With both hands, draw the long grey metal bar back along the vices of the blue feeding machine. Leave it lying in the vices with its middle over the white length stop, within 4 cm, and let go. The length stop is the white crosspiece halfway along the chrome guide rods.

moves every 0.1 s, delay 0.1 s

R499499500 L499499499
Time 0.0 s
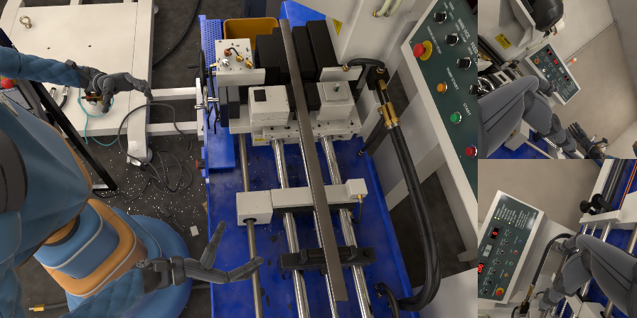C562 R503700302567495574571533438096t517487622i529606624m506607625r482607621e417646242 L424692401536485408410521461096t517513622i529394624m506393625r482393621e346652404

R505495503499497499500 L506495499502499501500
R515490510497493498500 L516490497506497501500
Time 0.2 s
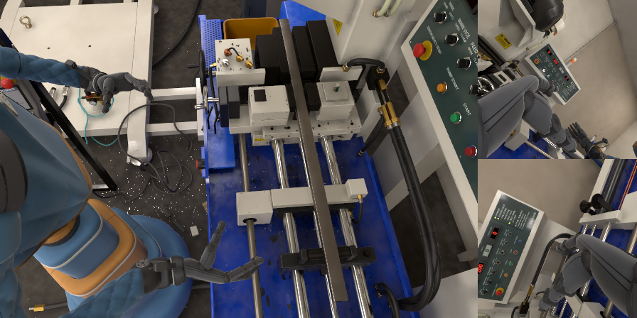C562 R504699303566495575572532439096t517487622i529606624m506607625r482607621e418645241 L425691401537486408410520461096t517513622i529394624m506393625r482393621e344652404

R524485516494490497500 L526484496510494502500
R529481520492487496500 L535479496512492504500
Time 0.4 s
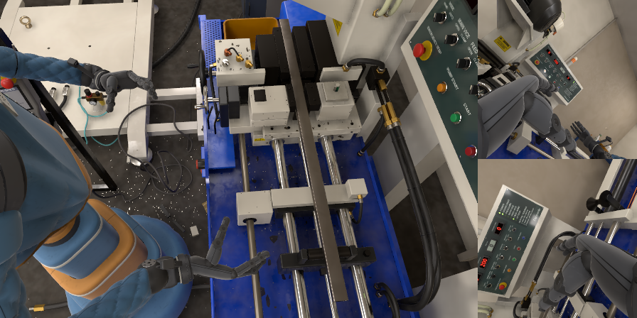C562 R509696307560497580577528443096t517487622i529606623m506607625r482607621e422645240 L431688400541493409412522459096t517513622i529394623m506393625r482393621e341653404

R529477522490485496500 L539476496513492504500
R528476522490485495500 L540475496514491504500r500501500
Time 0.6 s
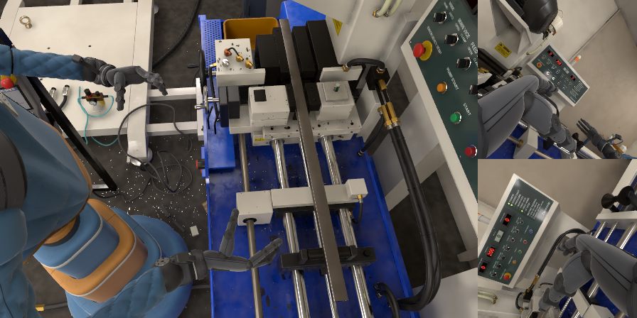C562 R515692312550501586584522451096t517487622i529606623m506607625r482607621e429644239 L440684399546504411413523456096t517513622i529394623m506393625r482393621e338653405

R525476521490485494500t500503501i500498501m500499500r500498500 L540475496514491504500t500497501i500502501m500501500r500502500
R523475519489486494500t500509503i500495502m500497501r500496500 L540476496514491504500t500491503i500505502m500503501r500504500
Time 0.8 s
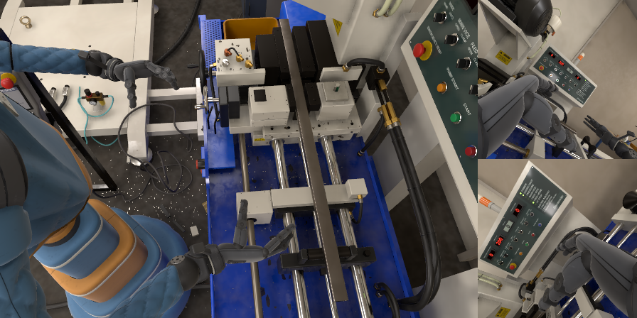C562 R521687317540506591590514459096t517488622i529606624m506607625r482606621e436643237 L450679399551515415415525453096t517512622i529394624m506393625r482394621e338652407

R520474518488487494500t500501500i500499500m500499500 L541476497514491503500t500499500i500501500m500501500
R518474517488487494500t500511503i500494502m500495501r500496500 L540475497514491503500t500489503i500506502m500505501r500504500
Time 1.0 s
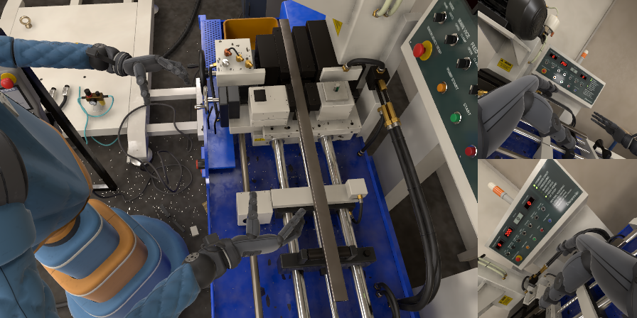C562 R526682322531513594594507468094t517493624i529602625m506605625r482603621e441641236 L459675398556525421418528450094t517507624i529398625m506395625r482397621e342650409

R516474516488487493500t500499500i500499500m500499500r500498500e527488495 L540475497514491504500t500501500i500501500m500501500r500502500
R514474515488488493500t500504501m500501500r500497500 L540475497514492504500t500496501m500499500r500503500
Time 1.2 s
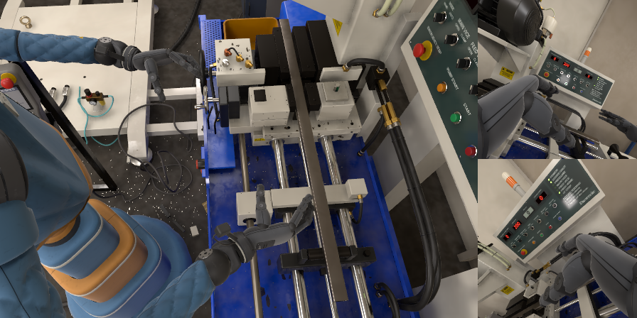C562 R529676325522520595597499478089t517496624i528599626m506603625r483602621e447638235 L469670398560535428420531448089t517504624i528401626m506397625r483398621e346647413

R513475514488488493500t500510502i500498501m500499500 L541475497513492504500t500490502i500502501m500501500
R512475513488488492500t500500499i500501499m500497500r500498500e502508511 L540475497513491504500t500499500i500499499m500503500r500502500
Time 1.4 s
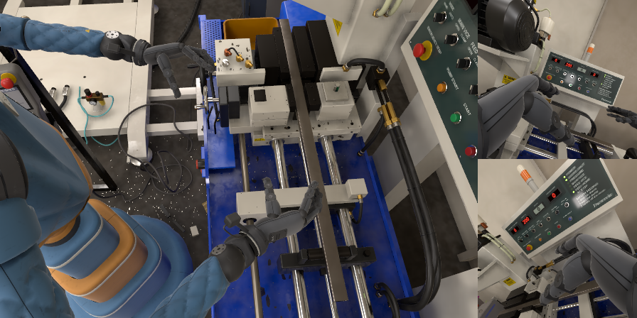C562 R532672329515528595599492487088t517496625i528597626m506604625r483600621e451637235 L479665397563543436422534447088t517504625i528403626m506396625r483400621e354640420

R511474512487489491500t500499499i500501498m500497499r500497500e492519519 L539475498514491503500t500501499i500499498m500503499r500503500
R508475509487490492500t500496498i500501498m500497499 L538476500514491504500t500504498i500499498m500503499
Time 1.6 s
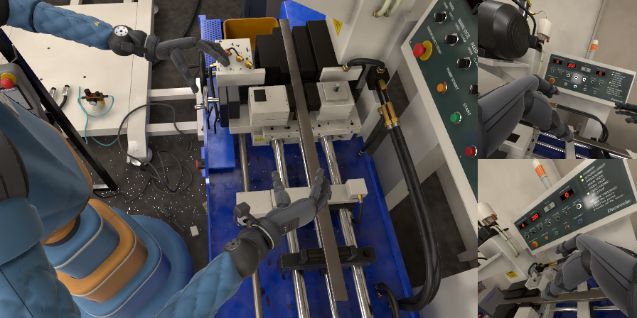C562 R535666332508537593599485497084t517498625i528597626m506601625r483599621e449641239 L488660397566551445425538445084t517502625i528403626m506399625r483401621e365628426

R508475507487491492500i500499499m500496499 L539477500514491505500i500501499m500504499
R508475506486491492500t500503500i500498500m500498500r500499500 L540477499515492504500t500497500i500502500m500502500r500501500
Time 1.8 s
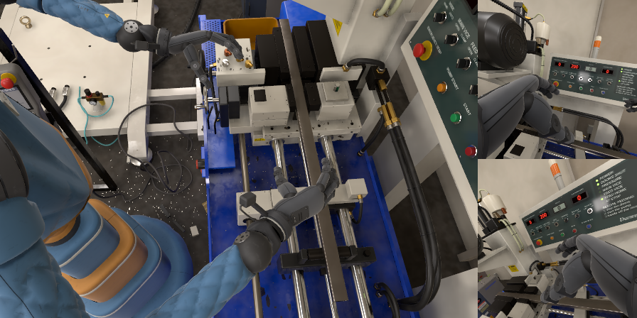C562 R537662333504546589598479506085t517497624i528597624m506600624r483597621e451641240 L497655398567559455428541444085t517503624i528403624m506400624r483402621e376616427

R507475505486491491500t500511501i500493501m500496500 L540476498515492504500t500487501i499508501m500504500
R506475504486491491500t500499500i500500501m500498500 L539475499514491504500t500501500i500500501m500502500e541467475
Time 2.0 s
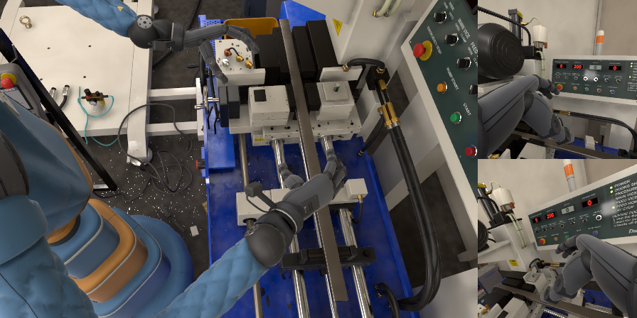C562 R538658334502553585596475513083t517498624i528596625m506598624r483597621e454640240 L504652398568564463429544445083t517502624i528404625m506402624r483403621e382612426

R505475503487492491500t500497500i500501500 L538476499514492504500t500503499i500498500e537479468
R503477501488493492500 L535478499513493504500t500507499e533488463
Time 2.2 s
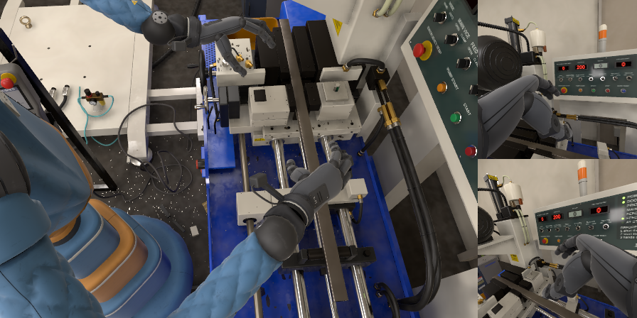C562 R540653335501562579593470522078t517501624i528594625m506597624r483597621e459636239 L514647398568569475431547445077t517498624i528406626m506403624r483403621e391604421

R502480500489494493500 L529481499511494503500e527493463
R502483500491496494500i500501500 L523484499508495502500e521496465
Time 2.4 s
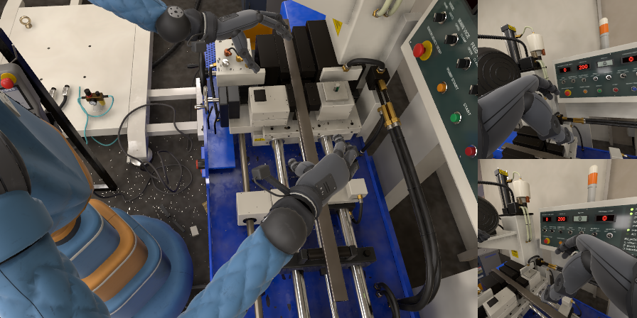C562 R542648334501570571589467532083t517497624i528596625m506597624r483597621e466631237 L523642398566574487433551447083t517503624i528404625m506403624r483403621e401600409

R500489500494498496500 L513490499505496501500e514499474
R499495500498499499500 L503496500
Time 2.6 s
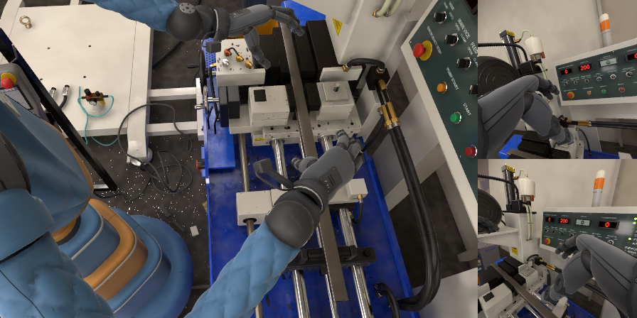C562 R542646334502574568587465535083t517497624i528596625m506597624r483597621e467629236 L527640398566575492434552447083t517503624i528403625m506403624r483403621e404600404

hold
hold
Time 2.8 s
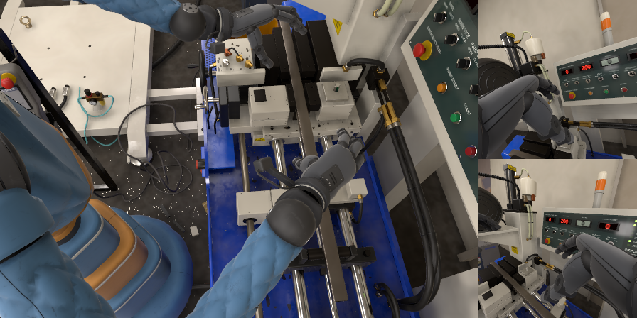C562 R542646334502574568587466535083t517497624i528597625m506597624r483597621e468628236 L527640399566575493434553446083t517503623i528403625m506403624r483403621e404600403

L498498499
hold
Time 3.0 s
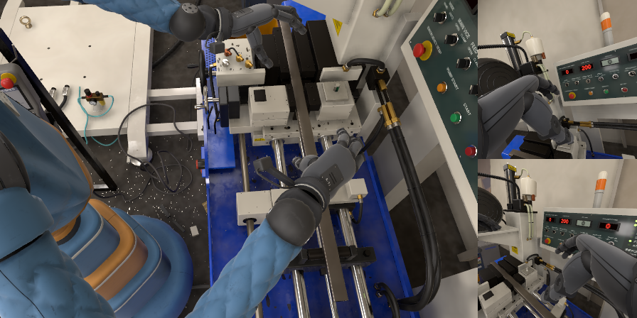C562 R542646334502574568587466535083t517497624i528597625m506597624r483597621e468628236 L527640399566575493434553446083t517503623i528403625m506403624r483403621e404600403

R498498499
R497497499
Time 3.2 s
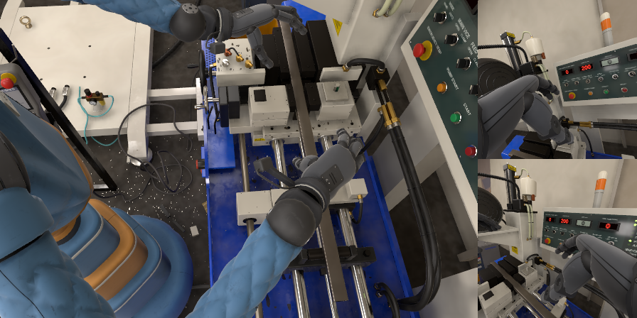C562 R542646334502573568587466535083t517497624i528597625m506597624r483597621e468628236 L527640398566575493434553446083t517503623i528403625m506403624r483403621e404600403

R496497500
hold
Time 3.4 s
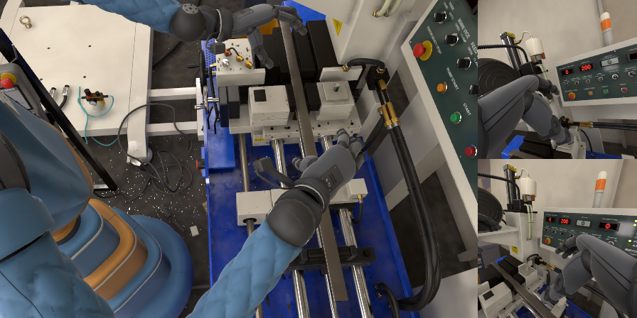C562 R542646334502574568587466535083t517497624i528597625m506597624r483597621e467628236 L527640398566575493434553446083t517503623i528403625m506403624r483403621e404600403

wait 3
R498497500
Re503501500 Le501501499
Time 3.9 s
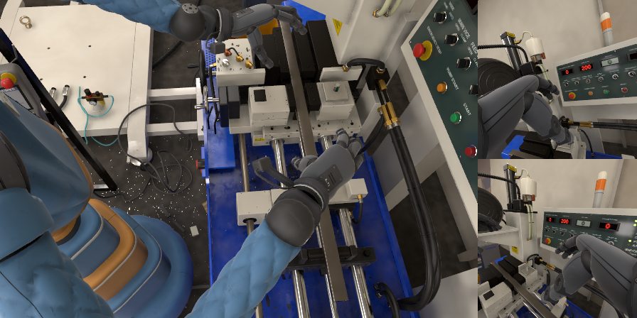C562 R542646334502573568587466535083t517497624i528597625m506597624r483597621e467628236 L527640398566575493434553446083t517503623i528403625m506403624r483403621e404600403

hold
Re503503500 Le501502500
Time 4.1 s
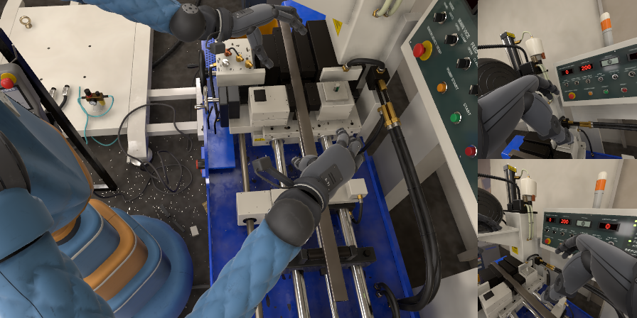C562 R542645334501573568587466535083t517497624i528597625m506597624r483597621e468629236 L527640398566575493434553446083t517503623i528403625m506403624r483403621e404600403

hold
Re503505500 Le501503501
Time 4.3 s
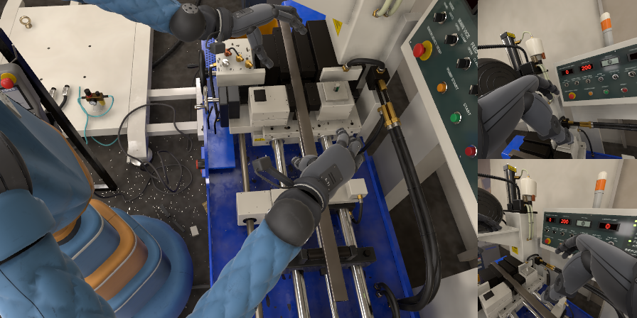C562 R542645334501573568587466535083t517497624i528597625m506597624r483597621e468630236 L527640398566575493434553446083t517503623i528403625m506403624r483403621e404601404

Re504507500 Le501503502
Re504508500 L497498500e501504502
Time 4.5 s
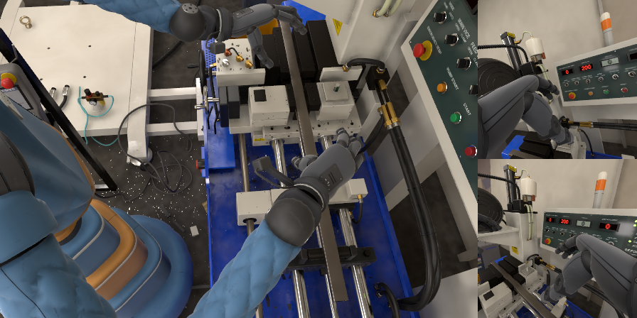C562 R542645334502573568587466535083t517497624i528597625m506597624r483597621e468630236 L527640398566575493434553446083t517503623i528403625m506403624r483403621e404601404

R499497500e504506500 Le501504502
Re504507500 L498497500e501504501
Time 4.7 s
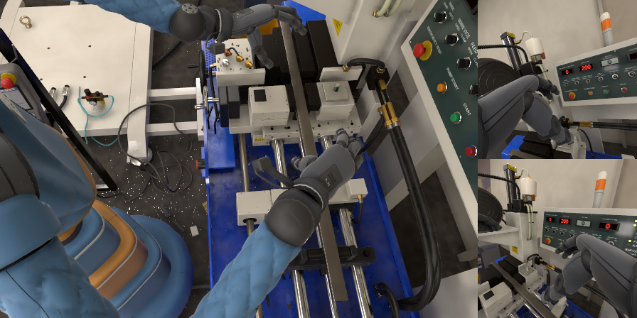C562 R542645334502574568587466535083t517497624i528597625m506597624r483597621e469633235 L527640398566575493434553446083t517503623i528403625m506403624r483403621e404602406

Re505508500 Le501505502
Re505509500 Le501505502
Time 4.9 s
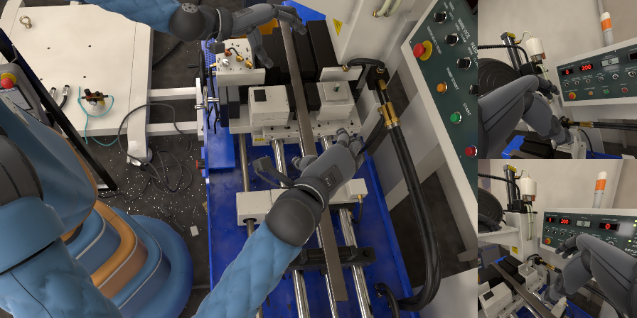C562 R542645334502573568587466535083t517497624i528597625m506597624r483597621e470635235 L527639398566575493434553446083t517503623i528403625m506403624r483403621e404603407

Re505510500 Le501505502
Re506510500 Le501505502
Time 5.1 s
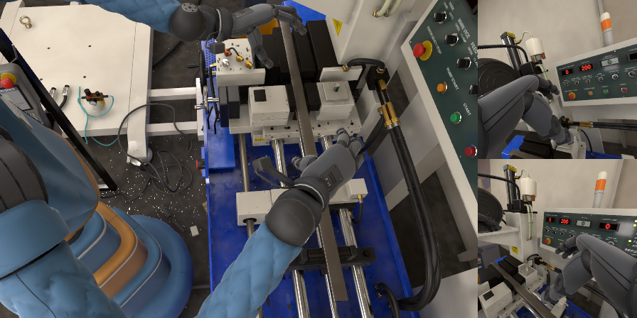C562 R542645334502573568587466535083t517497624i528597625m506597624r483597621e470636235 L527639398566575493434553446083t517503623i528403625m506403624r483403621e404604407

Re506510500 Le501506502
Re506511500 Le501507502
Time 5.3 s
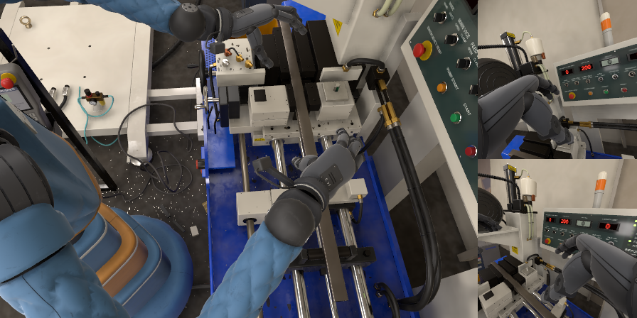C562 R542645334502573568587466535083t517497624i528597625m506597624r483597621e472640235 L527639398566575493434553446083t517503623i528403625m506403624r483403621e404606409

Re507511500 Le501507502
Re507511500 Le501507502
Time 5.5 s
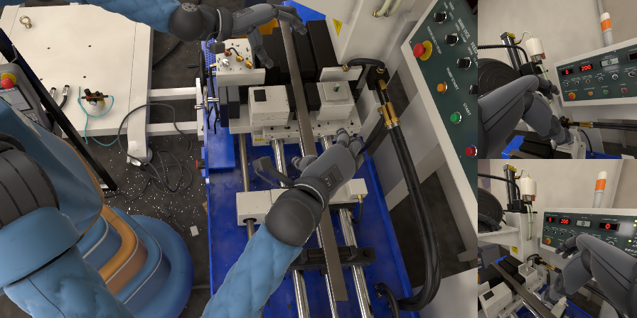C562 R542645334502573568587466535083t517497624i528597625m506597624r483597621e473642235 L527639398566575493434553446083t517503623i528403625m506403624r483403621e404607410

R498497500e507511500 Le501507502
Re508511501 Le501507502
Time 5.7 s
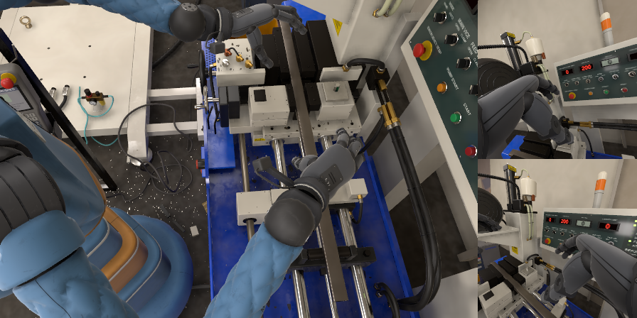C562 R542645334502573568587466535083t517497624i528597625m506597624r483597621e474645235 L527639398566575493434553446083t517503623i528403625m506403624r483403621e404609411

Re508512501 Le501507502
Re508512501 Le501508501
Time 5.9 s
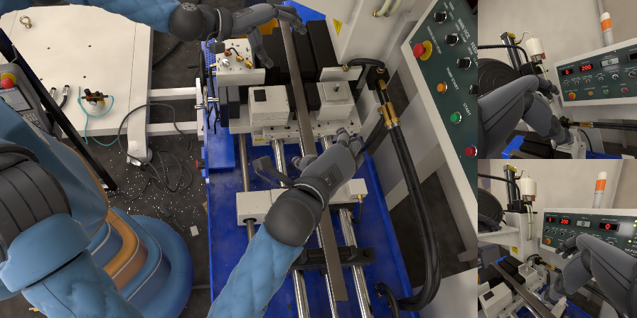C562 R542645334501574568587466535083t517497624i528597625m506597624r483597621e476648235 L527639398566575493434553446083t517503623i528403625m506403624r483403621e404610411

Re508511501 Le501508501
Re508511501 L498497500e501508501
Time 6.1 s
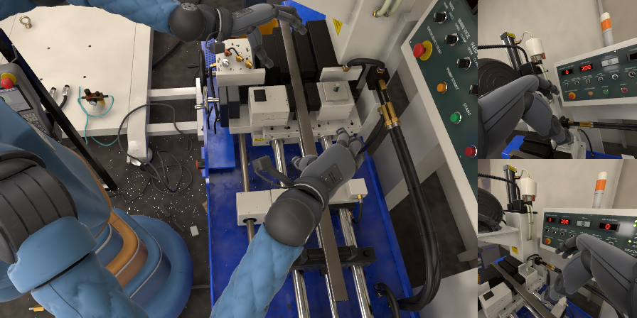C562 R542645334502574568587466535083t517497624i528597625m506597624r483597621e477649235 L527639398566575493434553446083t517503623i528403625m506403624r483403621e404611412

Re508511502 Le501508501
Re508511502 Le501508501
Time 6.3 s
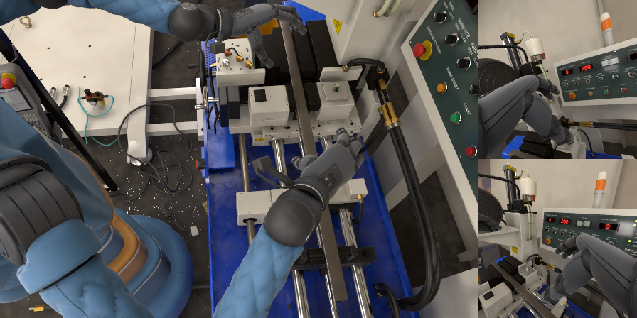C562 R542645334502573568587466535083t517497624i528597625m506597624r483597621e479653236 L527639398566575493434553446083t517503623i528403625m506403624r483403621e404614413

Re508511502 Le501508500
Re508510502 Le502509500
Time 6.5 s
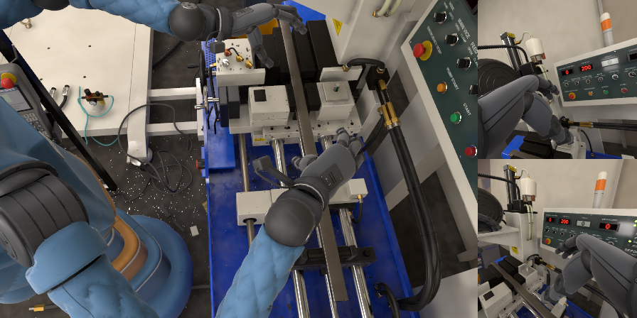C562 R542645334502573568587466535083t517497624i528597625m506597624r483597621e481656236 L527639398566575493434553446083t517503623i528403625m506403624r483403621e404615413

Re508509502 Le502508500
Re508510502 Le502508500
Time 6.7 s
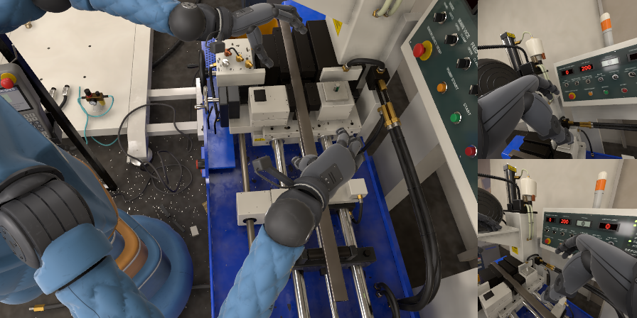C562 R542645334502573568587466535083t517497624i528597625m506597624r483597621e482658237 L527639398566575493434553446083t517503623i528403625m506403624r483403621e404617413

Re508510503 Le502509500
Re508509503 Le502509500
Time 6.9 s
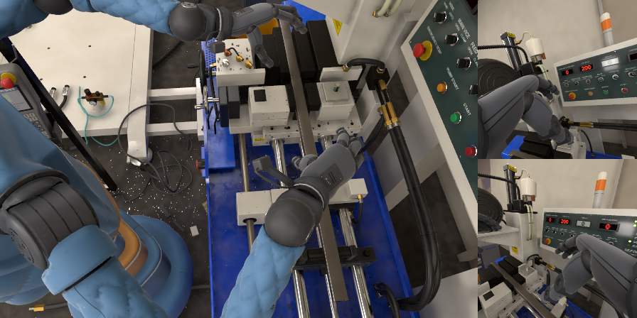C562 R542645334501573568587466535083t517497624i528597625m506597624r483597621e484660237 L527639398566575493434553446083t517503623i528403625m506403624r483403621e404619414

Re508509503 Le502509500
Re508509503 Le502509499
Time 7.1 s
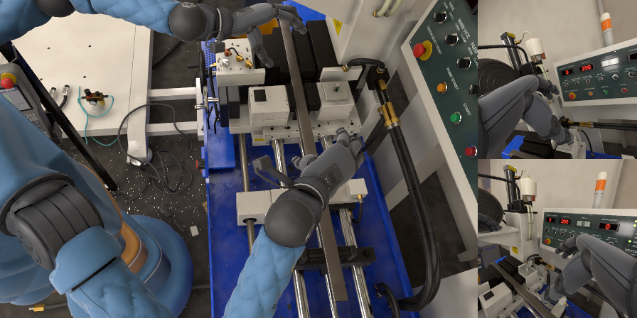C562 R542645334502574568587466535083t517497624i528597625m506597624r483597621e485663238 L527639398566575493434553447083t517503623i528403625m506403624r483403621e404621414

Re508509503 Le502509499
Re508509503 Le502510499
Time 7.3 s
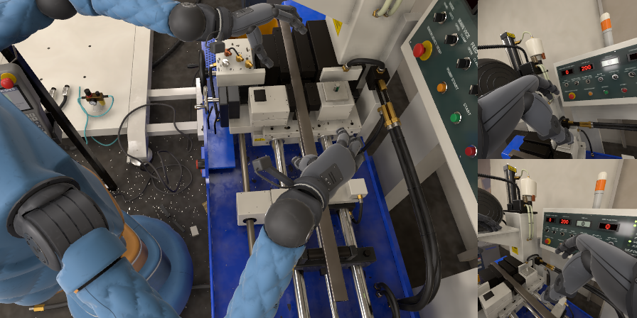C562 R542645334502574568587466535083t517497624i528597625m506597624r483597621e487665239 L527639398566575493434553446083t517503623i528403625m506403624r483403621e405622414

Re508509504 Le502511499
Re508508504 Le502510499
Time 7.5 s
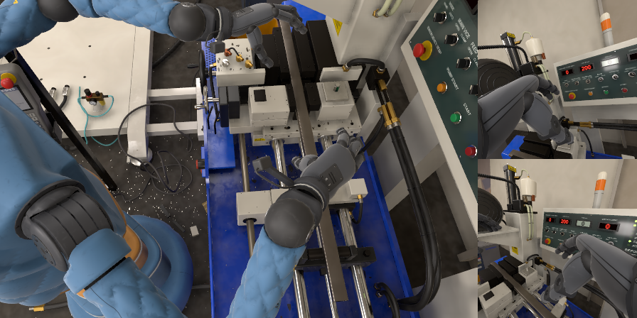C562 R542645334502574568587466535083t517497624i528597625m506597624r483597621e489667239 L527639398566575493434553446083t517503623i528403625m506403624r483403621e405625415

Re507508503 Le502509499
Re507508504 Le503510499
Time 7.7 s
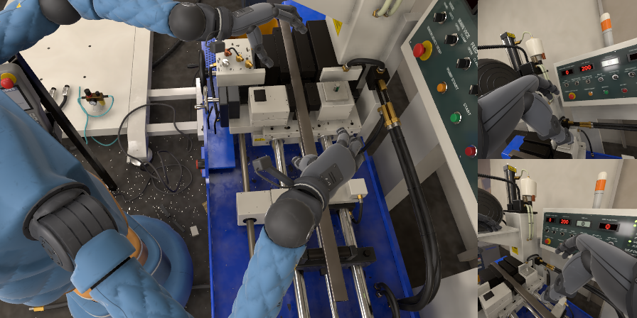C562 R542645334502574568587466535083t517497624i528597625m506597624r483597621e490669240 L527639398566575493434553446083t517503623i528403625m506403624r483403621e405626415

Re507507503 Le503509499
Re507507504 Le502510498
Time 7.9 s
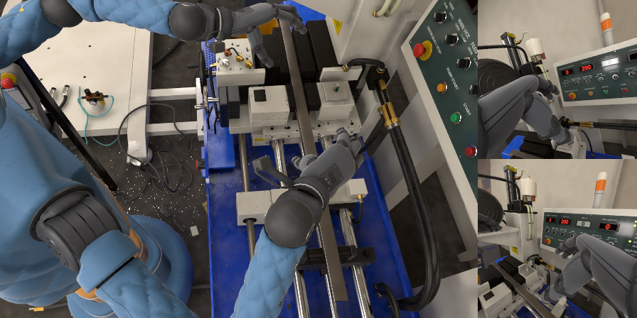C562 R542645334502573568587466535083t517497624i528597625m506597624r483597621e492670241 L527639398566575493434553446083t517503623i528403625m506403624r483403621e405628415

Re507508504 Le503511499
Re507507504 Le503510499
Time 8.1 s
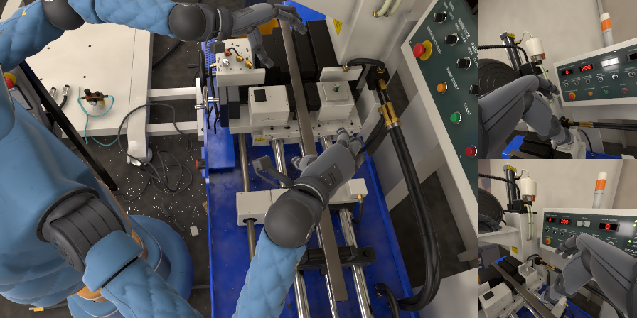C562 R542645334501573568587466535083t517497624i528597625m506597624r483597621e493671242 L527639398566575493434553447083t517503623i528403625m506403624r483403621e405629415

R498499499e506507504 L497499500e503510498
Re507507505 Le503511498
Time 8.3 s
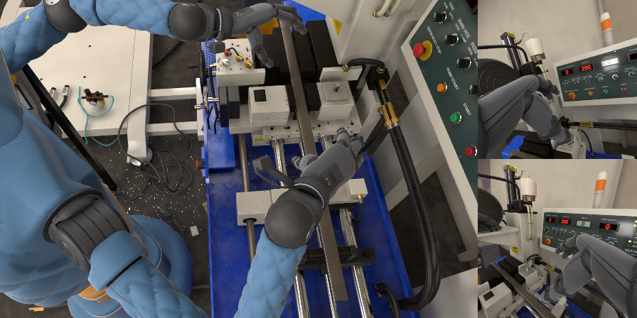C562 R542645334501573568587466535083t517497624i528597625m506597624r483597621e495674243 L527639398566575493434553446083t517503623i528403625m506403624r483403621e406632415

Re508508506 Le504512498
Re508507506 Le504512497
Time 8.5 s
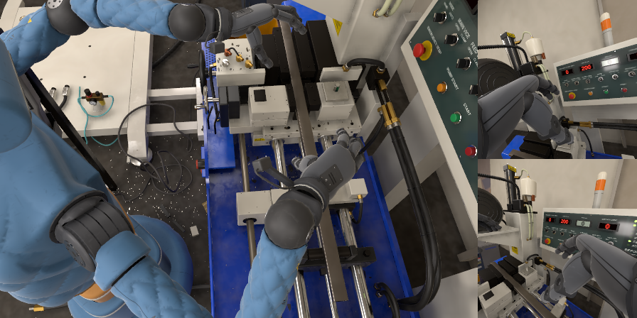C562 R542645334501574568587466535083t517497624i528597625m506597624r483597621e497676244 L527639398566575493434553446083t517503623i528403625m506403624r483403621e406635415

Re507507506 Le504511497
Re506506506 Le504511497
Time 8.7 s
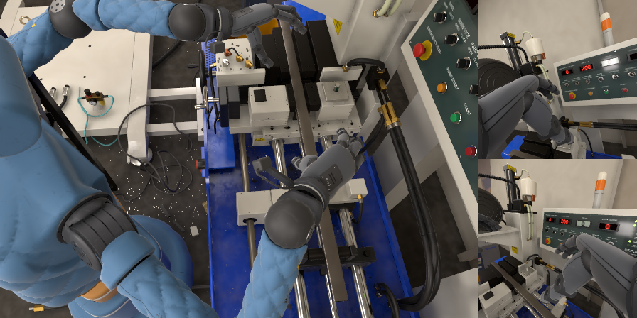C562 R542645334501574568587466535083t517497624i528597625m506597624r483597621e498678246 L527639398566575493434553446083t517503623i528403625m506403624r483403621e407637415

Re505505505 L498499500e504509497
Re505504504 Le504509497
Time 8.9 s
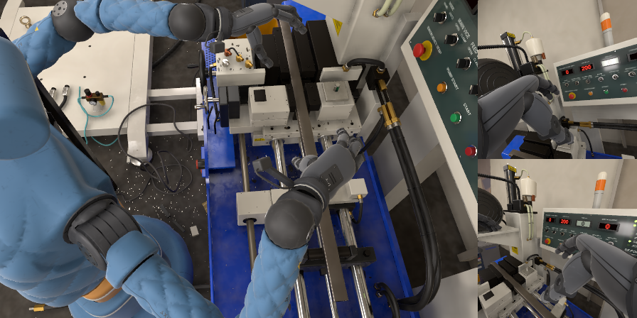C562 R542645334501574568587466535083t517497624i528597625m506597624r483597621e499679247 L527639398566575493434553446083t517503623i528403625m506403624r483403621e407639415

Re504504504 Le504509497
Re504504504 Le504508497
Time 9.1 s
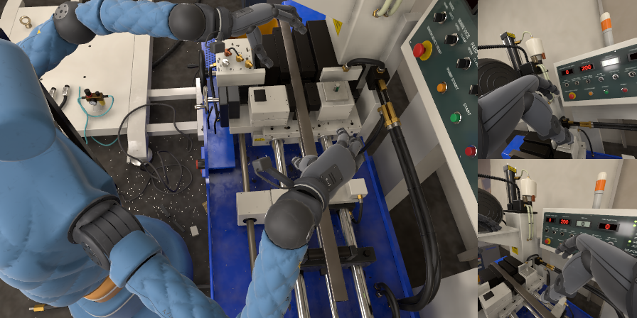C562 R542645334502573568587466535083t517497624i528597625m506597624r483597621e500680248 L527639398566575493434553446083t517503623i528403625m506403624r483403621e408640414

hold
R498499500e503503503 Le504507498
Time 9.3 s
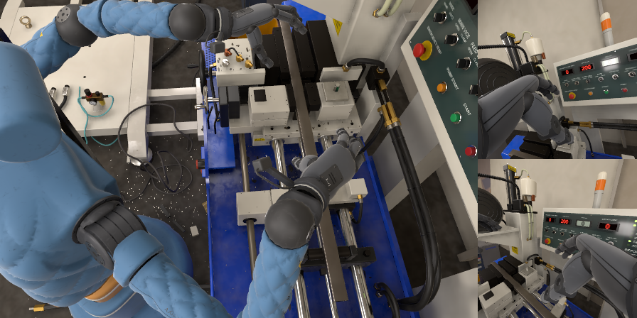C562 R542645334501573568587466535083t517497624i528597625m506597624r483597621e501680248 L527639398566575493434553446083t517503623i528403625m506403624r483403621e408641414

R498499500e503504504 Le504508498
Re503504503 Le504507497
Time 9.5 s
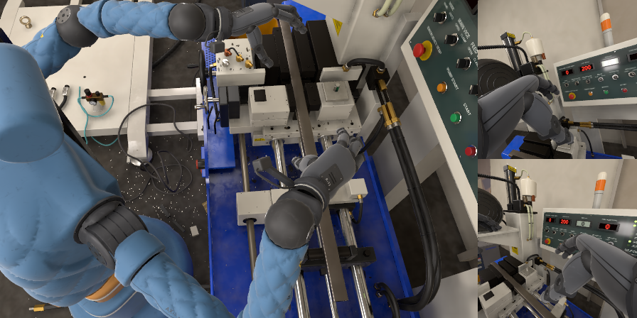C562 R542645334502573568587466535083t517497624i528597625m506597624r483597621e502681249 L527639398566575493434553447083t517503623i528403625m506403624r483403621e408643414

hold
R498499500
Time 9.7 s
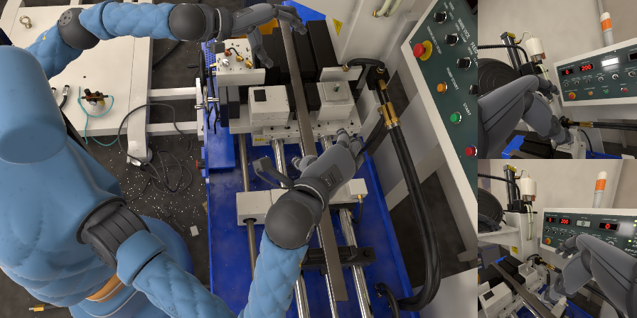C562 R542645334502573568587466535083t517497624i528597625m506597624r483597621e502681249 L527639398566575493434553446083t517503623i528403625m506403624r483403621e409643414

Re501501501 L498499499e503504498
hold
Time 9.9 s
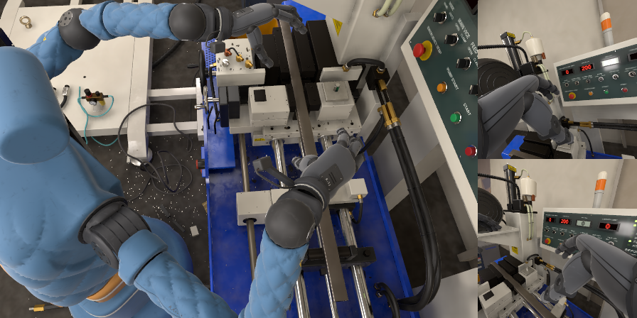C562 R542645334502573568587466535083t517497624i528597625m506597624r483597621e502682250 L527639398566575493434553446083t517503623i528403625m506403624r483403621e409643414

hold
hold
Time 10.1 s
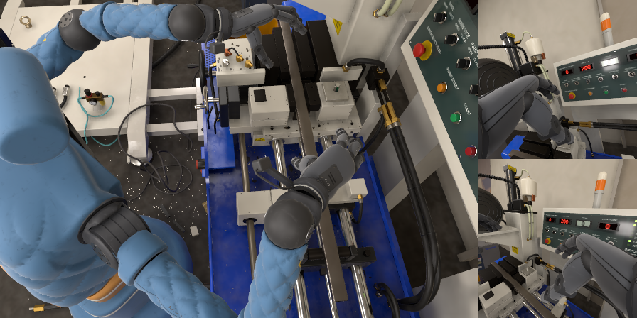C562 R542645334502573568587466535083t517497624i528597625m506597624r483597621e502682250 L527640398566575493434553446083t517503623i528403625m506403624r483403621e409644414

L497499500
hold
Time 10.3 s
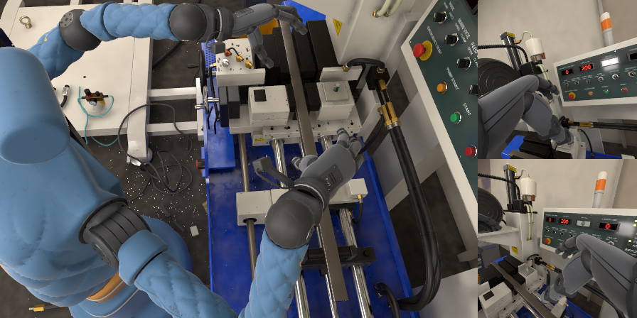C562 R542645334502573568587466535083t517497624i528597625m506597624r483597621e502682250 L527639398566575493434553447083t517503623i528403625m506403624r483403621e409644414

hold
L498500500
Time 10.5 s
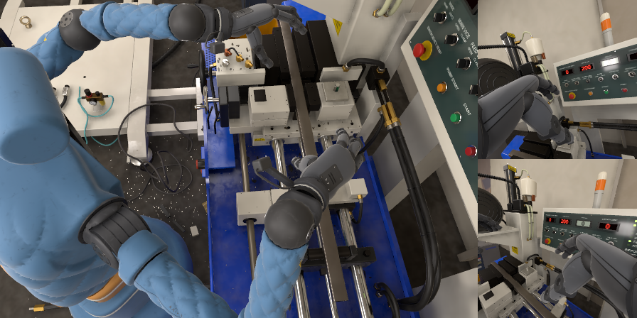C562 R542645334502573568587466535083t517497624i528597625m506597624r483597621e502682250 L527640398566575493434553446083t517503623i528403625m506403624r483403621e409644414

R499503500e502505502 L498503500e505511500
R499508501e503511504 L499508501e508521502
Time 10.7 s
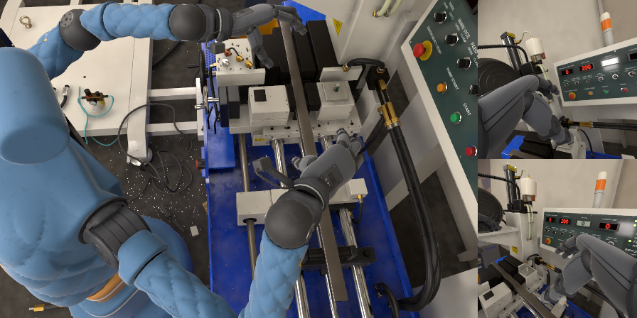C562 R542646334502573568587466535083t517497624i528597625m506597624r483597621e502683250 L527640398566575493434553447083t517503623i528403625m506403624r483403621e409645414

R500513502e505516506 L500515502e511527505
R499516501e505521506 L499517501500500500500e510530506
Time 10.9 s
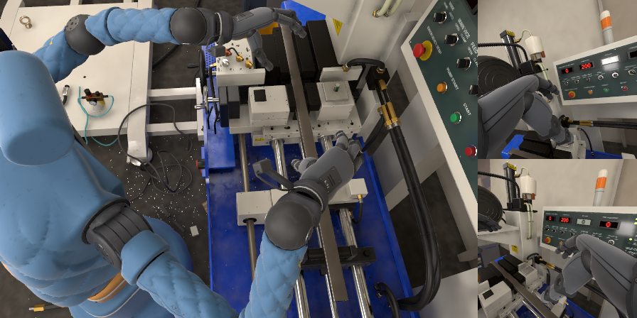C562 R542649335501574568587466535083t517497624i528597625m506597624r483597621e503684250 L528643399566575493434553446083t517503623i528403625m506403624r483403621e410648415

R498520500e506526507 L498521499e511534507
R499525501499500500500e507530508 L499526500e511537508
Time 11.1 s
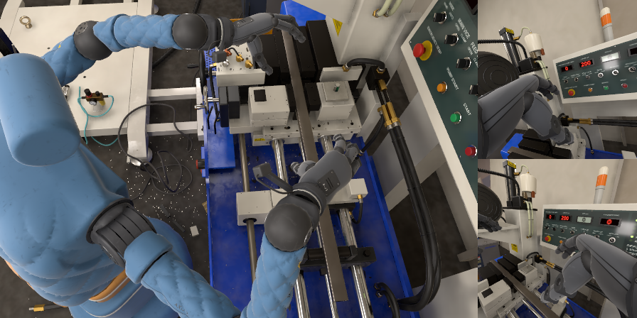C562 R542655335502573568587466535083t517497624i528597625m506597624r483597621e505693252 L528649399566575493434552446083t517503623i528403625m506403624r483403621e413659418

R499526501e507532509 L499527501e511537509
R499524500e506531508 L498524500499500500500e511535507
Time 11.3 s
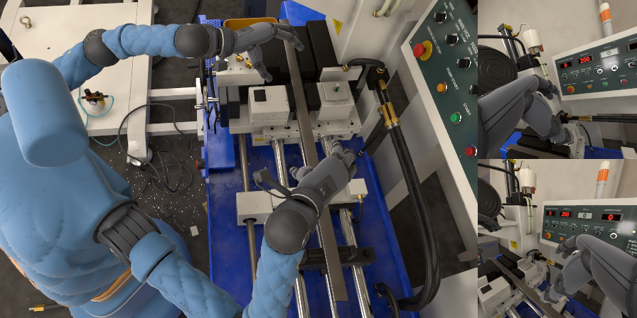C562 R543661335502574567587466535083t517497624i528597625m506597624r483597621e506700254 L528656399566575493434552446083t517503623i528403625m506403624r483403621e415667421

R498517500e505523507 L498517499e509527505
R498514500e505519506 L498514499e508523503
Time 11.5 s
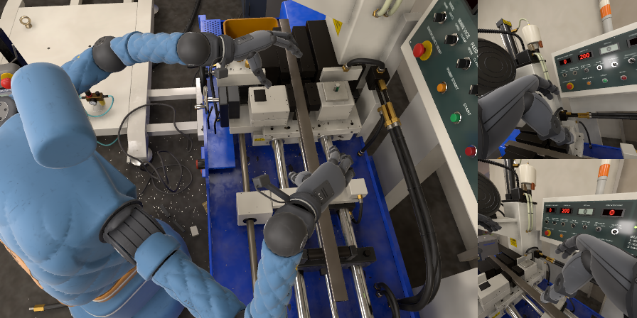C562 R543665335502574567587466535083t517497624i528597625m506597624r483597621e507706256 L528660399565575492434552446083t517503623i528403625m506403624r483403621e417673422

R498515500e505520506 L498515501e508524504
R499517500e505521507 L499517501e508524505
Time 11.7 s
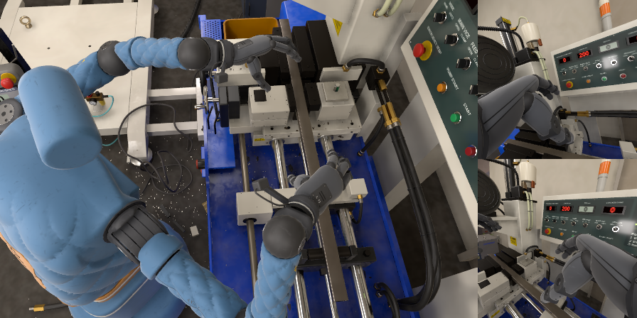C562 R543669335502574567587466535083t517497624i528597625m506597624r483597621e508710257 L528664399565575492434552446083t517503623i528403625m506403624r483403621e419678423

R499518500e506523507 L499519500e509526505
R498519500e507525508 L498520500e510529505
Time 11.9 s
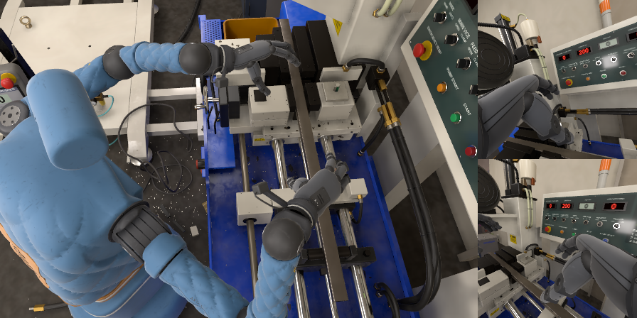C562 R543674335502574567587466535083t517497624i528597625m506597624r483597621e510715259 L528668400565575492434552446083t517503623i528403625m506403624r483403621e420684425

R498520500e507526509 L498520500e510530505
R498518500e506523508 L498518499e510527504
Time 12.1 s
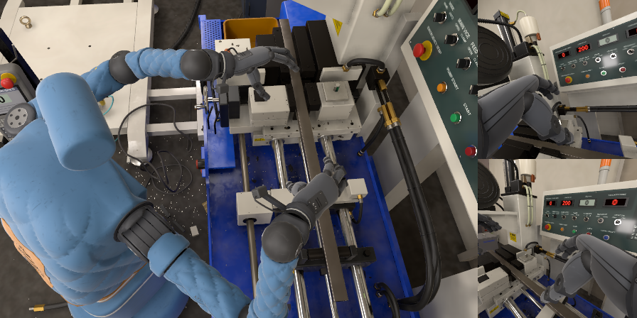C562 R543679335502574567587466535083t517497624i528597625m506597624r483597621e511722261 L528673400565575492434552446083t517503623i528403625m506403624r483403621e422691426

R498517500e507522508 L498517499e510527503
R498518500e507523509 L498518499e510528503
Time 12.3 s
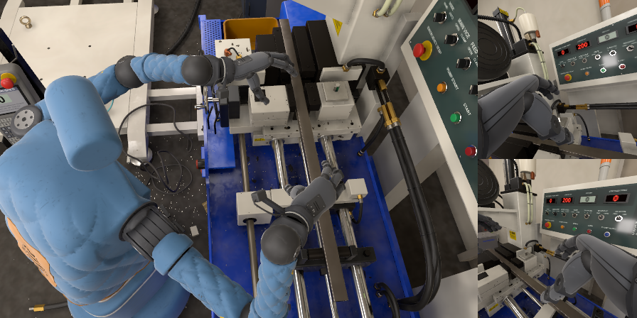C562 R543683335502574567587466535083t517497624i528597625m506597624r483597621e512727263 L528678399565575492434552446083t517503623i528403625m506403624r483403621e424696427

R498518500e506523508 L498519500e510528503
R498516499e506521507 L498516499e509525503
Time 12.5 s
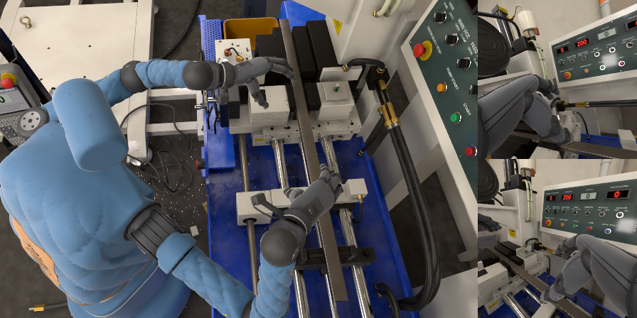C562 R543687335502574567587466535083t517497624i528597625m506597624r483597621e514732264 L528682400565575492434552446083t517503623i528403625m506403624r483403621e426703428

R498518499e507523508 L498517499e510527503
R498519500e508525509 L498519499e511530502
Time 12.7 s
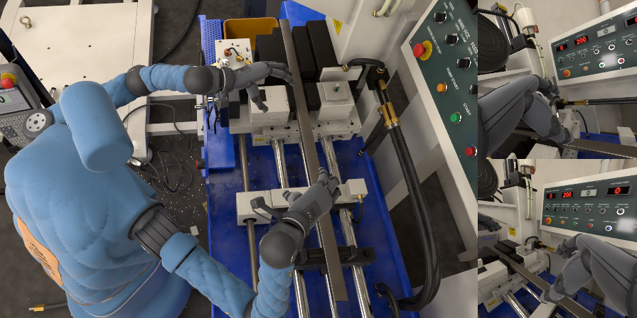C562 R543692335502574567587466535083t517497624i528597625m506597624r483597621e515737266 L528686399565575492434552446083t517503623i528403625m506403624r483403621e428708429

R498519499e508525510 L498519499e512531501
R497517498e507524509 L497517499501500500500e511530501
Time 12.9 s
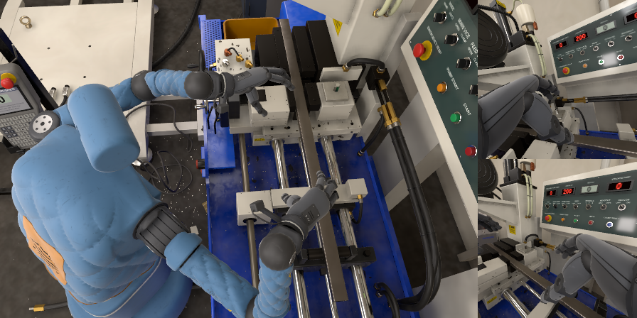C562 R542696335502574567587466535083t517497624i528597625m506597624r483597621e517743268 L528691399565575492434552446083t517503623i528403625m506403624r483403621e431715430

R497515498e507521508 L497515498e510525501
R497510499e507516507 L497510498e508518502
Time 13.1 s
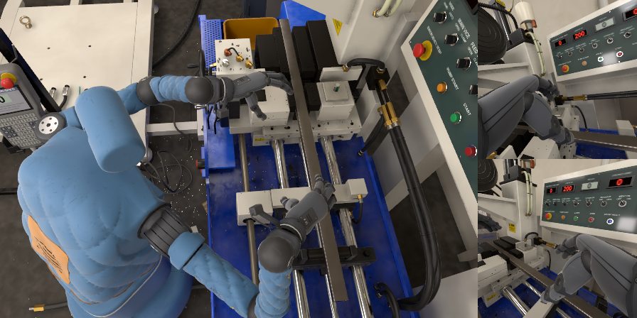C562 R542699335502574567587466535083t517497624i528597625m506597624r483597621e518745269 L528694399565575492434552446083t517503623i528403625m506403624r483403621e432718430

R497505499e505509505 L497505498
R497500498501500500500e503507504 L496500498
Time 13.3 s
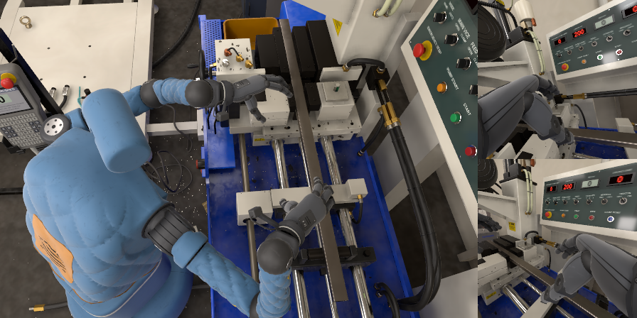C562 R542702335502574567587466535083t517497624i528597625m506597624r483597621e520749272 L527696399565575493434552446083t517503623i528403625m506403624r483403621e434723430

hold
hold
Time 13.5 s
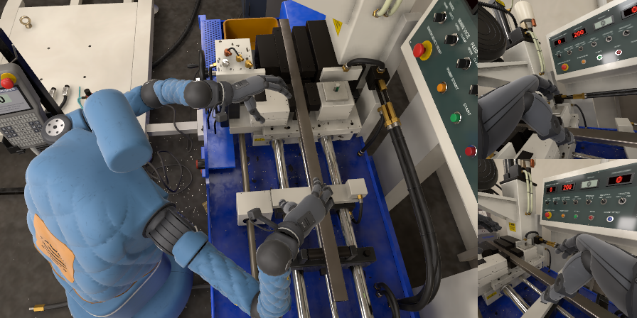C562 R541701334502573568587465535083t517497624i528597625m506597624r483597621e520750272 L527696398565575493434552446083t517503623i528403625m506403624r483403621e434722430

R500500501499500500500 L500501502500500500500
hold
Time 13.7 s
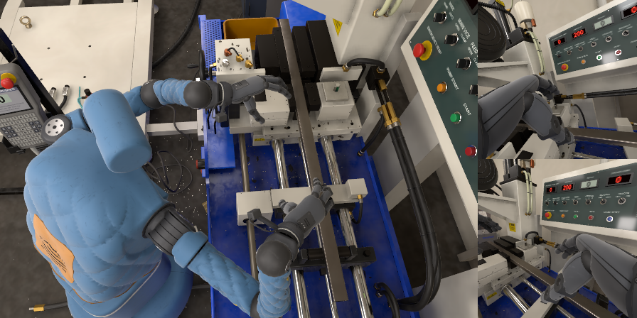C562 R542702334502573568587466535083t517497624i528597625m506597624r483597621e520750272 L527696398565575493434552446083t517503623i528403625m506403624r483403621e434723430

R499500502t500501500i500498500m500497501r500497500 L500500501501500500500
R502505512499503499500t500502500i500499500m500498500 L505507504504502500500e498501506
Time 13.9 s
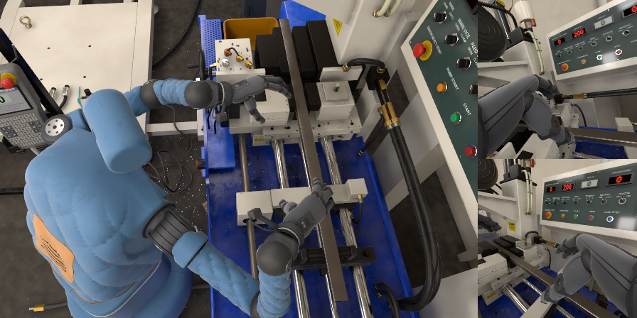C562 R542702334502574568587466535083t517497624i528596625m506596624r483597621e520750272 L527696399565575493434553447083t517503623i528403625m506403624r483403621e434723430

R506510523498506497500t500513501i500493501m500495500r500497500 L511515509508504501500e495499512
R509517533497509496500t500502500i500498500m500499500 L516524514512506503500e492496516
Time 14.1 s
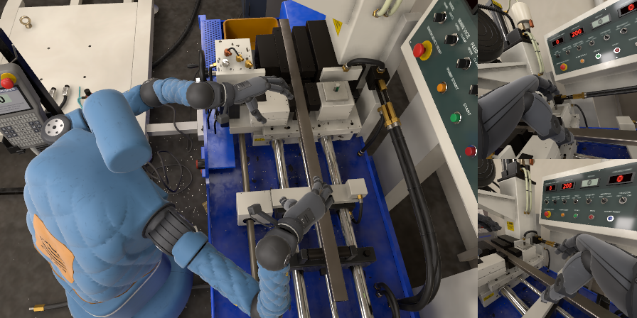C562 R543704339506575566588464532078t517500624i528594625m506594624r483594621e520750272 L530700401565576496432555452083t517503623i528403625m506403624r483403621e433722433

R511523539496511495500t500510501i500494500m500496500 L518531514514507503500e490493517
R512527540496511495500t500496499i500502499m500501500 L519534514515508503500e491492514
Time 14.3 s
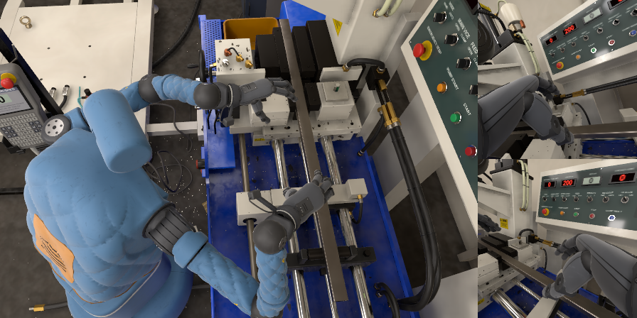C562 R546708346512576564589463527072t517504625i528592626m506593624r483594621e520750272 L533705403563578500429557460083t517503623i528403625m506403624r483403621e432721435

R512530538497511495500t500504500i500499500m500498500 L518535513515508504500e493491509
R512532536497512495500t500494499i500503500m500502500 L519536513515507504500e495490503
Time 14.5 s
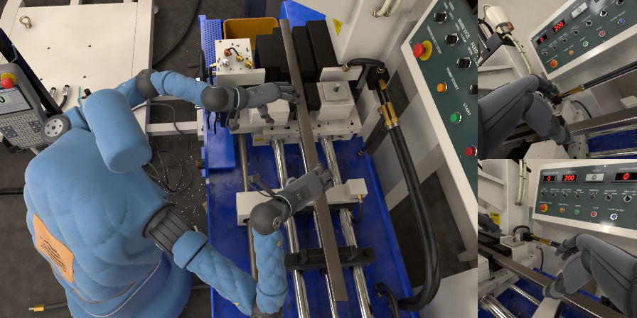C562 R550717357522577559590460519072t517504624i528592625m506592624r483594621e520749271 L539715407560580507424559474083t517503624i528403625m506403624r483403621e429718439

R512532535497511495500 L519535512515507503500e497490498
R511530531497509496500 L517532510513507502500e503497494
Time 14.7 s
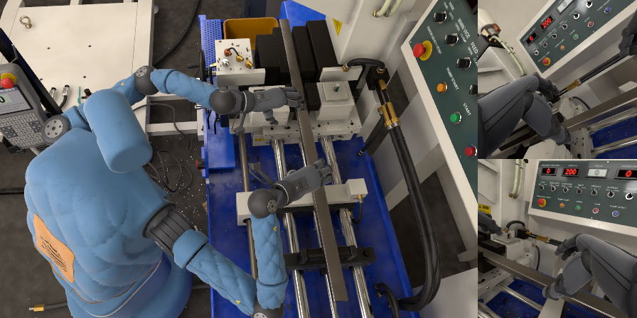C562 R553724364530578555589457512074t517502624i528593625m506593625r483594621e520744271 L543723410558580513421560485083t517503624i528403625m506403624r483403621e428715439

R510529526498507497500 L517531509509505502500e506510493
R510525521 L515527507505503501500
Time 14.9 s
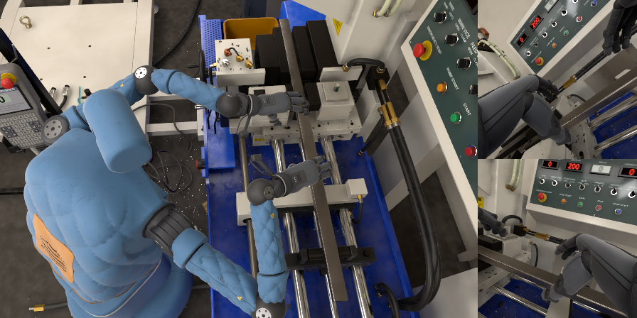C562 R555730369534578552589456509076t517500624i528593625m506593624r483594621e521741271 L546729412558580516420560491083t517503624i528403625m506403624r483403621e429715438

R509521517 L513523505
R506515512 L510517503500500500500
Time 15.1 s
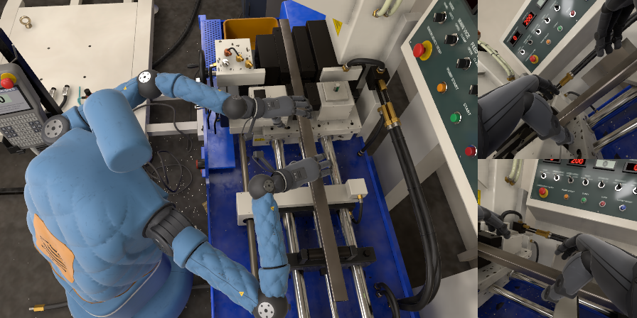C562 R558736375535578551589455507077t517500624i528593625m506593624r483594621e521735273 L551736414558580517420559494083t517503624i528403625m506403624r483403621e431720436

R504510508 L506511503
R502504503 L502504501
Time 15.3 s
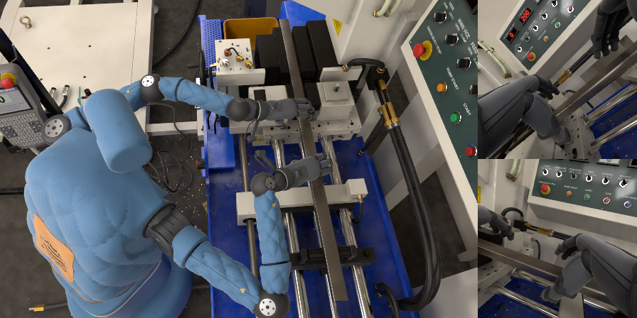C562 R559739377535578551589455507077t517500624i528593625m506593624r483594621e522733273 L553739414557580517419559494083t517503624i528403625m506403624r483403621e432722434

hold
hold
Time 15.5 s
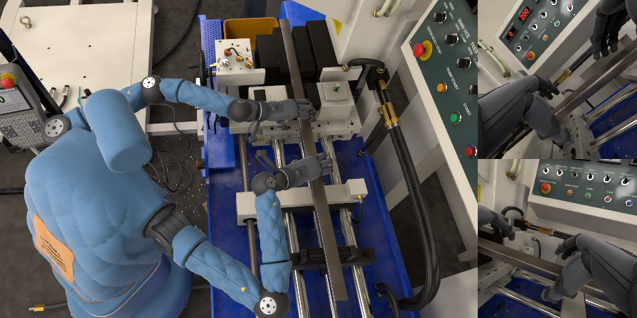C562 R560740377535578551589455507077t517500624i528593625m506593624r483594621e522733273 L553740415557580517419559494083t517503624i528403625m506403624r483403621e433722434

L498499500
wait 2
L498498500
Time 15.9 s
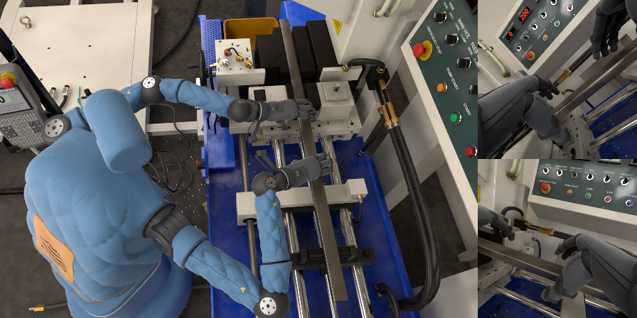C562 R560740377535578551589455507077t517500624i528593625m506593624r483594621e522733273 L553740415557580517419559494083t517503624i528403625m506403624r483403621e433723434

L497497500
hold
hold
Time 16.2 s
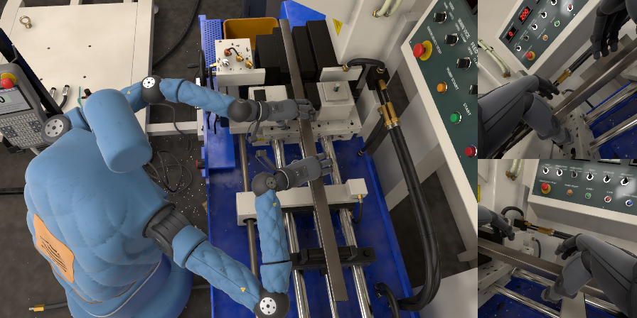C562 R560740377535578551589455507077t517500624i528593625m506593624r483594621e522733273 L553739415557580517420559494083t517503624i528403625m506403624r483403621e432722435

hold
R500502502 L501503500
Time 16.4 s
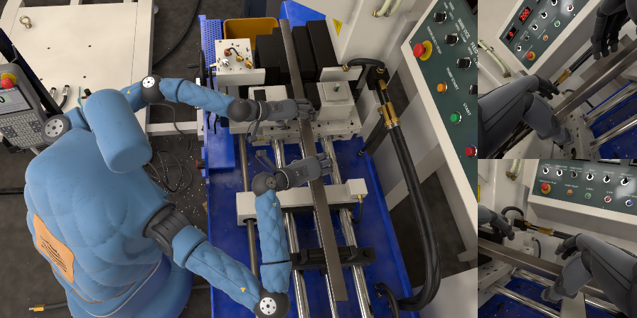C562 R560740377535578551589455507077t517500624i528593625m506593624r483594621e522733273 L553739415557580517420559494083t517503624i528403625m506403624r483403621e433722435

R502505504t500502500i500499500m500497500r500497500 L504508501t500497500i500502500m500503500r500503500
R502506504t500501500i500501500m500499500 L504508501t500495500i500505500m500506500r500505500
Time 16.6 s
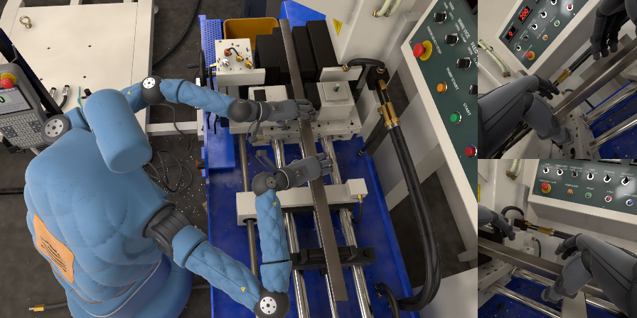C562 R560741378535578551589455507076t517500624i528593625m506593624r483593621e522732274 L554741415557580517419559494082t517503624i528404625m506404624r483403621e433724434

R501503503t500506500i500498500m500498500r500495500 L503505500t500495500r500505500
R500501502t500504500i500497500m500496500 L501503501t500495500i500504500m500506500r500505500
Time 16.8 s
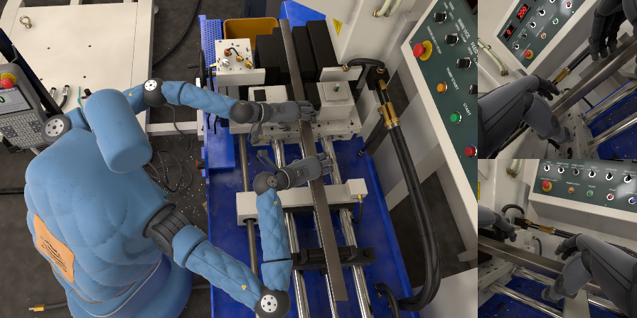C562 R561742379535578551589455507074t517502624i528593625m506592624r483591621e522731274 L555743415557580517419559494074t517499624i528407625m506408624r483407621e434725432

Rt500508500i499491500m500490500r501492500 Lt500495500i500504500m500505500r500505500
R499499500t500511500i499490500m500488500r501488500 L499499500t500495500i500505500m500505500r500505500
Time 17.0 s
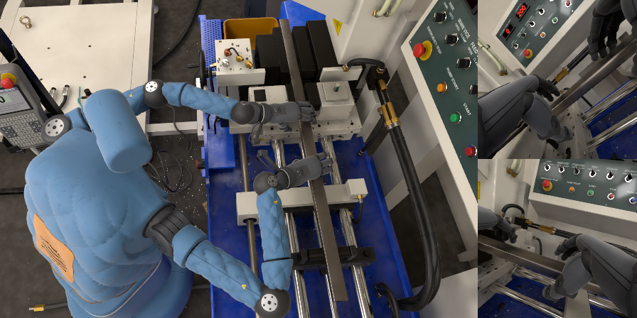C562 R561743379535578551589455507067t517505624i527589625m506588625r484588621e522731274 L555744415557580517419559494069t517496624i528409625m506411624r484410621e434725432

Rt500511500i499490500m500488500r501488500 Lt500495500m500505500r500505500
Rt500510500i499490500m500488500r501488500 L498499500t500495500i500505500m500505500r500505500
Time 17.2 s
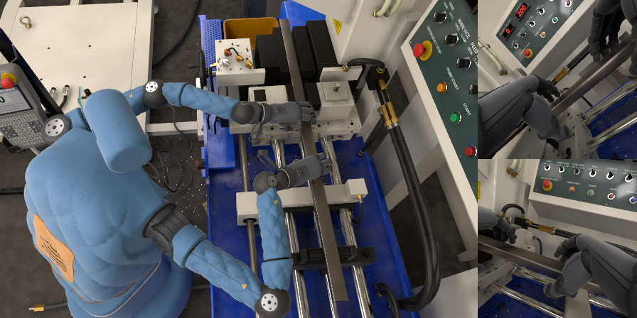C562 R561743379535578551589455507052t517513624i527582625m506580625r485579621e522731274 L556743415557580517419559494064t517493624i527412625m506414624r484413621e434725432

Rt500509500i499489500m500488500r501488500 L498499500t500496500i500505500m500505500r500505500
Rt500509500i499488500m500488500r501488500 Lt500496500i500500499m500499500r500505500
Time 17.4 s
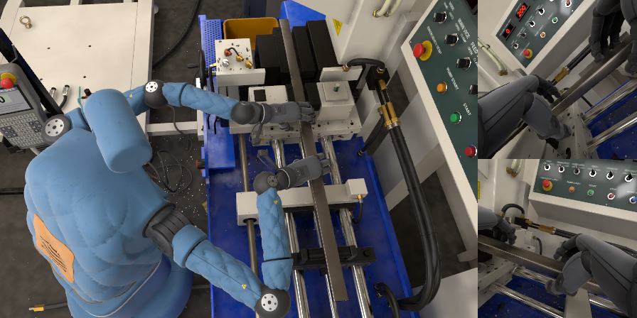C562 R561743379535578551589455507044t517516624i526578625m506575625r485574621e522731274 L556744415557580517420559494061t517491624i527413625m506415624r484415621e434725432

Rt500510500i500499499m500498500r500495500 Lt500496500i500499500m500499500r500505500
R499499500t500501499i500496499m500499499r500498500 Lt500496500r500505500
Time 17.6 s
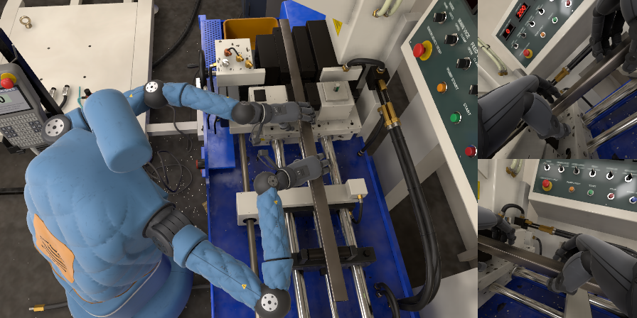C562 R561743379536578551589455507036t517520624i526575626m506570625r486567621e522731274 L556744415557580517420559494058t517489624i527413624m506414624r484419621e434725432

R498499499t501507498i499493498m500498498r500498499 L498499499t500496500r500505500
R499498494t501512497i499488498m500495498 L498499495498502500500t500496500r500505500
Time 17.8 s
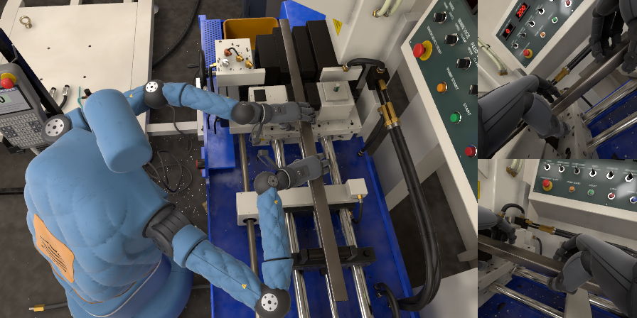C562 R561743379535578551589455507037t517520624i526575625m506571625r486568621e522731274 L556744415557580517420559494057t517487624i527413625m506414624r484420621e434725432

R499498488t501514497 L498499490495504500500t500496500r500500501
R500497482t501515497i499489498m500494499 L499499484493505499500r500499500
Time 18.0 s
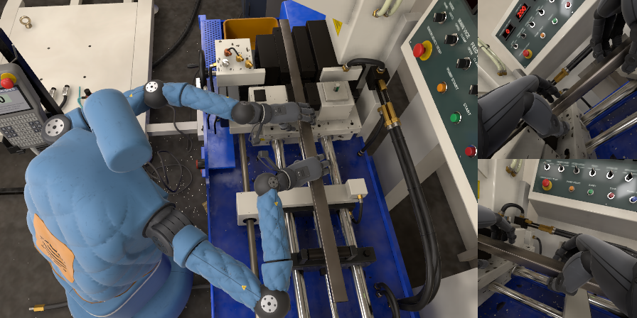C562 R561743377535578551589455507034t517521623i526574625m506570624r486567621e522736273 L556743413558580513420559494054t517484624i527413625m506414624r485421621e434726432

R500497478i499489498 L500500480491506499500t500497500r500499500
R500497476 L500500479489508500500t500497500e503505495
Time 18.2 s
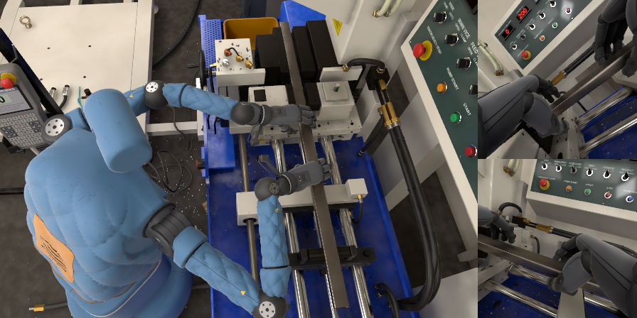C562 R562743372536578551589455507033t517521623i526573625m506569624r486567621e520745271 L556743409559580505420560494053t517483624i527413625m506414624r484420621e435727432

R500497477 L500501480488508500500
R499497481 L500501483490507500500t500497500
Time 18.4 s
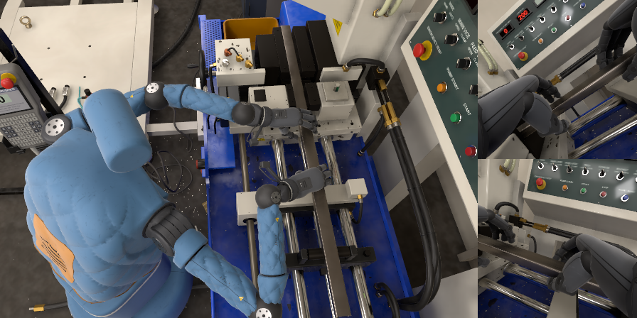C562 R562743367536578551589455507033t517521623i526573625m506569625r486567621e518754271 L556743404560580495420559494051t517481624i527413625m506414624r484419621e435727431

R499497486 L499502487492505500500
R498497492 L499503493495503500500t500498500r500500501
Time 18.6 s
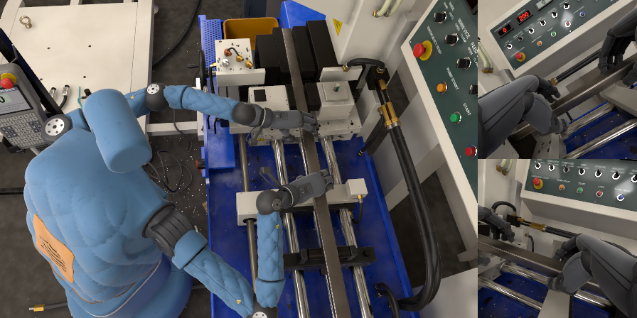C562 R563743365536578551589455507033t517521623i526574625m506569625r486567621e517757270 L557743402560579489420560494050t517480624i527413625m506414624r484419620e435728431

L498503497t499498500
Lr500501500
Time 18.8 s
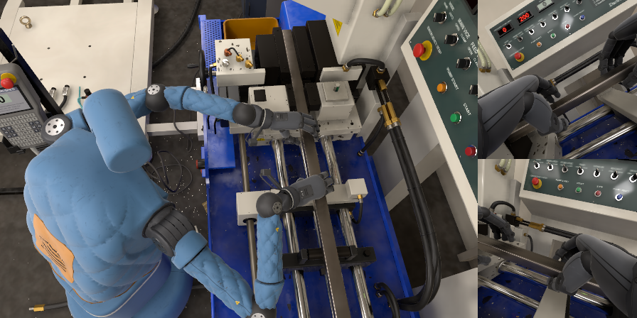C562 R563743363536578551589455507033t517521623i526573625m506569625r486566621e516759270 L557743400560579487420560494049t517479624i527413625m506414624r484416621e435729431

Lt500498500r500500499
Lt500498500
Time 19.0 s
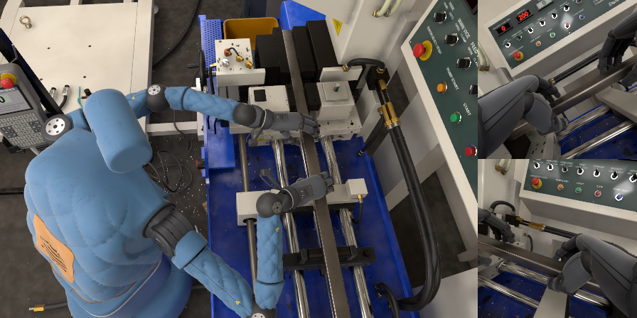C562 R563743363536578551589455507033t517521623i526573625m506569625r486566621e516759270 L557744400559579486420559494048t517478624i527413625m506414624r484415621e435729431

Lt500498500
Lt500498500
Lt500498500r500501500
Lt500498500
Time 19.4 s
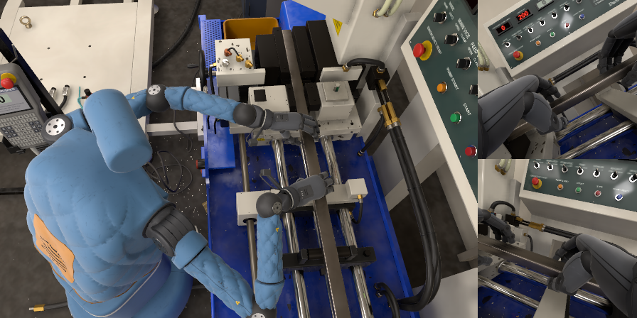C562 R562743363536578551589455507033t517521623i526573625m506569625r486566621e516759270 L557744400559579486420559494045t517475624i527413625m506413624r484414621e435729431

hold
Lt500498500
hold
Lt500498500
hold
Lt500498500
hold
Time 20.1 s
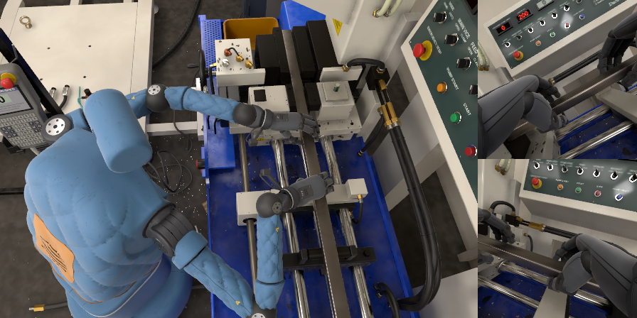C562 R562743363536578551589455507033t517521623i526573625m506569625r486566621e516759270 L557744400559579486420559494041t517471623i527413625m506413624r484414621e435729431

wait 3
Rt500509498i500493499m500497499r500499500 Lt500505500r500500501
Rt500502500i500498500m500499500r500499500 Lt500511501i500499500m500499500r500499500
Rt500499500i500501500m500501500r500501500 Lt500520500i500498500m500497500r500497500
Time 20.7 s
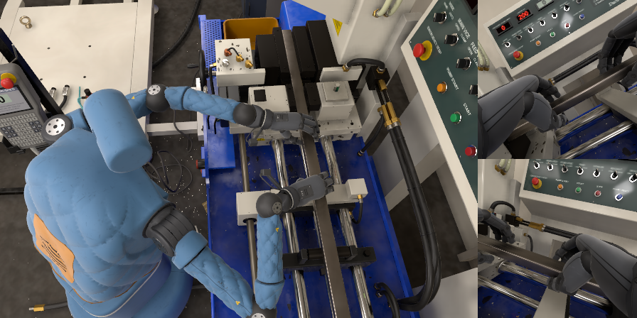C562 R562743363536578551589455507034t517521623i526573625m506569625r486566621e516759270 L557744400559579486420559494043t517473624i527413625m506413624r484414621e435729431

Rt500499500i500502500m500502500r500502500 Lt500522500i500497500m500496500r500496500
Rt500499500i500502500m500502500r500503500
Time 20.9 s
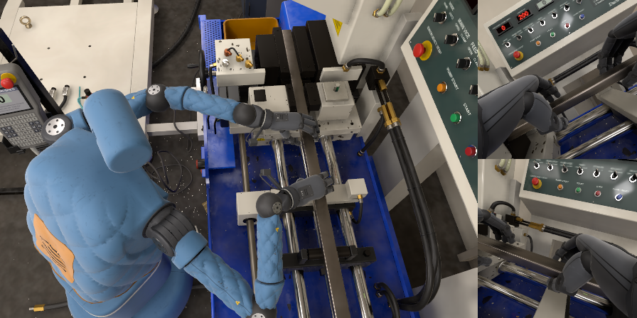C562 R562743363536578551589455507035t517520623i526574625m506570625r486566621e516759270 L557744400559579486420559494052t517480624i527412625m506413624r484413621e435729431

Rt500498500i500502500m500503500r500503500
Rt500494500i501506500m500509500r499510500 Lr500499500
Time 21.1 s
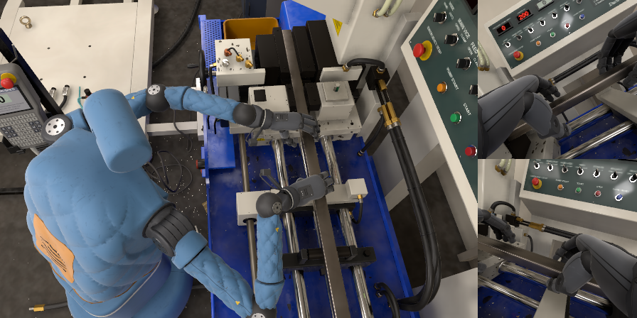C562 R562743364536578551589455507038t517519623i526576625m506571625r485569621e516759270 L557744400559579486420559494068t517495624i527410625m506410624r484410621e435729431

Rt501487500i501511500m500514500r499512500 L498499499
Rt500490500i501508500r499513500
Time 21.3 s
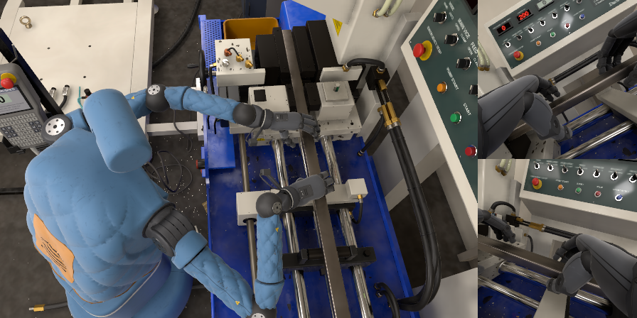C562 R562743364536578551589455507042t517517623i526577625m506574625r485571621e516759270 L557744400559579486420559494070t517496624i528410625m506410624r484410621e435729431

Rt500495500r499509500
hold
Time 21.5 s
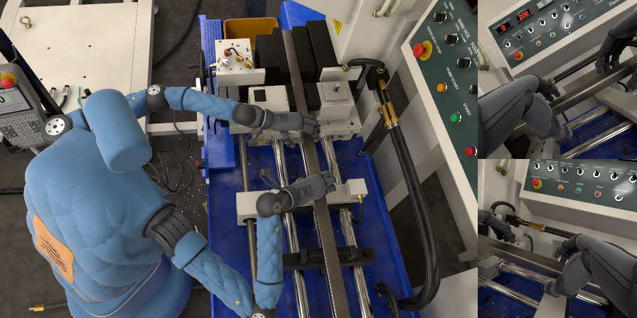C562 R562743364536578551589455507060t517508624i527585625m506584625r484582621e516759270 L557744400559579486420559494070t517497624i528410625m506410624r484410621e435729431

hold
R499498501 L497497502501500500500
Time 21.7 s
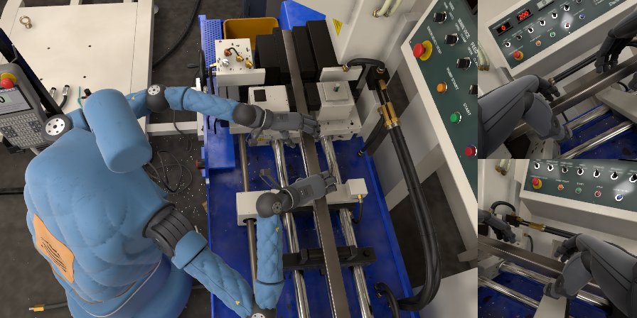C562 R562743364535578551589455507061t517508624i527585625m506585625r484584621e516759270 L557744400559579486420559494070t517497624i528410625m506410624r484410621e435729431

R497495506 L494493507503498500500
R495493511 L492490513506495500500
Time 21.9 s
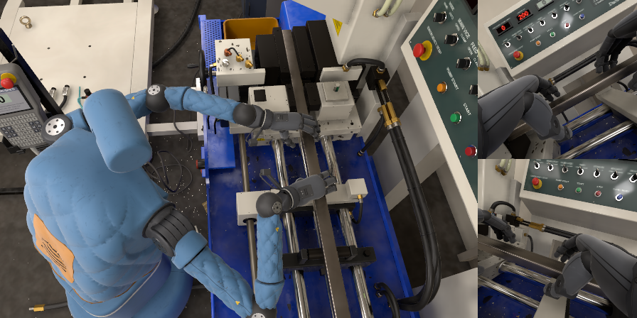C562 R562743364535578551589455507060t517508624i527585625m506585625r484585621e517757270 L557743401559580487419559494070t517497624i528410625m506410624r484410621e435728432

R495494518 L492491518508493501500
R496495523 L495494520510493501500
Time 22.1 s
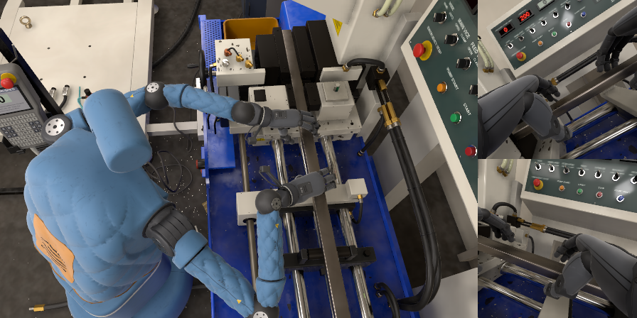C562 R561742367535578551589455507060t517508624i527585625m506585625r484585621e519750271 L555741405560580494420559494070t517497624i528410625m506410624r484410621e434726434

R497497524 L498497521511493501500
R498499522 L500500519509493501500
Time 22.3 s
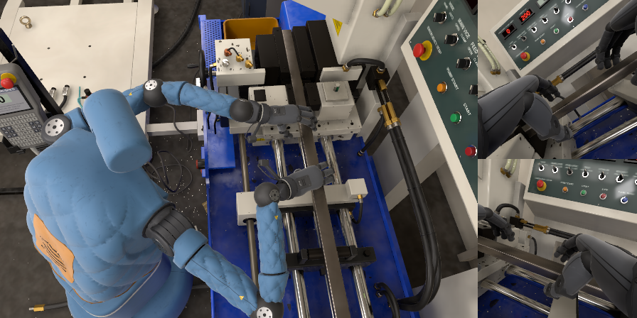C562 R561741372536578551589455507060t517508624i527585625m506585625r484585621e520745271 L555741409559581501420559494070t517497624i528410625m506410624r484410621e433725434

R499501517 L501503514507494501500
R499501511t500506500i500497500m500496500r500496500 L502504509504497500500t500497500i500504500m500504500r500504500
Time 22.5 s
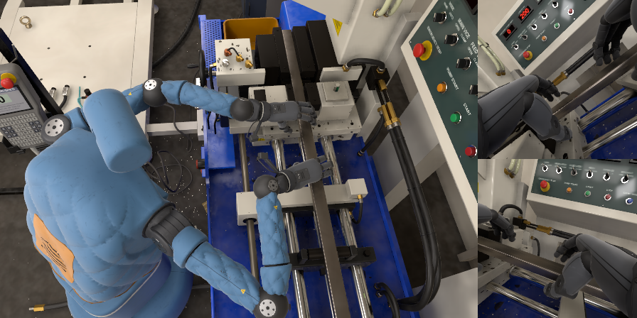C562 R561742378536578551589455507060t517508624i527585625m506585625r484585621e522730274 L555741414558581512419559494070t517497624i528410625m506410624r484410621e434725432

R499501505t500511500i499492500m500490500r501491500 L501503504502499500500t500496500i500505500m500505500r500505500
Rt500513500i499489500m500488500r501488500 L500501500t500496500m500505500
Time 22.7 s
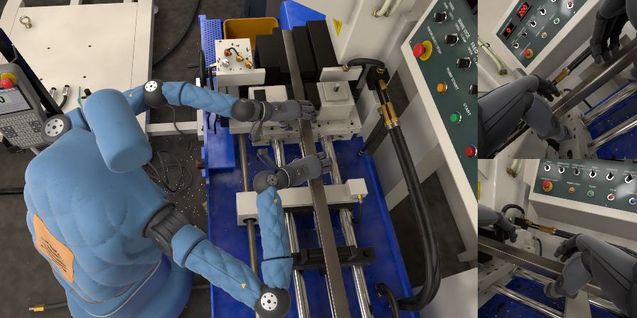C562 R561742380535578551589455507057t517511624i527584625m506584625r484583621e522728275 L556743416557581515419559494068t517496624i527412625m506411624r484411621e434725432

R499498500t500511500i499489500m500488500r501488500 L499499499t500496500i500505500m500505500r500505500
Rt500510500i499487500m500487500r501488500 Lt500496500i500505500m500505500r500505500
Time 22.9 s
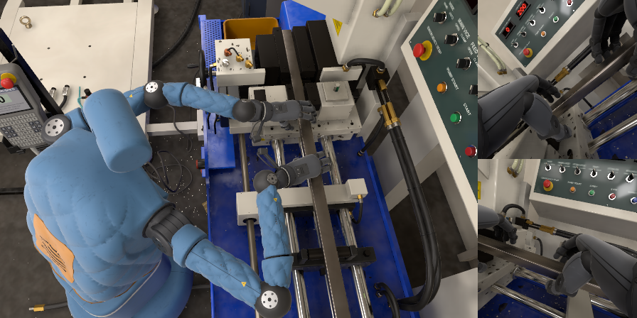C562 R561743380535578551589455507041t517518624i526577625m506576625r485575621e522727275 L556743416557581515419558494062t517493624i527415625m506414624r484414621e434725431

Rt500502499i500497499m500500499r500496500 Lt500496500i500505500m500505500r500505500
Rt501509498i500494498m500501499 Lt500496500i500505500m500505500r500505500
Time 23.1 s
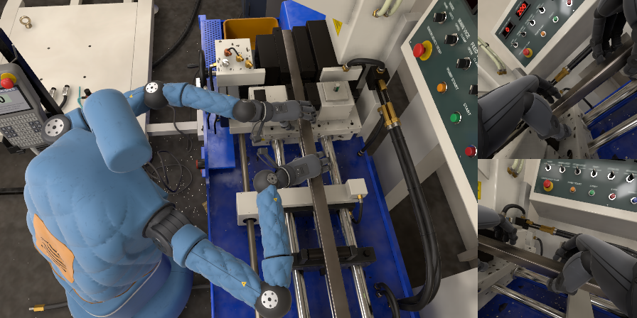C562 R561743380536578551589455507036t516519624i526574626m506570625r486568621e522727275 L556743416557581515419558494057t517491624i527417625m506417624r484418621e434725431

Rt502518496i499491497m500500498 Lt500496500i500499500m500500501r500505500
R498498498t502519496i499490498m500497499 L498499498t500496500i500499500m500499500r500505500
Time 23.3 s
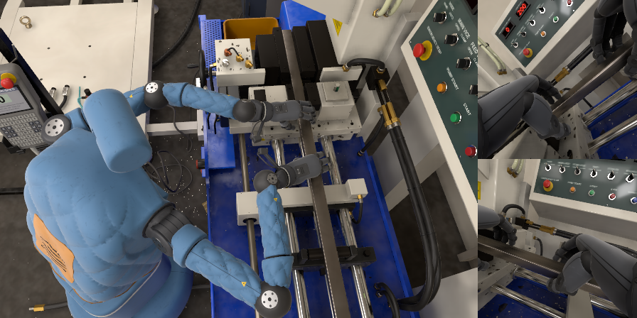C562 R561743380535578551589455507037t516520623i526575625m506572624r485569621e522727275 L557743416557581515419559494054t517489624i527419625m506419625r484420621e434725431

R499497493t502519496i499487498m500495499r500498500 L498499494497502499500t500496500r500505500
R500496487m500494499r500497500 L498498489495504499500t500496500r500505500
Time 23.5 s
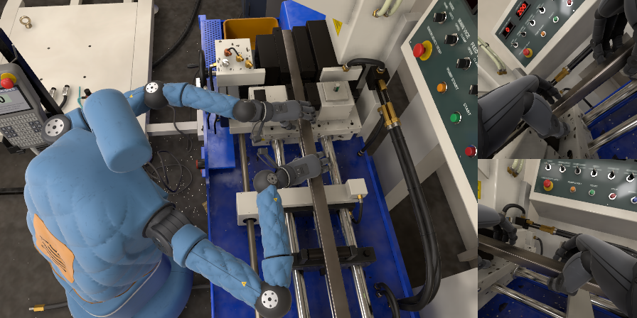C562 R561743380535578551589455507035t517521623i526575625m506571624r485569621e522730274 L557743416557581515419559494053t517486624i527417625m506417625r485423621e435726431

R500496481m500495499 L499498484493505500500t500496500r500500499e501502496
R500496478 L499500481491506500500t500496500r500499500e503504495
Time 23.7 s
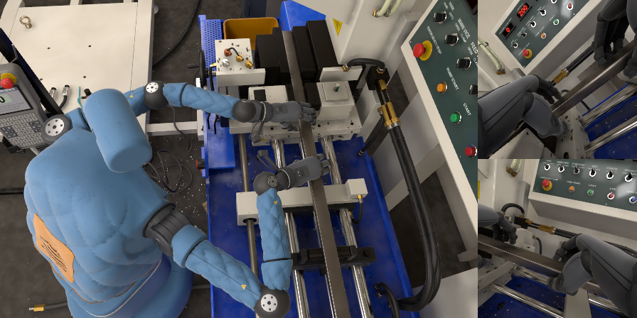C562 R561743378535578551589455507035t517521623i526574625m506571624r486568621e522733273 L557743414558581510419559494051t517485624i527417625m506417625r485424621e434726432

R500496478t502519496r500497499 L499500480489507499500t500496500e503508497
R500496479 L499500482489507499500t500496500
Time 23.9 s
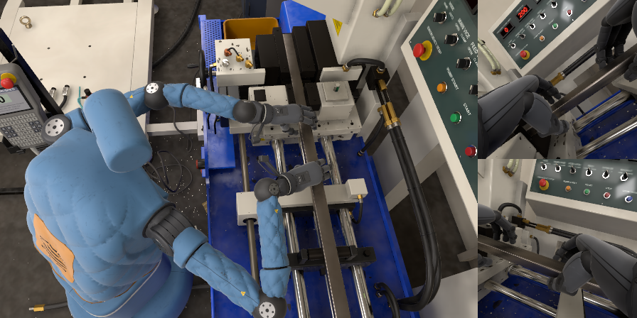C562 R562743373536578551589455507034t517521623i526574625m506570624r486567621e521744272 L557743409559581503419559494049t517483624i527417625m506417625r485423620e435726431

R500496482 L500501485491506500500t500496500
R499497487 L499502489493505500500
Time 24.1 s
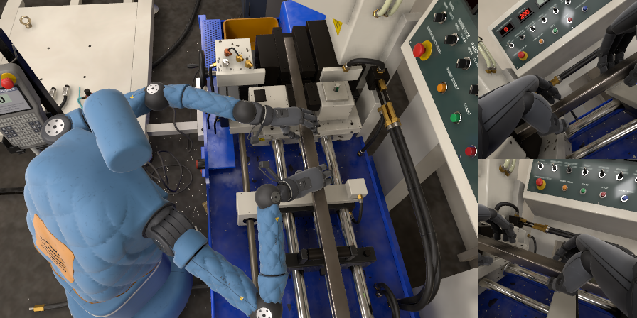C562 R562743368535578551589455507034t516521623i526574625m506570624r486567621e518756271 L557742404559580491420559493046t517480624i527417625m506417625r485423621e435728430

L498503494t500497500r500500501
R498496498 Lt499497500r500501500
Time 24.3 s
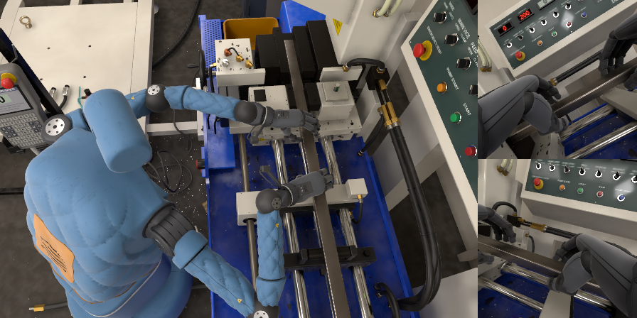C562 R562743365536578552589455507034t516521623i526574625m506570624r486567621e518758271 L558743402559579486419559494044t517478624i527417625m506417625r484420621e435729430

Lt499497500r500501499
L497498500t500497500r500501499
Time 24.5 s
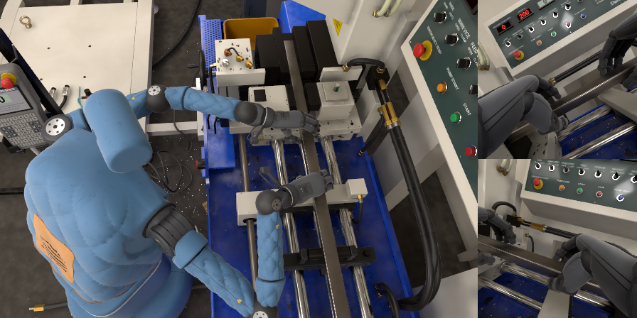C562 R562743365536578551589455507034t516521623i526574625m506570624r486566621e518758271 L558743401559579486419559494042t517476624i527417625m506417625r484420622e436729430

Lt500497500
Lt500497500r500501500
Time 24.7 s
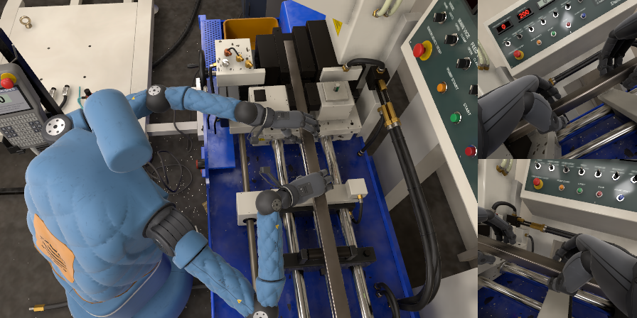C562 R562743365536578551589455507034t516521623i526574625m506570624r486567621e518758271 L558743401559580485419559494040t517474624i527417625m506417625r484420621e436729430

R498495499 L497497500t500501500i500501500
R498494499 L496497500t501493498i500505500m500503500
Lt501486496i499509499m500505499r500502500
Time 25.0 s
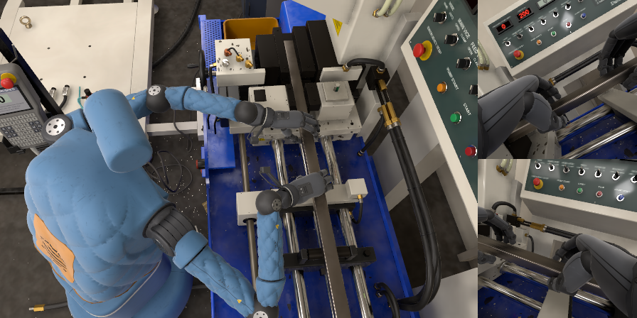C562 R562743365535578551589455507034t516521623i526573625m506570624r486566621e518757271 L558743401559580485419559494040t517474624i527418625m506418625r484419621e435729430

Lt502481494i499511499m500506499r500503500
Lt502483495
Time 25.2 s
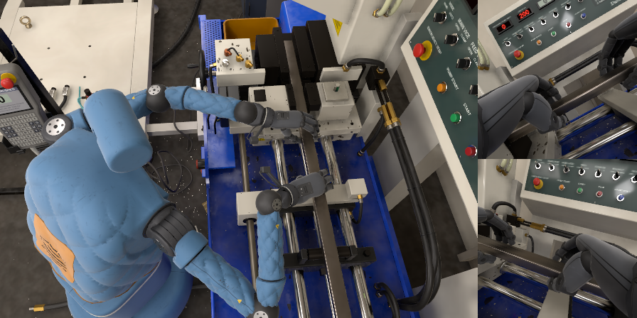C562 R562743365535578551589455507034t516521623i526573625m506570624r486566621e518757271 L558743401559580485419559493036t517472623i527420625m506419624r484420621e435729431

Lt502483495i499510499m500505499r500504499
Rt502510498i500494499m500498499r500499500 Lt501492498i500505499m500503499r500502500
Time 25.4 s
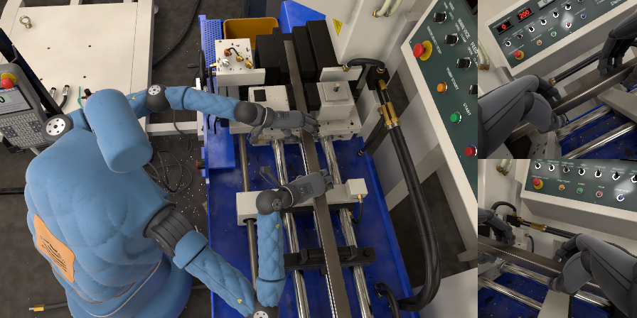C562 R562743365535578551589455507034t516521623i526574625m506570624r486566621e518757271 L558743401559579485419559493035t517472623i527420625m506419624r484420621e435729431

Rt500499500i500499500m500500499r500501500 Lt500501500i500499500m500499500r500499500
Ri500501500m500501500 L496496500t500501500
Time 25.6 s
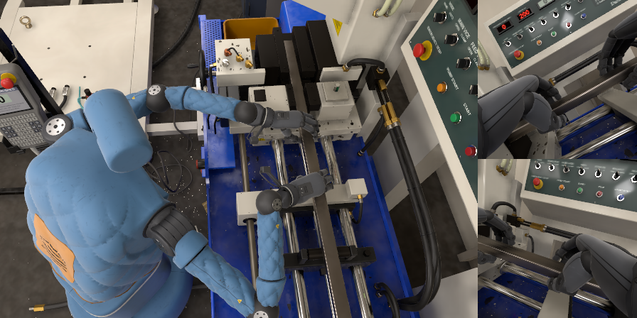C562 R562743365535578551589455507036t516519623i526574625m506570624r486566621e518757271 L558743401559579485419559494037t517473623i527419624m506419624r484420621e435729431

Rt500499500i500502500m500502500r500502500 Lt500501500i500498500m500498500r500498500
R497496500i500503500m500503501r500503500 L495495502501499500500t500501500i500498500m500497500r500497500
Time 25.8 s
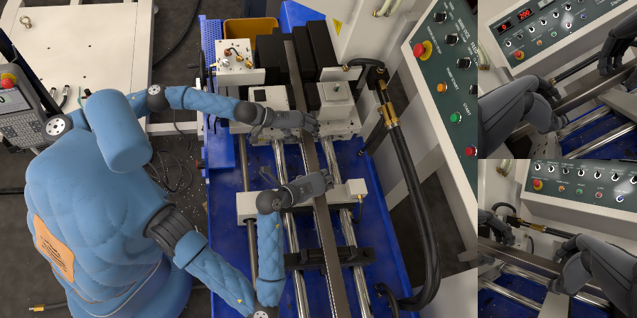C562 R562742365536578552589454507040t515516624i526574625m506571624r486567621e518757271 L557743401559579485419559493040t517475623i527418625m506418624r484419621e435729431

R497496503t501500500i500503500m500503500r500503500 L493493505503498500500t500501500i500497500m500497500r500497500
R496496509t501495500i501508500m500509500r499511500 L492492511506496500500t500513500i501492500m500492500r499492500
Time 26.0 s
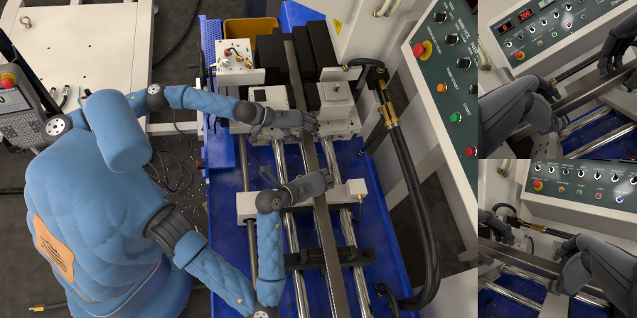C562 R562741366536578552589454507043t515515624i526576625m506573624r485569621e518756271 L556741403559580488420559493044t517477624i527417625m506416624r484417621e435728432

R496496517t502492500i501508500m500511500r499515500 L493493517509494501500t500522499i501489500m500489500r499489500
R497498522r499512500 L495496520511492502500t500520500i501492500m500492500r499493500
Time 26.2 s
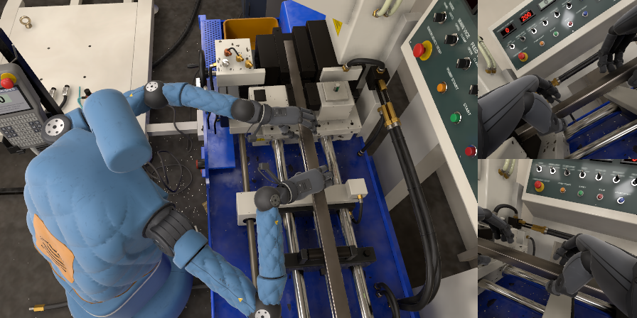C562 R561740370536578551589455507052t516512624i527582625m506579624r485577621e520749272 L555740407559580496419559494059t517486624i527411625m506411624r484411621e434726433

R498499524t501497500r499507500 L497499521512491501500t500510500i500498500m500498500r500498500
R498501521 L499502518510493500500i500503500m500502500r500503500
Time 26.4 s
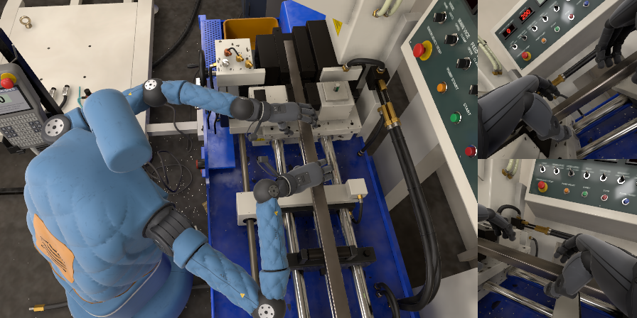C562 R561741375536578551589455507059t517508624i527584625m506584624r484583621e521737273 L555740412558581508419559494073t517497623i528407625m506407624r483408621e433724433

R498502515500500500500t500501500 L501504513507495500500m500504500
R499502509t500507500i500496500m500494500r501494500 L502504508504497501500t500495500i500505500m500505500r500504500
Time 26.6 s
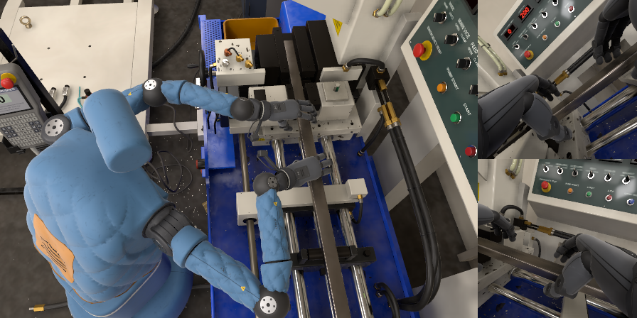C562 R561741378536578551589455507059t517508624i527584625m506584624r484584621e522732273 L555741415558580513420559494071t517496624i528409625m506408624r484410621e434724433

Rt500513500i499490500m500489500r501488500 L501501503t500495500i500505500m500505500r500504500
R499499500i499489500m500488500r501488500 L499499500i500505500m500505500r500504500
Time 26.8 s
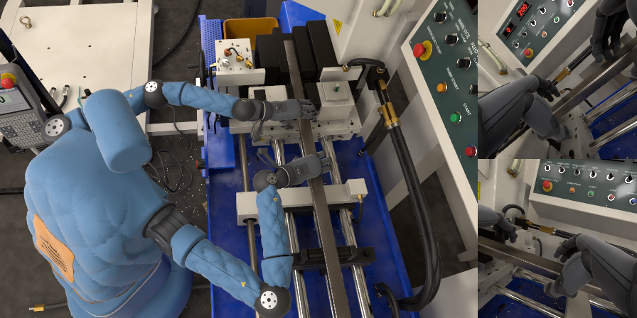C562 R561742380536578551589455507049t517514624i527580625m506579625r485579621e522726275 L556742417557581516419558494064t517493624i527413625m506412624r484412621e434725431

R499498500t500511500i499488500m500488500r501488500 L498499499t500496500i500505500m500505500r500504500
Rt500499499i499491499r500495500 Lt500496500i500505500m500505500r500505500
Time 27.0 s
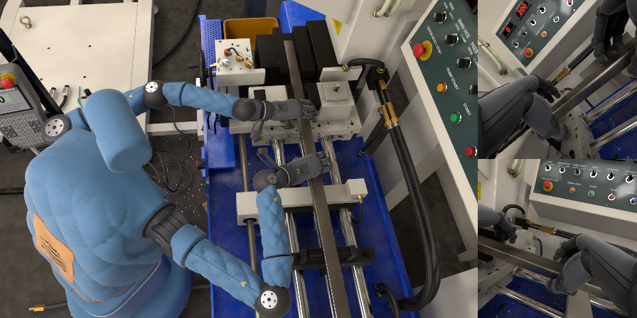C562 R561742380536578551589455507039t517518624i526575625m506572625r485571621e522726275 L556742416557581516419558494060t517491624i527415625m506415624r484415621e434725431

Rt501506499i500496499m500501500 Lt500496500i500505500m500505500r500505500
Rt501515497i500493498m500501499 Lt500496500i500505500m500505500r500505500
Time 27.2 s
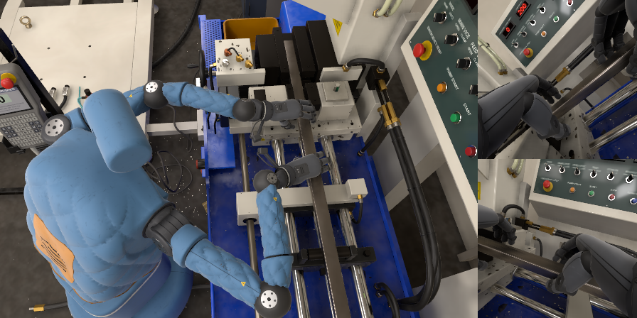C562 R561742380536578551589455507039t517516624i526573625m506570625r485569621e522726275 L556742416557581516419558494054t517489624i527419625m506418624r484418621e434725431

Rt502522496i499491498m500500499 L498499500t500496500i500505500m500505500r500505500
R499498496t502520496i499490498m500498499 L498499497499501499500t500496500i500500501m500505500r500505500
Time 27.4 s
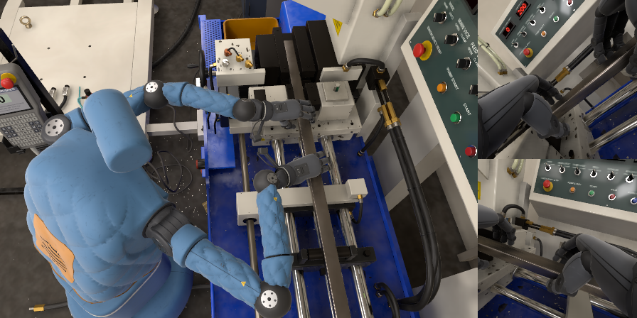C562 R561742380535578551589455507037t516519623i526574625m506571624r485569621e522726275 L556742417557581516419558494050t517487624i527420625m506420624r485421621e434725431

R500497491t502520496i499487498m500495499r500497500 L499499492497502499500t500496500i500499500m500499500r500505500
R501497485i499486497 L499499486494504500500t500496500m500499500r500505500e501502496
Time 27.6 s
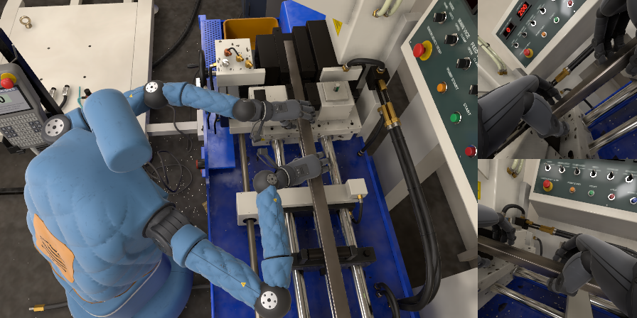C562 R561742379536578551589455507037t517519623i526574625m506571624r485569621e522730274 L557742415558580513419559494048t517485624i527420625m506421625r485424621e435726431

R501497479 L499499482492506500500t500496500r501506500
R500497477t502520496 L499498480491507499500t500496500r500501500
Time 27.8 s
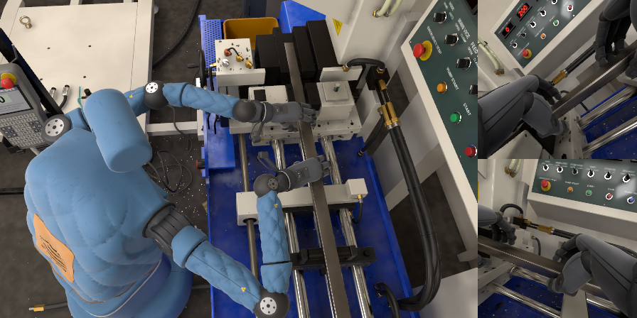C562 R561742374536578551589455507036t517519623i526573625m506570624r486567621e521741272 L557742411558581506419559494046t517482624i527419625m506420625r485425621e435725431

R500497477r500497499 L499499480489508499500t500496500
R500497479 L499501482489507499500t500496500
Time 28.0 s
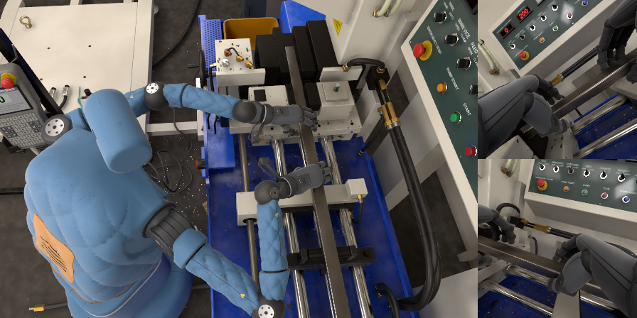C562 R562742369536578551589455507036t517519623i526573625m506570624r486567621e520752272 L557742406559580496419559494044t517480624i527419625m506420625r485425621e435727431

R500497483 L499501485491506500500t500496500
R499497489 L499502491494504500500
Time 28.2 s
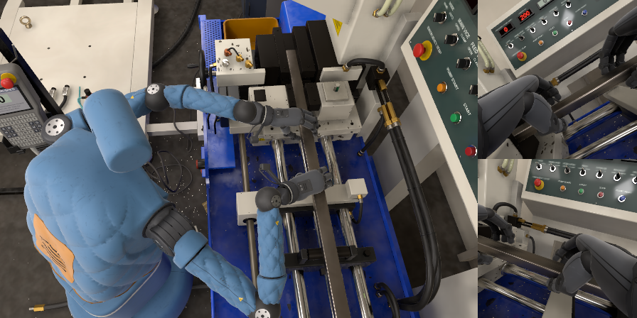C562 R562742366536578551589455507036t517519623i526574625m506570624r486567621e519756272 L557742403560580490420559494043t517479624i527419625m506420625r485424621e435728431

L499502496i500502500m500501500
Lt500494499i500504500m500502500r500501500
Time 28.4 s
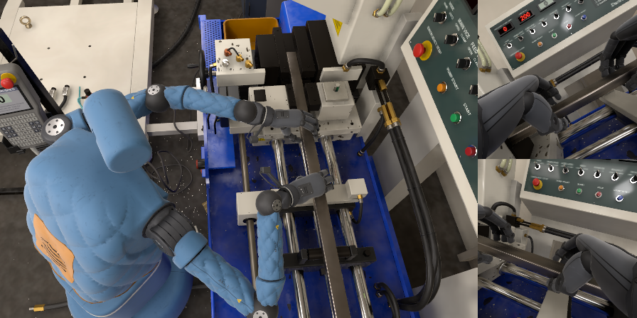C562 R562742365536578551589455507036t517519623i526574625m506570624r486567621e518759272 L558742401560579486420560494043t517479624i527419625m506420625r485424621e435728430

R498497499 Li500504500m500503500
Lt500493499i500504500
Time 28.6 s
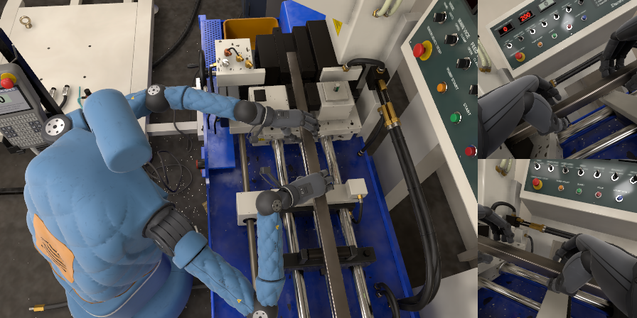C562 R562742365536578551589455507036t517519623i526574625m506570624r486567621e518760272 L558742401560579486420560494040t517478624i526422625m506421625r485424621e435729430

Rt501510498i499493499m500498499r500499500 Lt500497500i500499500m500499500r500499501
Rt500499500i500499500m500499500r500499500 Lt500510502i501490501m500491501r499489502
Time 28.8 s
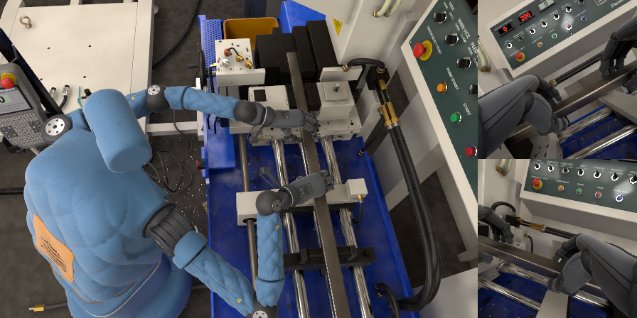C562 R562742365536578551589455507036t517519623i526574625m506570624r486567621e518760272 L558742401560579486420560494039t517478624i526424625m506422625r485424621e435729430

R497496498i500501500m500501500r500501500 L497501500t500524501i502481501m500485501r499484502
R497494498t500499500i500502500m500502500r500502500 L496499500t500528500i502479500m500480500r499486500
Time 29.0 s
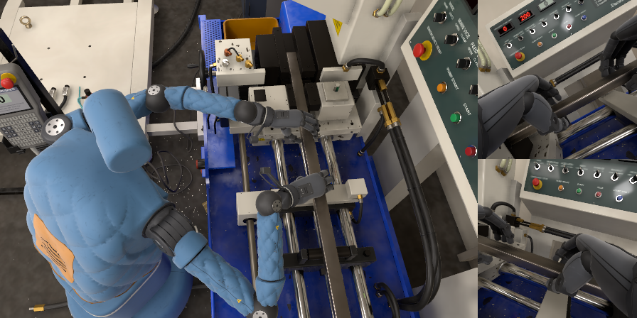C562 R562742364536578551589455507039t517517624i526575625m506571625r486567621e518760272 L558742401559579486420559494056t516487626i527414626m506414626r484415623e436729430

R495488498t500499500i500502500m500503500r500503500 L492490501m500485499r499484498e497493504
R493480498t500498500i500503500m500503500r500503500 L488481502e495486508
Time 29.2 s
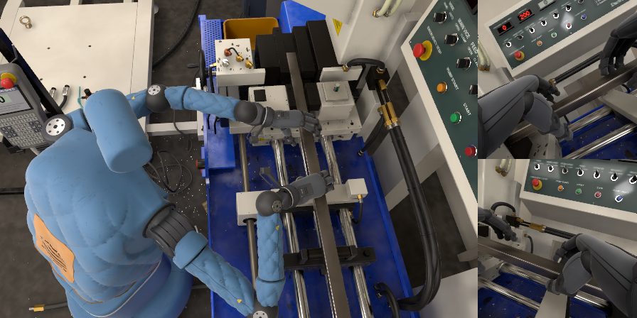C562 R562740364536578551589455507043t516515624i526576625m506573625r485569621e518759272 L557741401559579485419559493086t516504624i528402625m506402625r483407622e435727431

R491470499t500494500i501507500m500510500r499510500 L482472501r499492499e491478512
R490459500t500488500i501512500m500515500r498518499 L476465500e486474516
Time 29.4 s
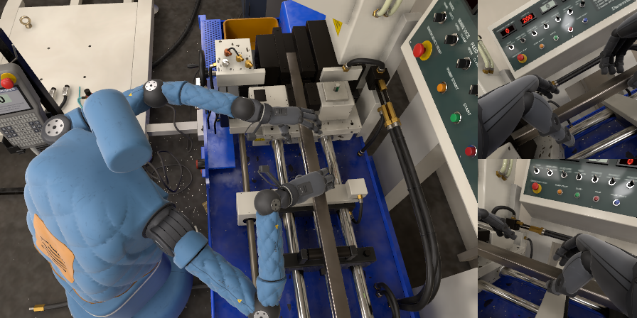C562 R560735364536578551589455507046t516514624i526578625m506576625r485572621e520753272 L554735402559579485420559493090t516507624i528400625m506400625r483400621e433722434

R491450499t500485500i501516500m500518500r498523499 L470459499e485473517
R492449499t500483500i502517500m500518500r498520499 L468460497e480467515
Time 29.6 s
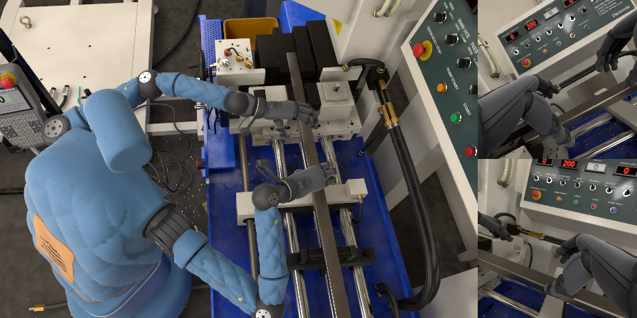C562 R559726364536578551589455507060t516508624i527585625m506584625r484582621e520748272 L549729402559579485420559493091t516507623i528400625m506399625r483399621e431719436

R494455499t500487500i501513500m500514500r499512500 L470464496e481469511
R496462499r499508500 L475471496
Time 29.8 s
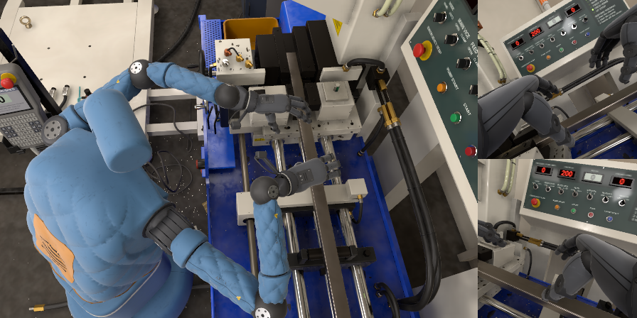C562 R557714363536578551589455507086t516495624i528598625m506597625r483597621e520732271 L541719401559579485420559493091t516507623i528400625m506399625r483399621e424708441

R498474500 L483481496
R498489500 L492492498
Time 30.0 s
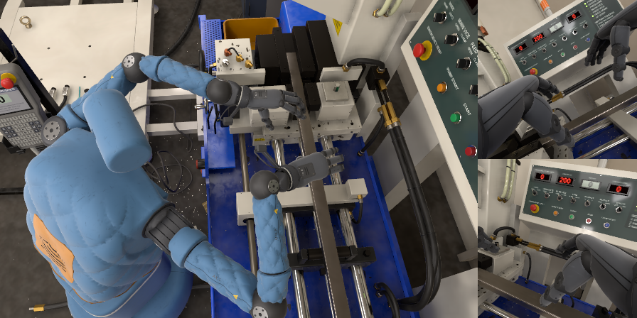C562 R557708363536578551589455507091t516493624i529601625m506600625r483600621e520728271 L538715400559579485420559493091t516507623i528400625m506399625r483399621e422706442

R499497500
hold
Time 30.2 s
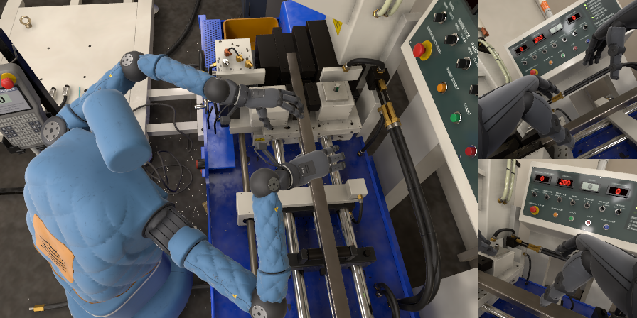C562 R557707363535578551589455507091t516493624i528600625m506601625r483601621e519725271 L537714400559579485419559493091t516507623i528400625m506399625r483399621e421705443

hold
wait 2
R499500500 L499499500
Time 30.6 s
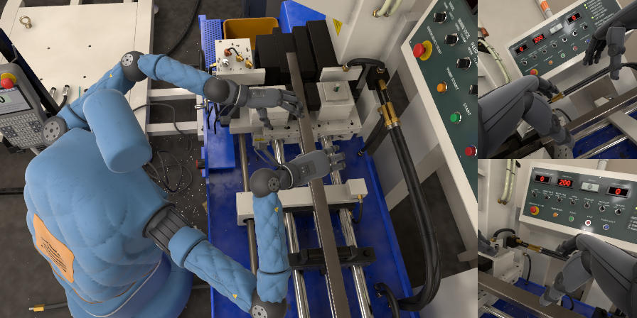C562 R557707363536578551589455507091t516493624i528600625m506601625r483601621e519725271 L537714400559579485419559493091t516507623i528400625m506399625r483399621e421705443

R499501500 L500499500
hold
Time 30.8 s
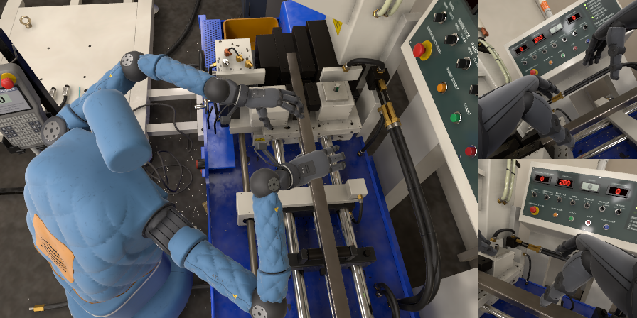C562 R557708364536578551589455507091t516493624i528600625m506601625r483601621e519726271 L537714400559579485419559493091t516507623i528400625m506399625r483399621e421705443

hold
R498498499
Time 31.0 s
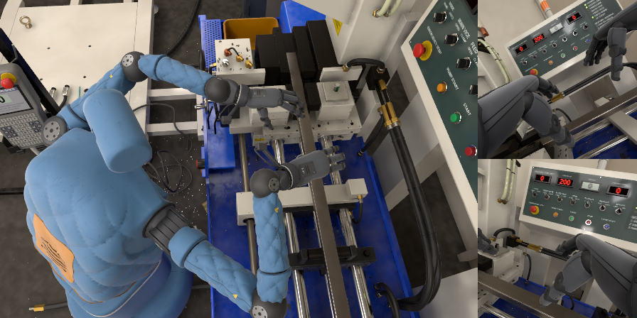C562 R557708364536578551589455507091t516493624i528600625m506601625r483601621e519726271 L537714400559579485419559493091t516507623i528400625m506399625r483399621e421705443

hold
hold
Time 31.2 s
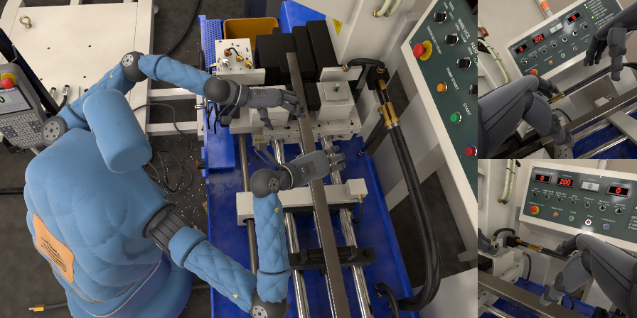C562 R557708363536578551589455507091t516493624i528600625m506601625r483601621e519726271 L537714400559579485419559493091t516507623i528400625m506399625r483399621e421705443

hold
hold
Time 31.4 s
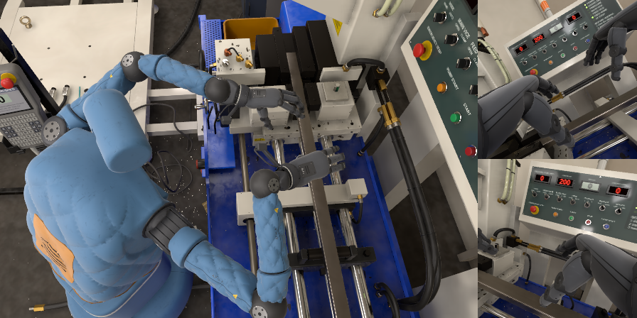C562 R557708363536578551589455507091t516493624i528600625m506601625r483601621e519726271 L537714400559579485419559493091t516507623i528400625m506399625r483399621e421705443

hold
hold
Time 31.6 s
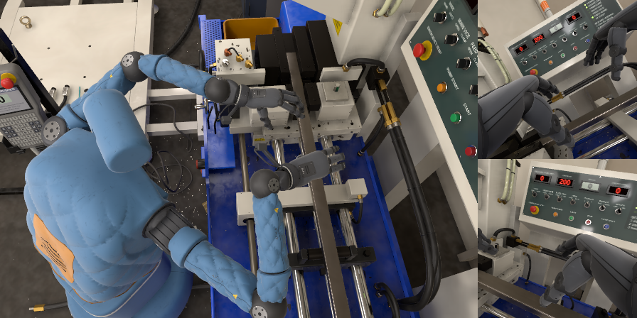C562 R557708363536578551589455507091t516493624i528600625m506601625r483601621e519726271 L537714400559579485419559493091t516507623i528400625m506399625r483399621e421705443

done
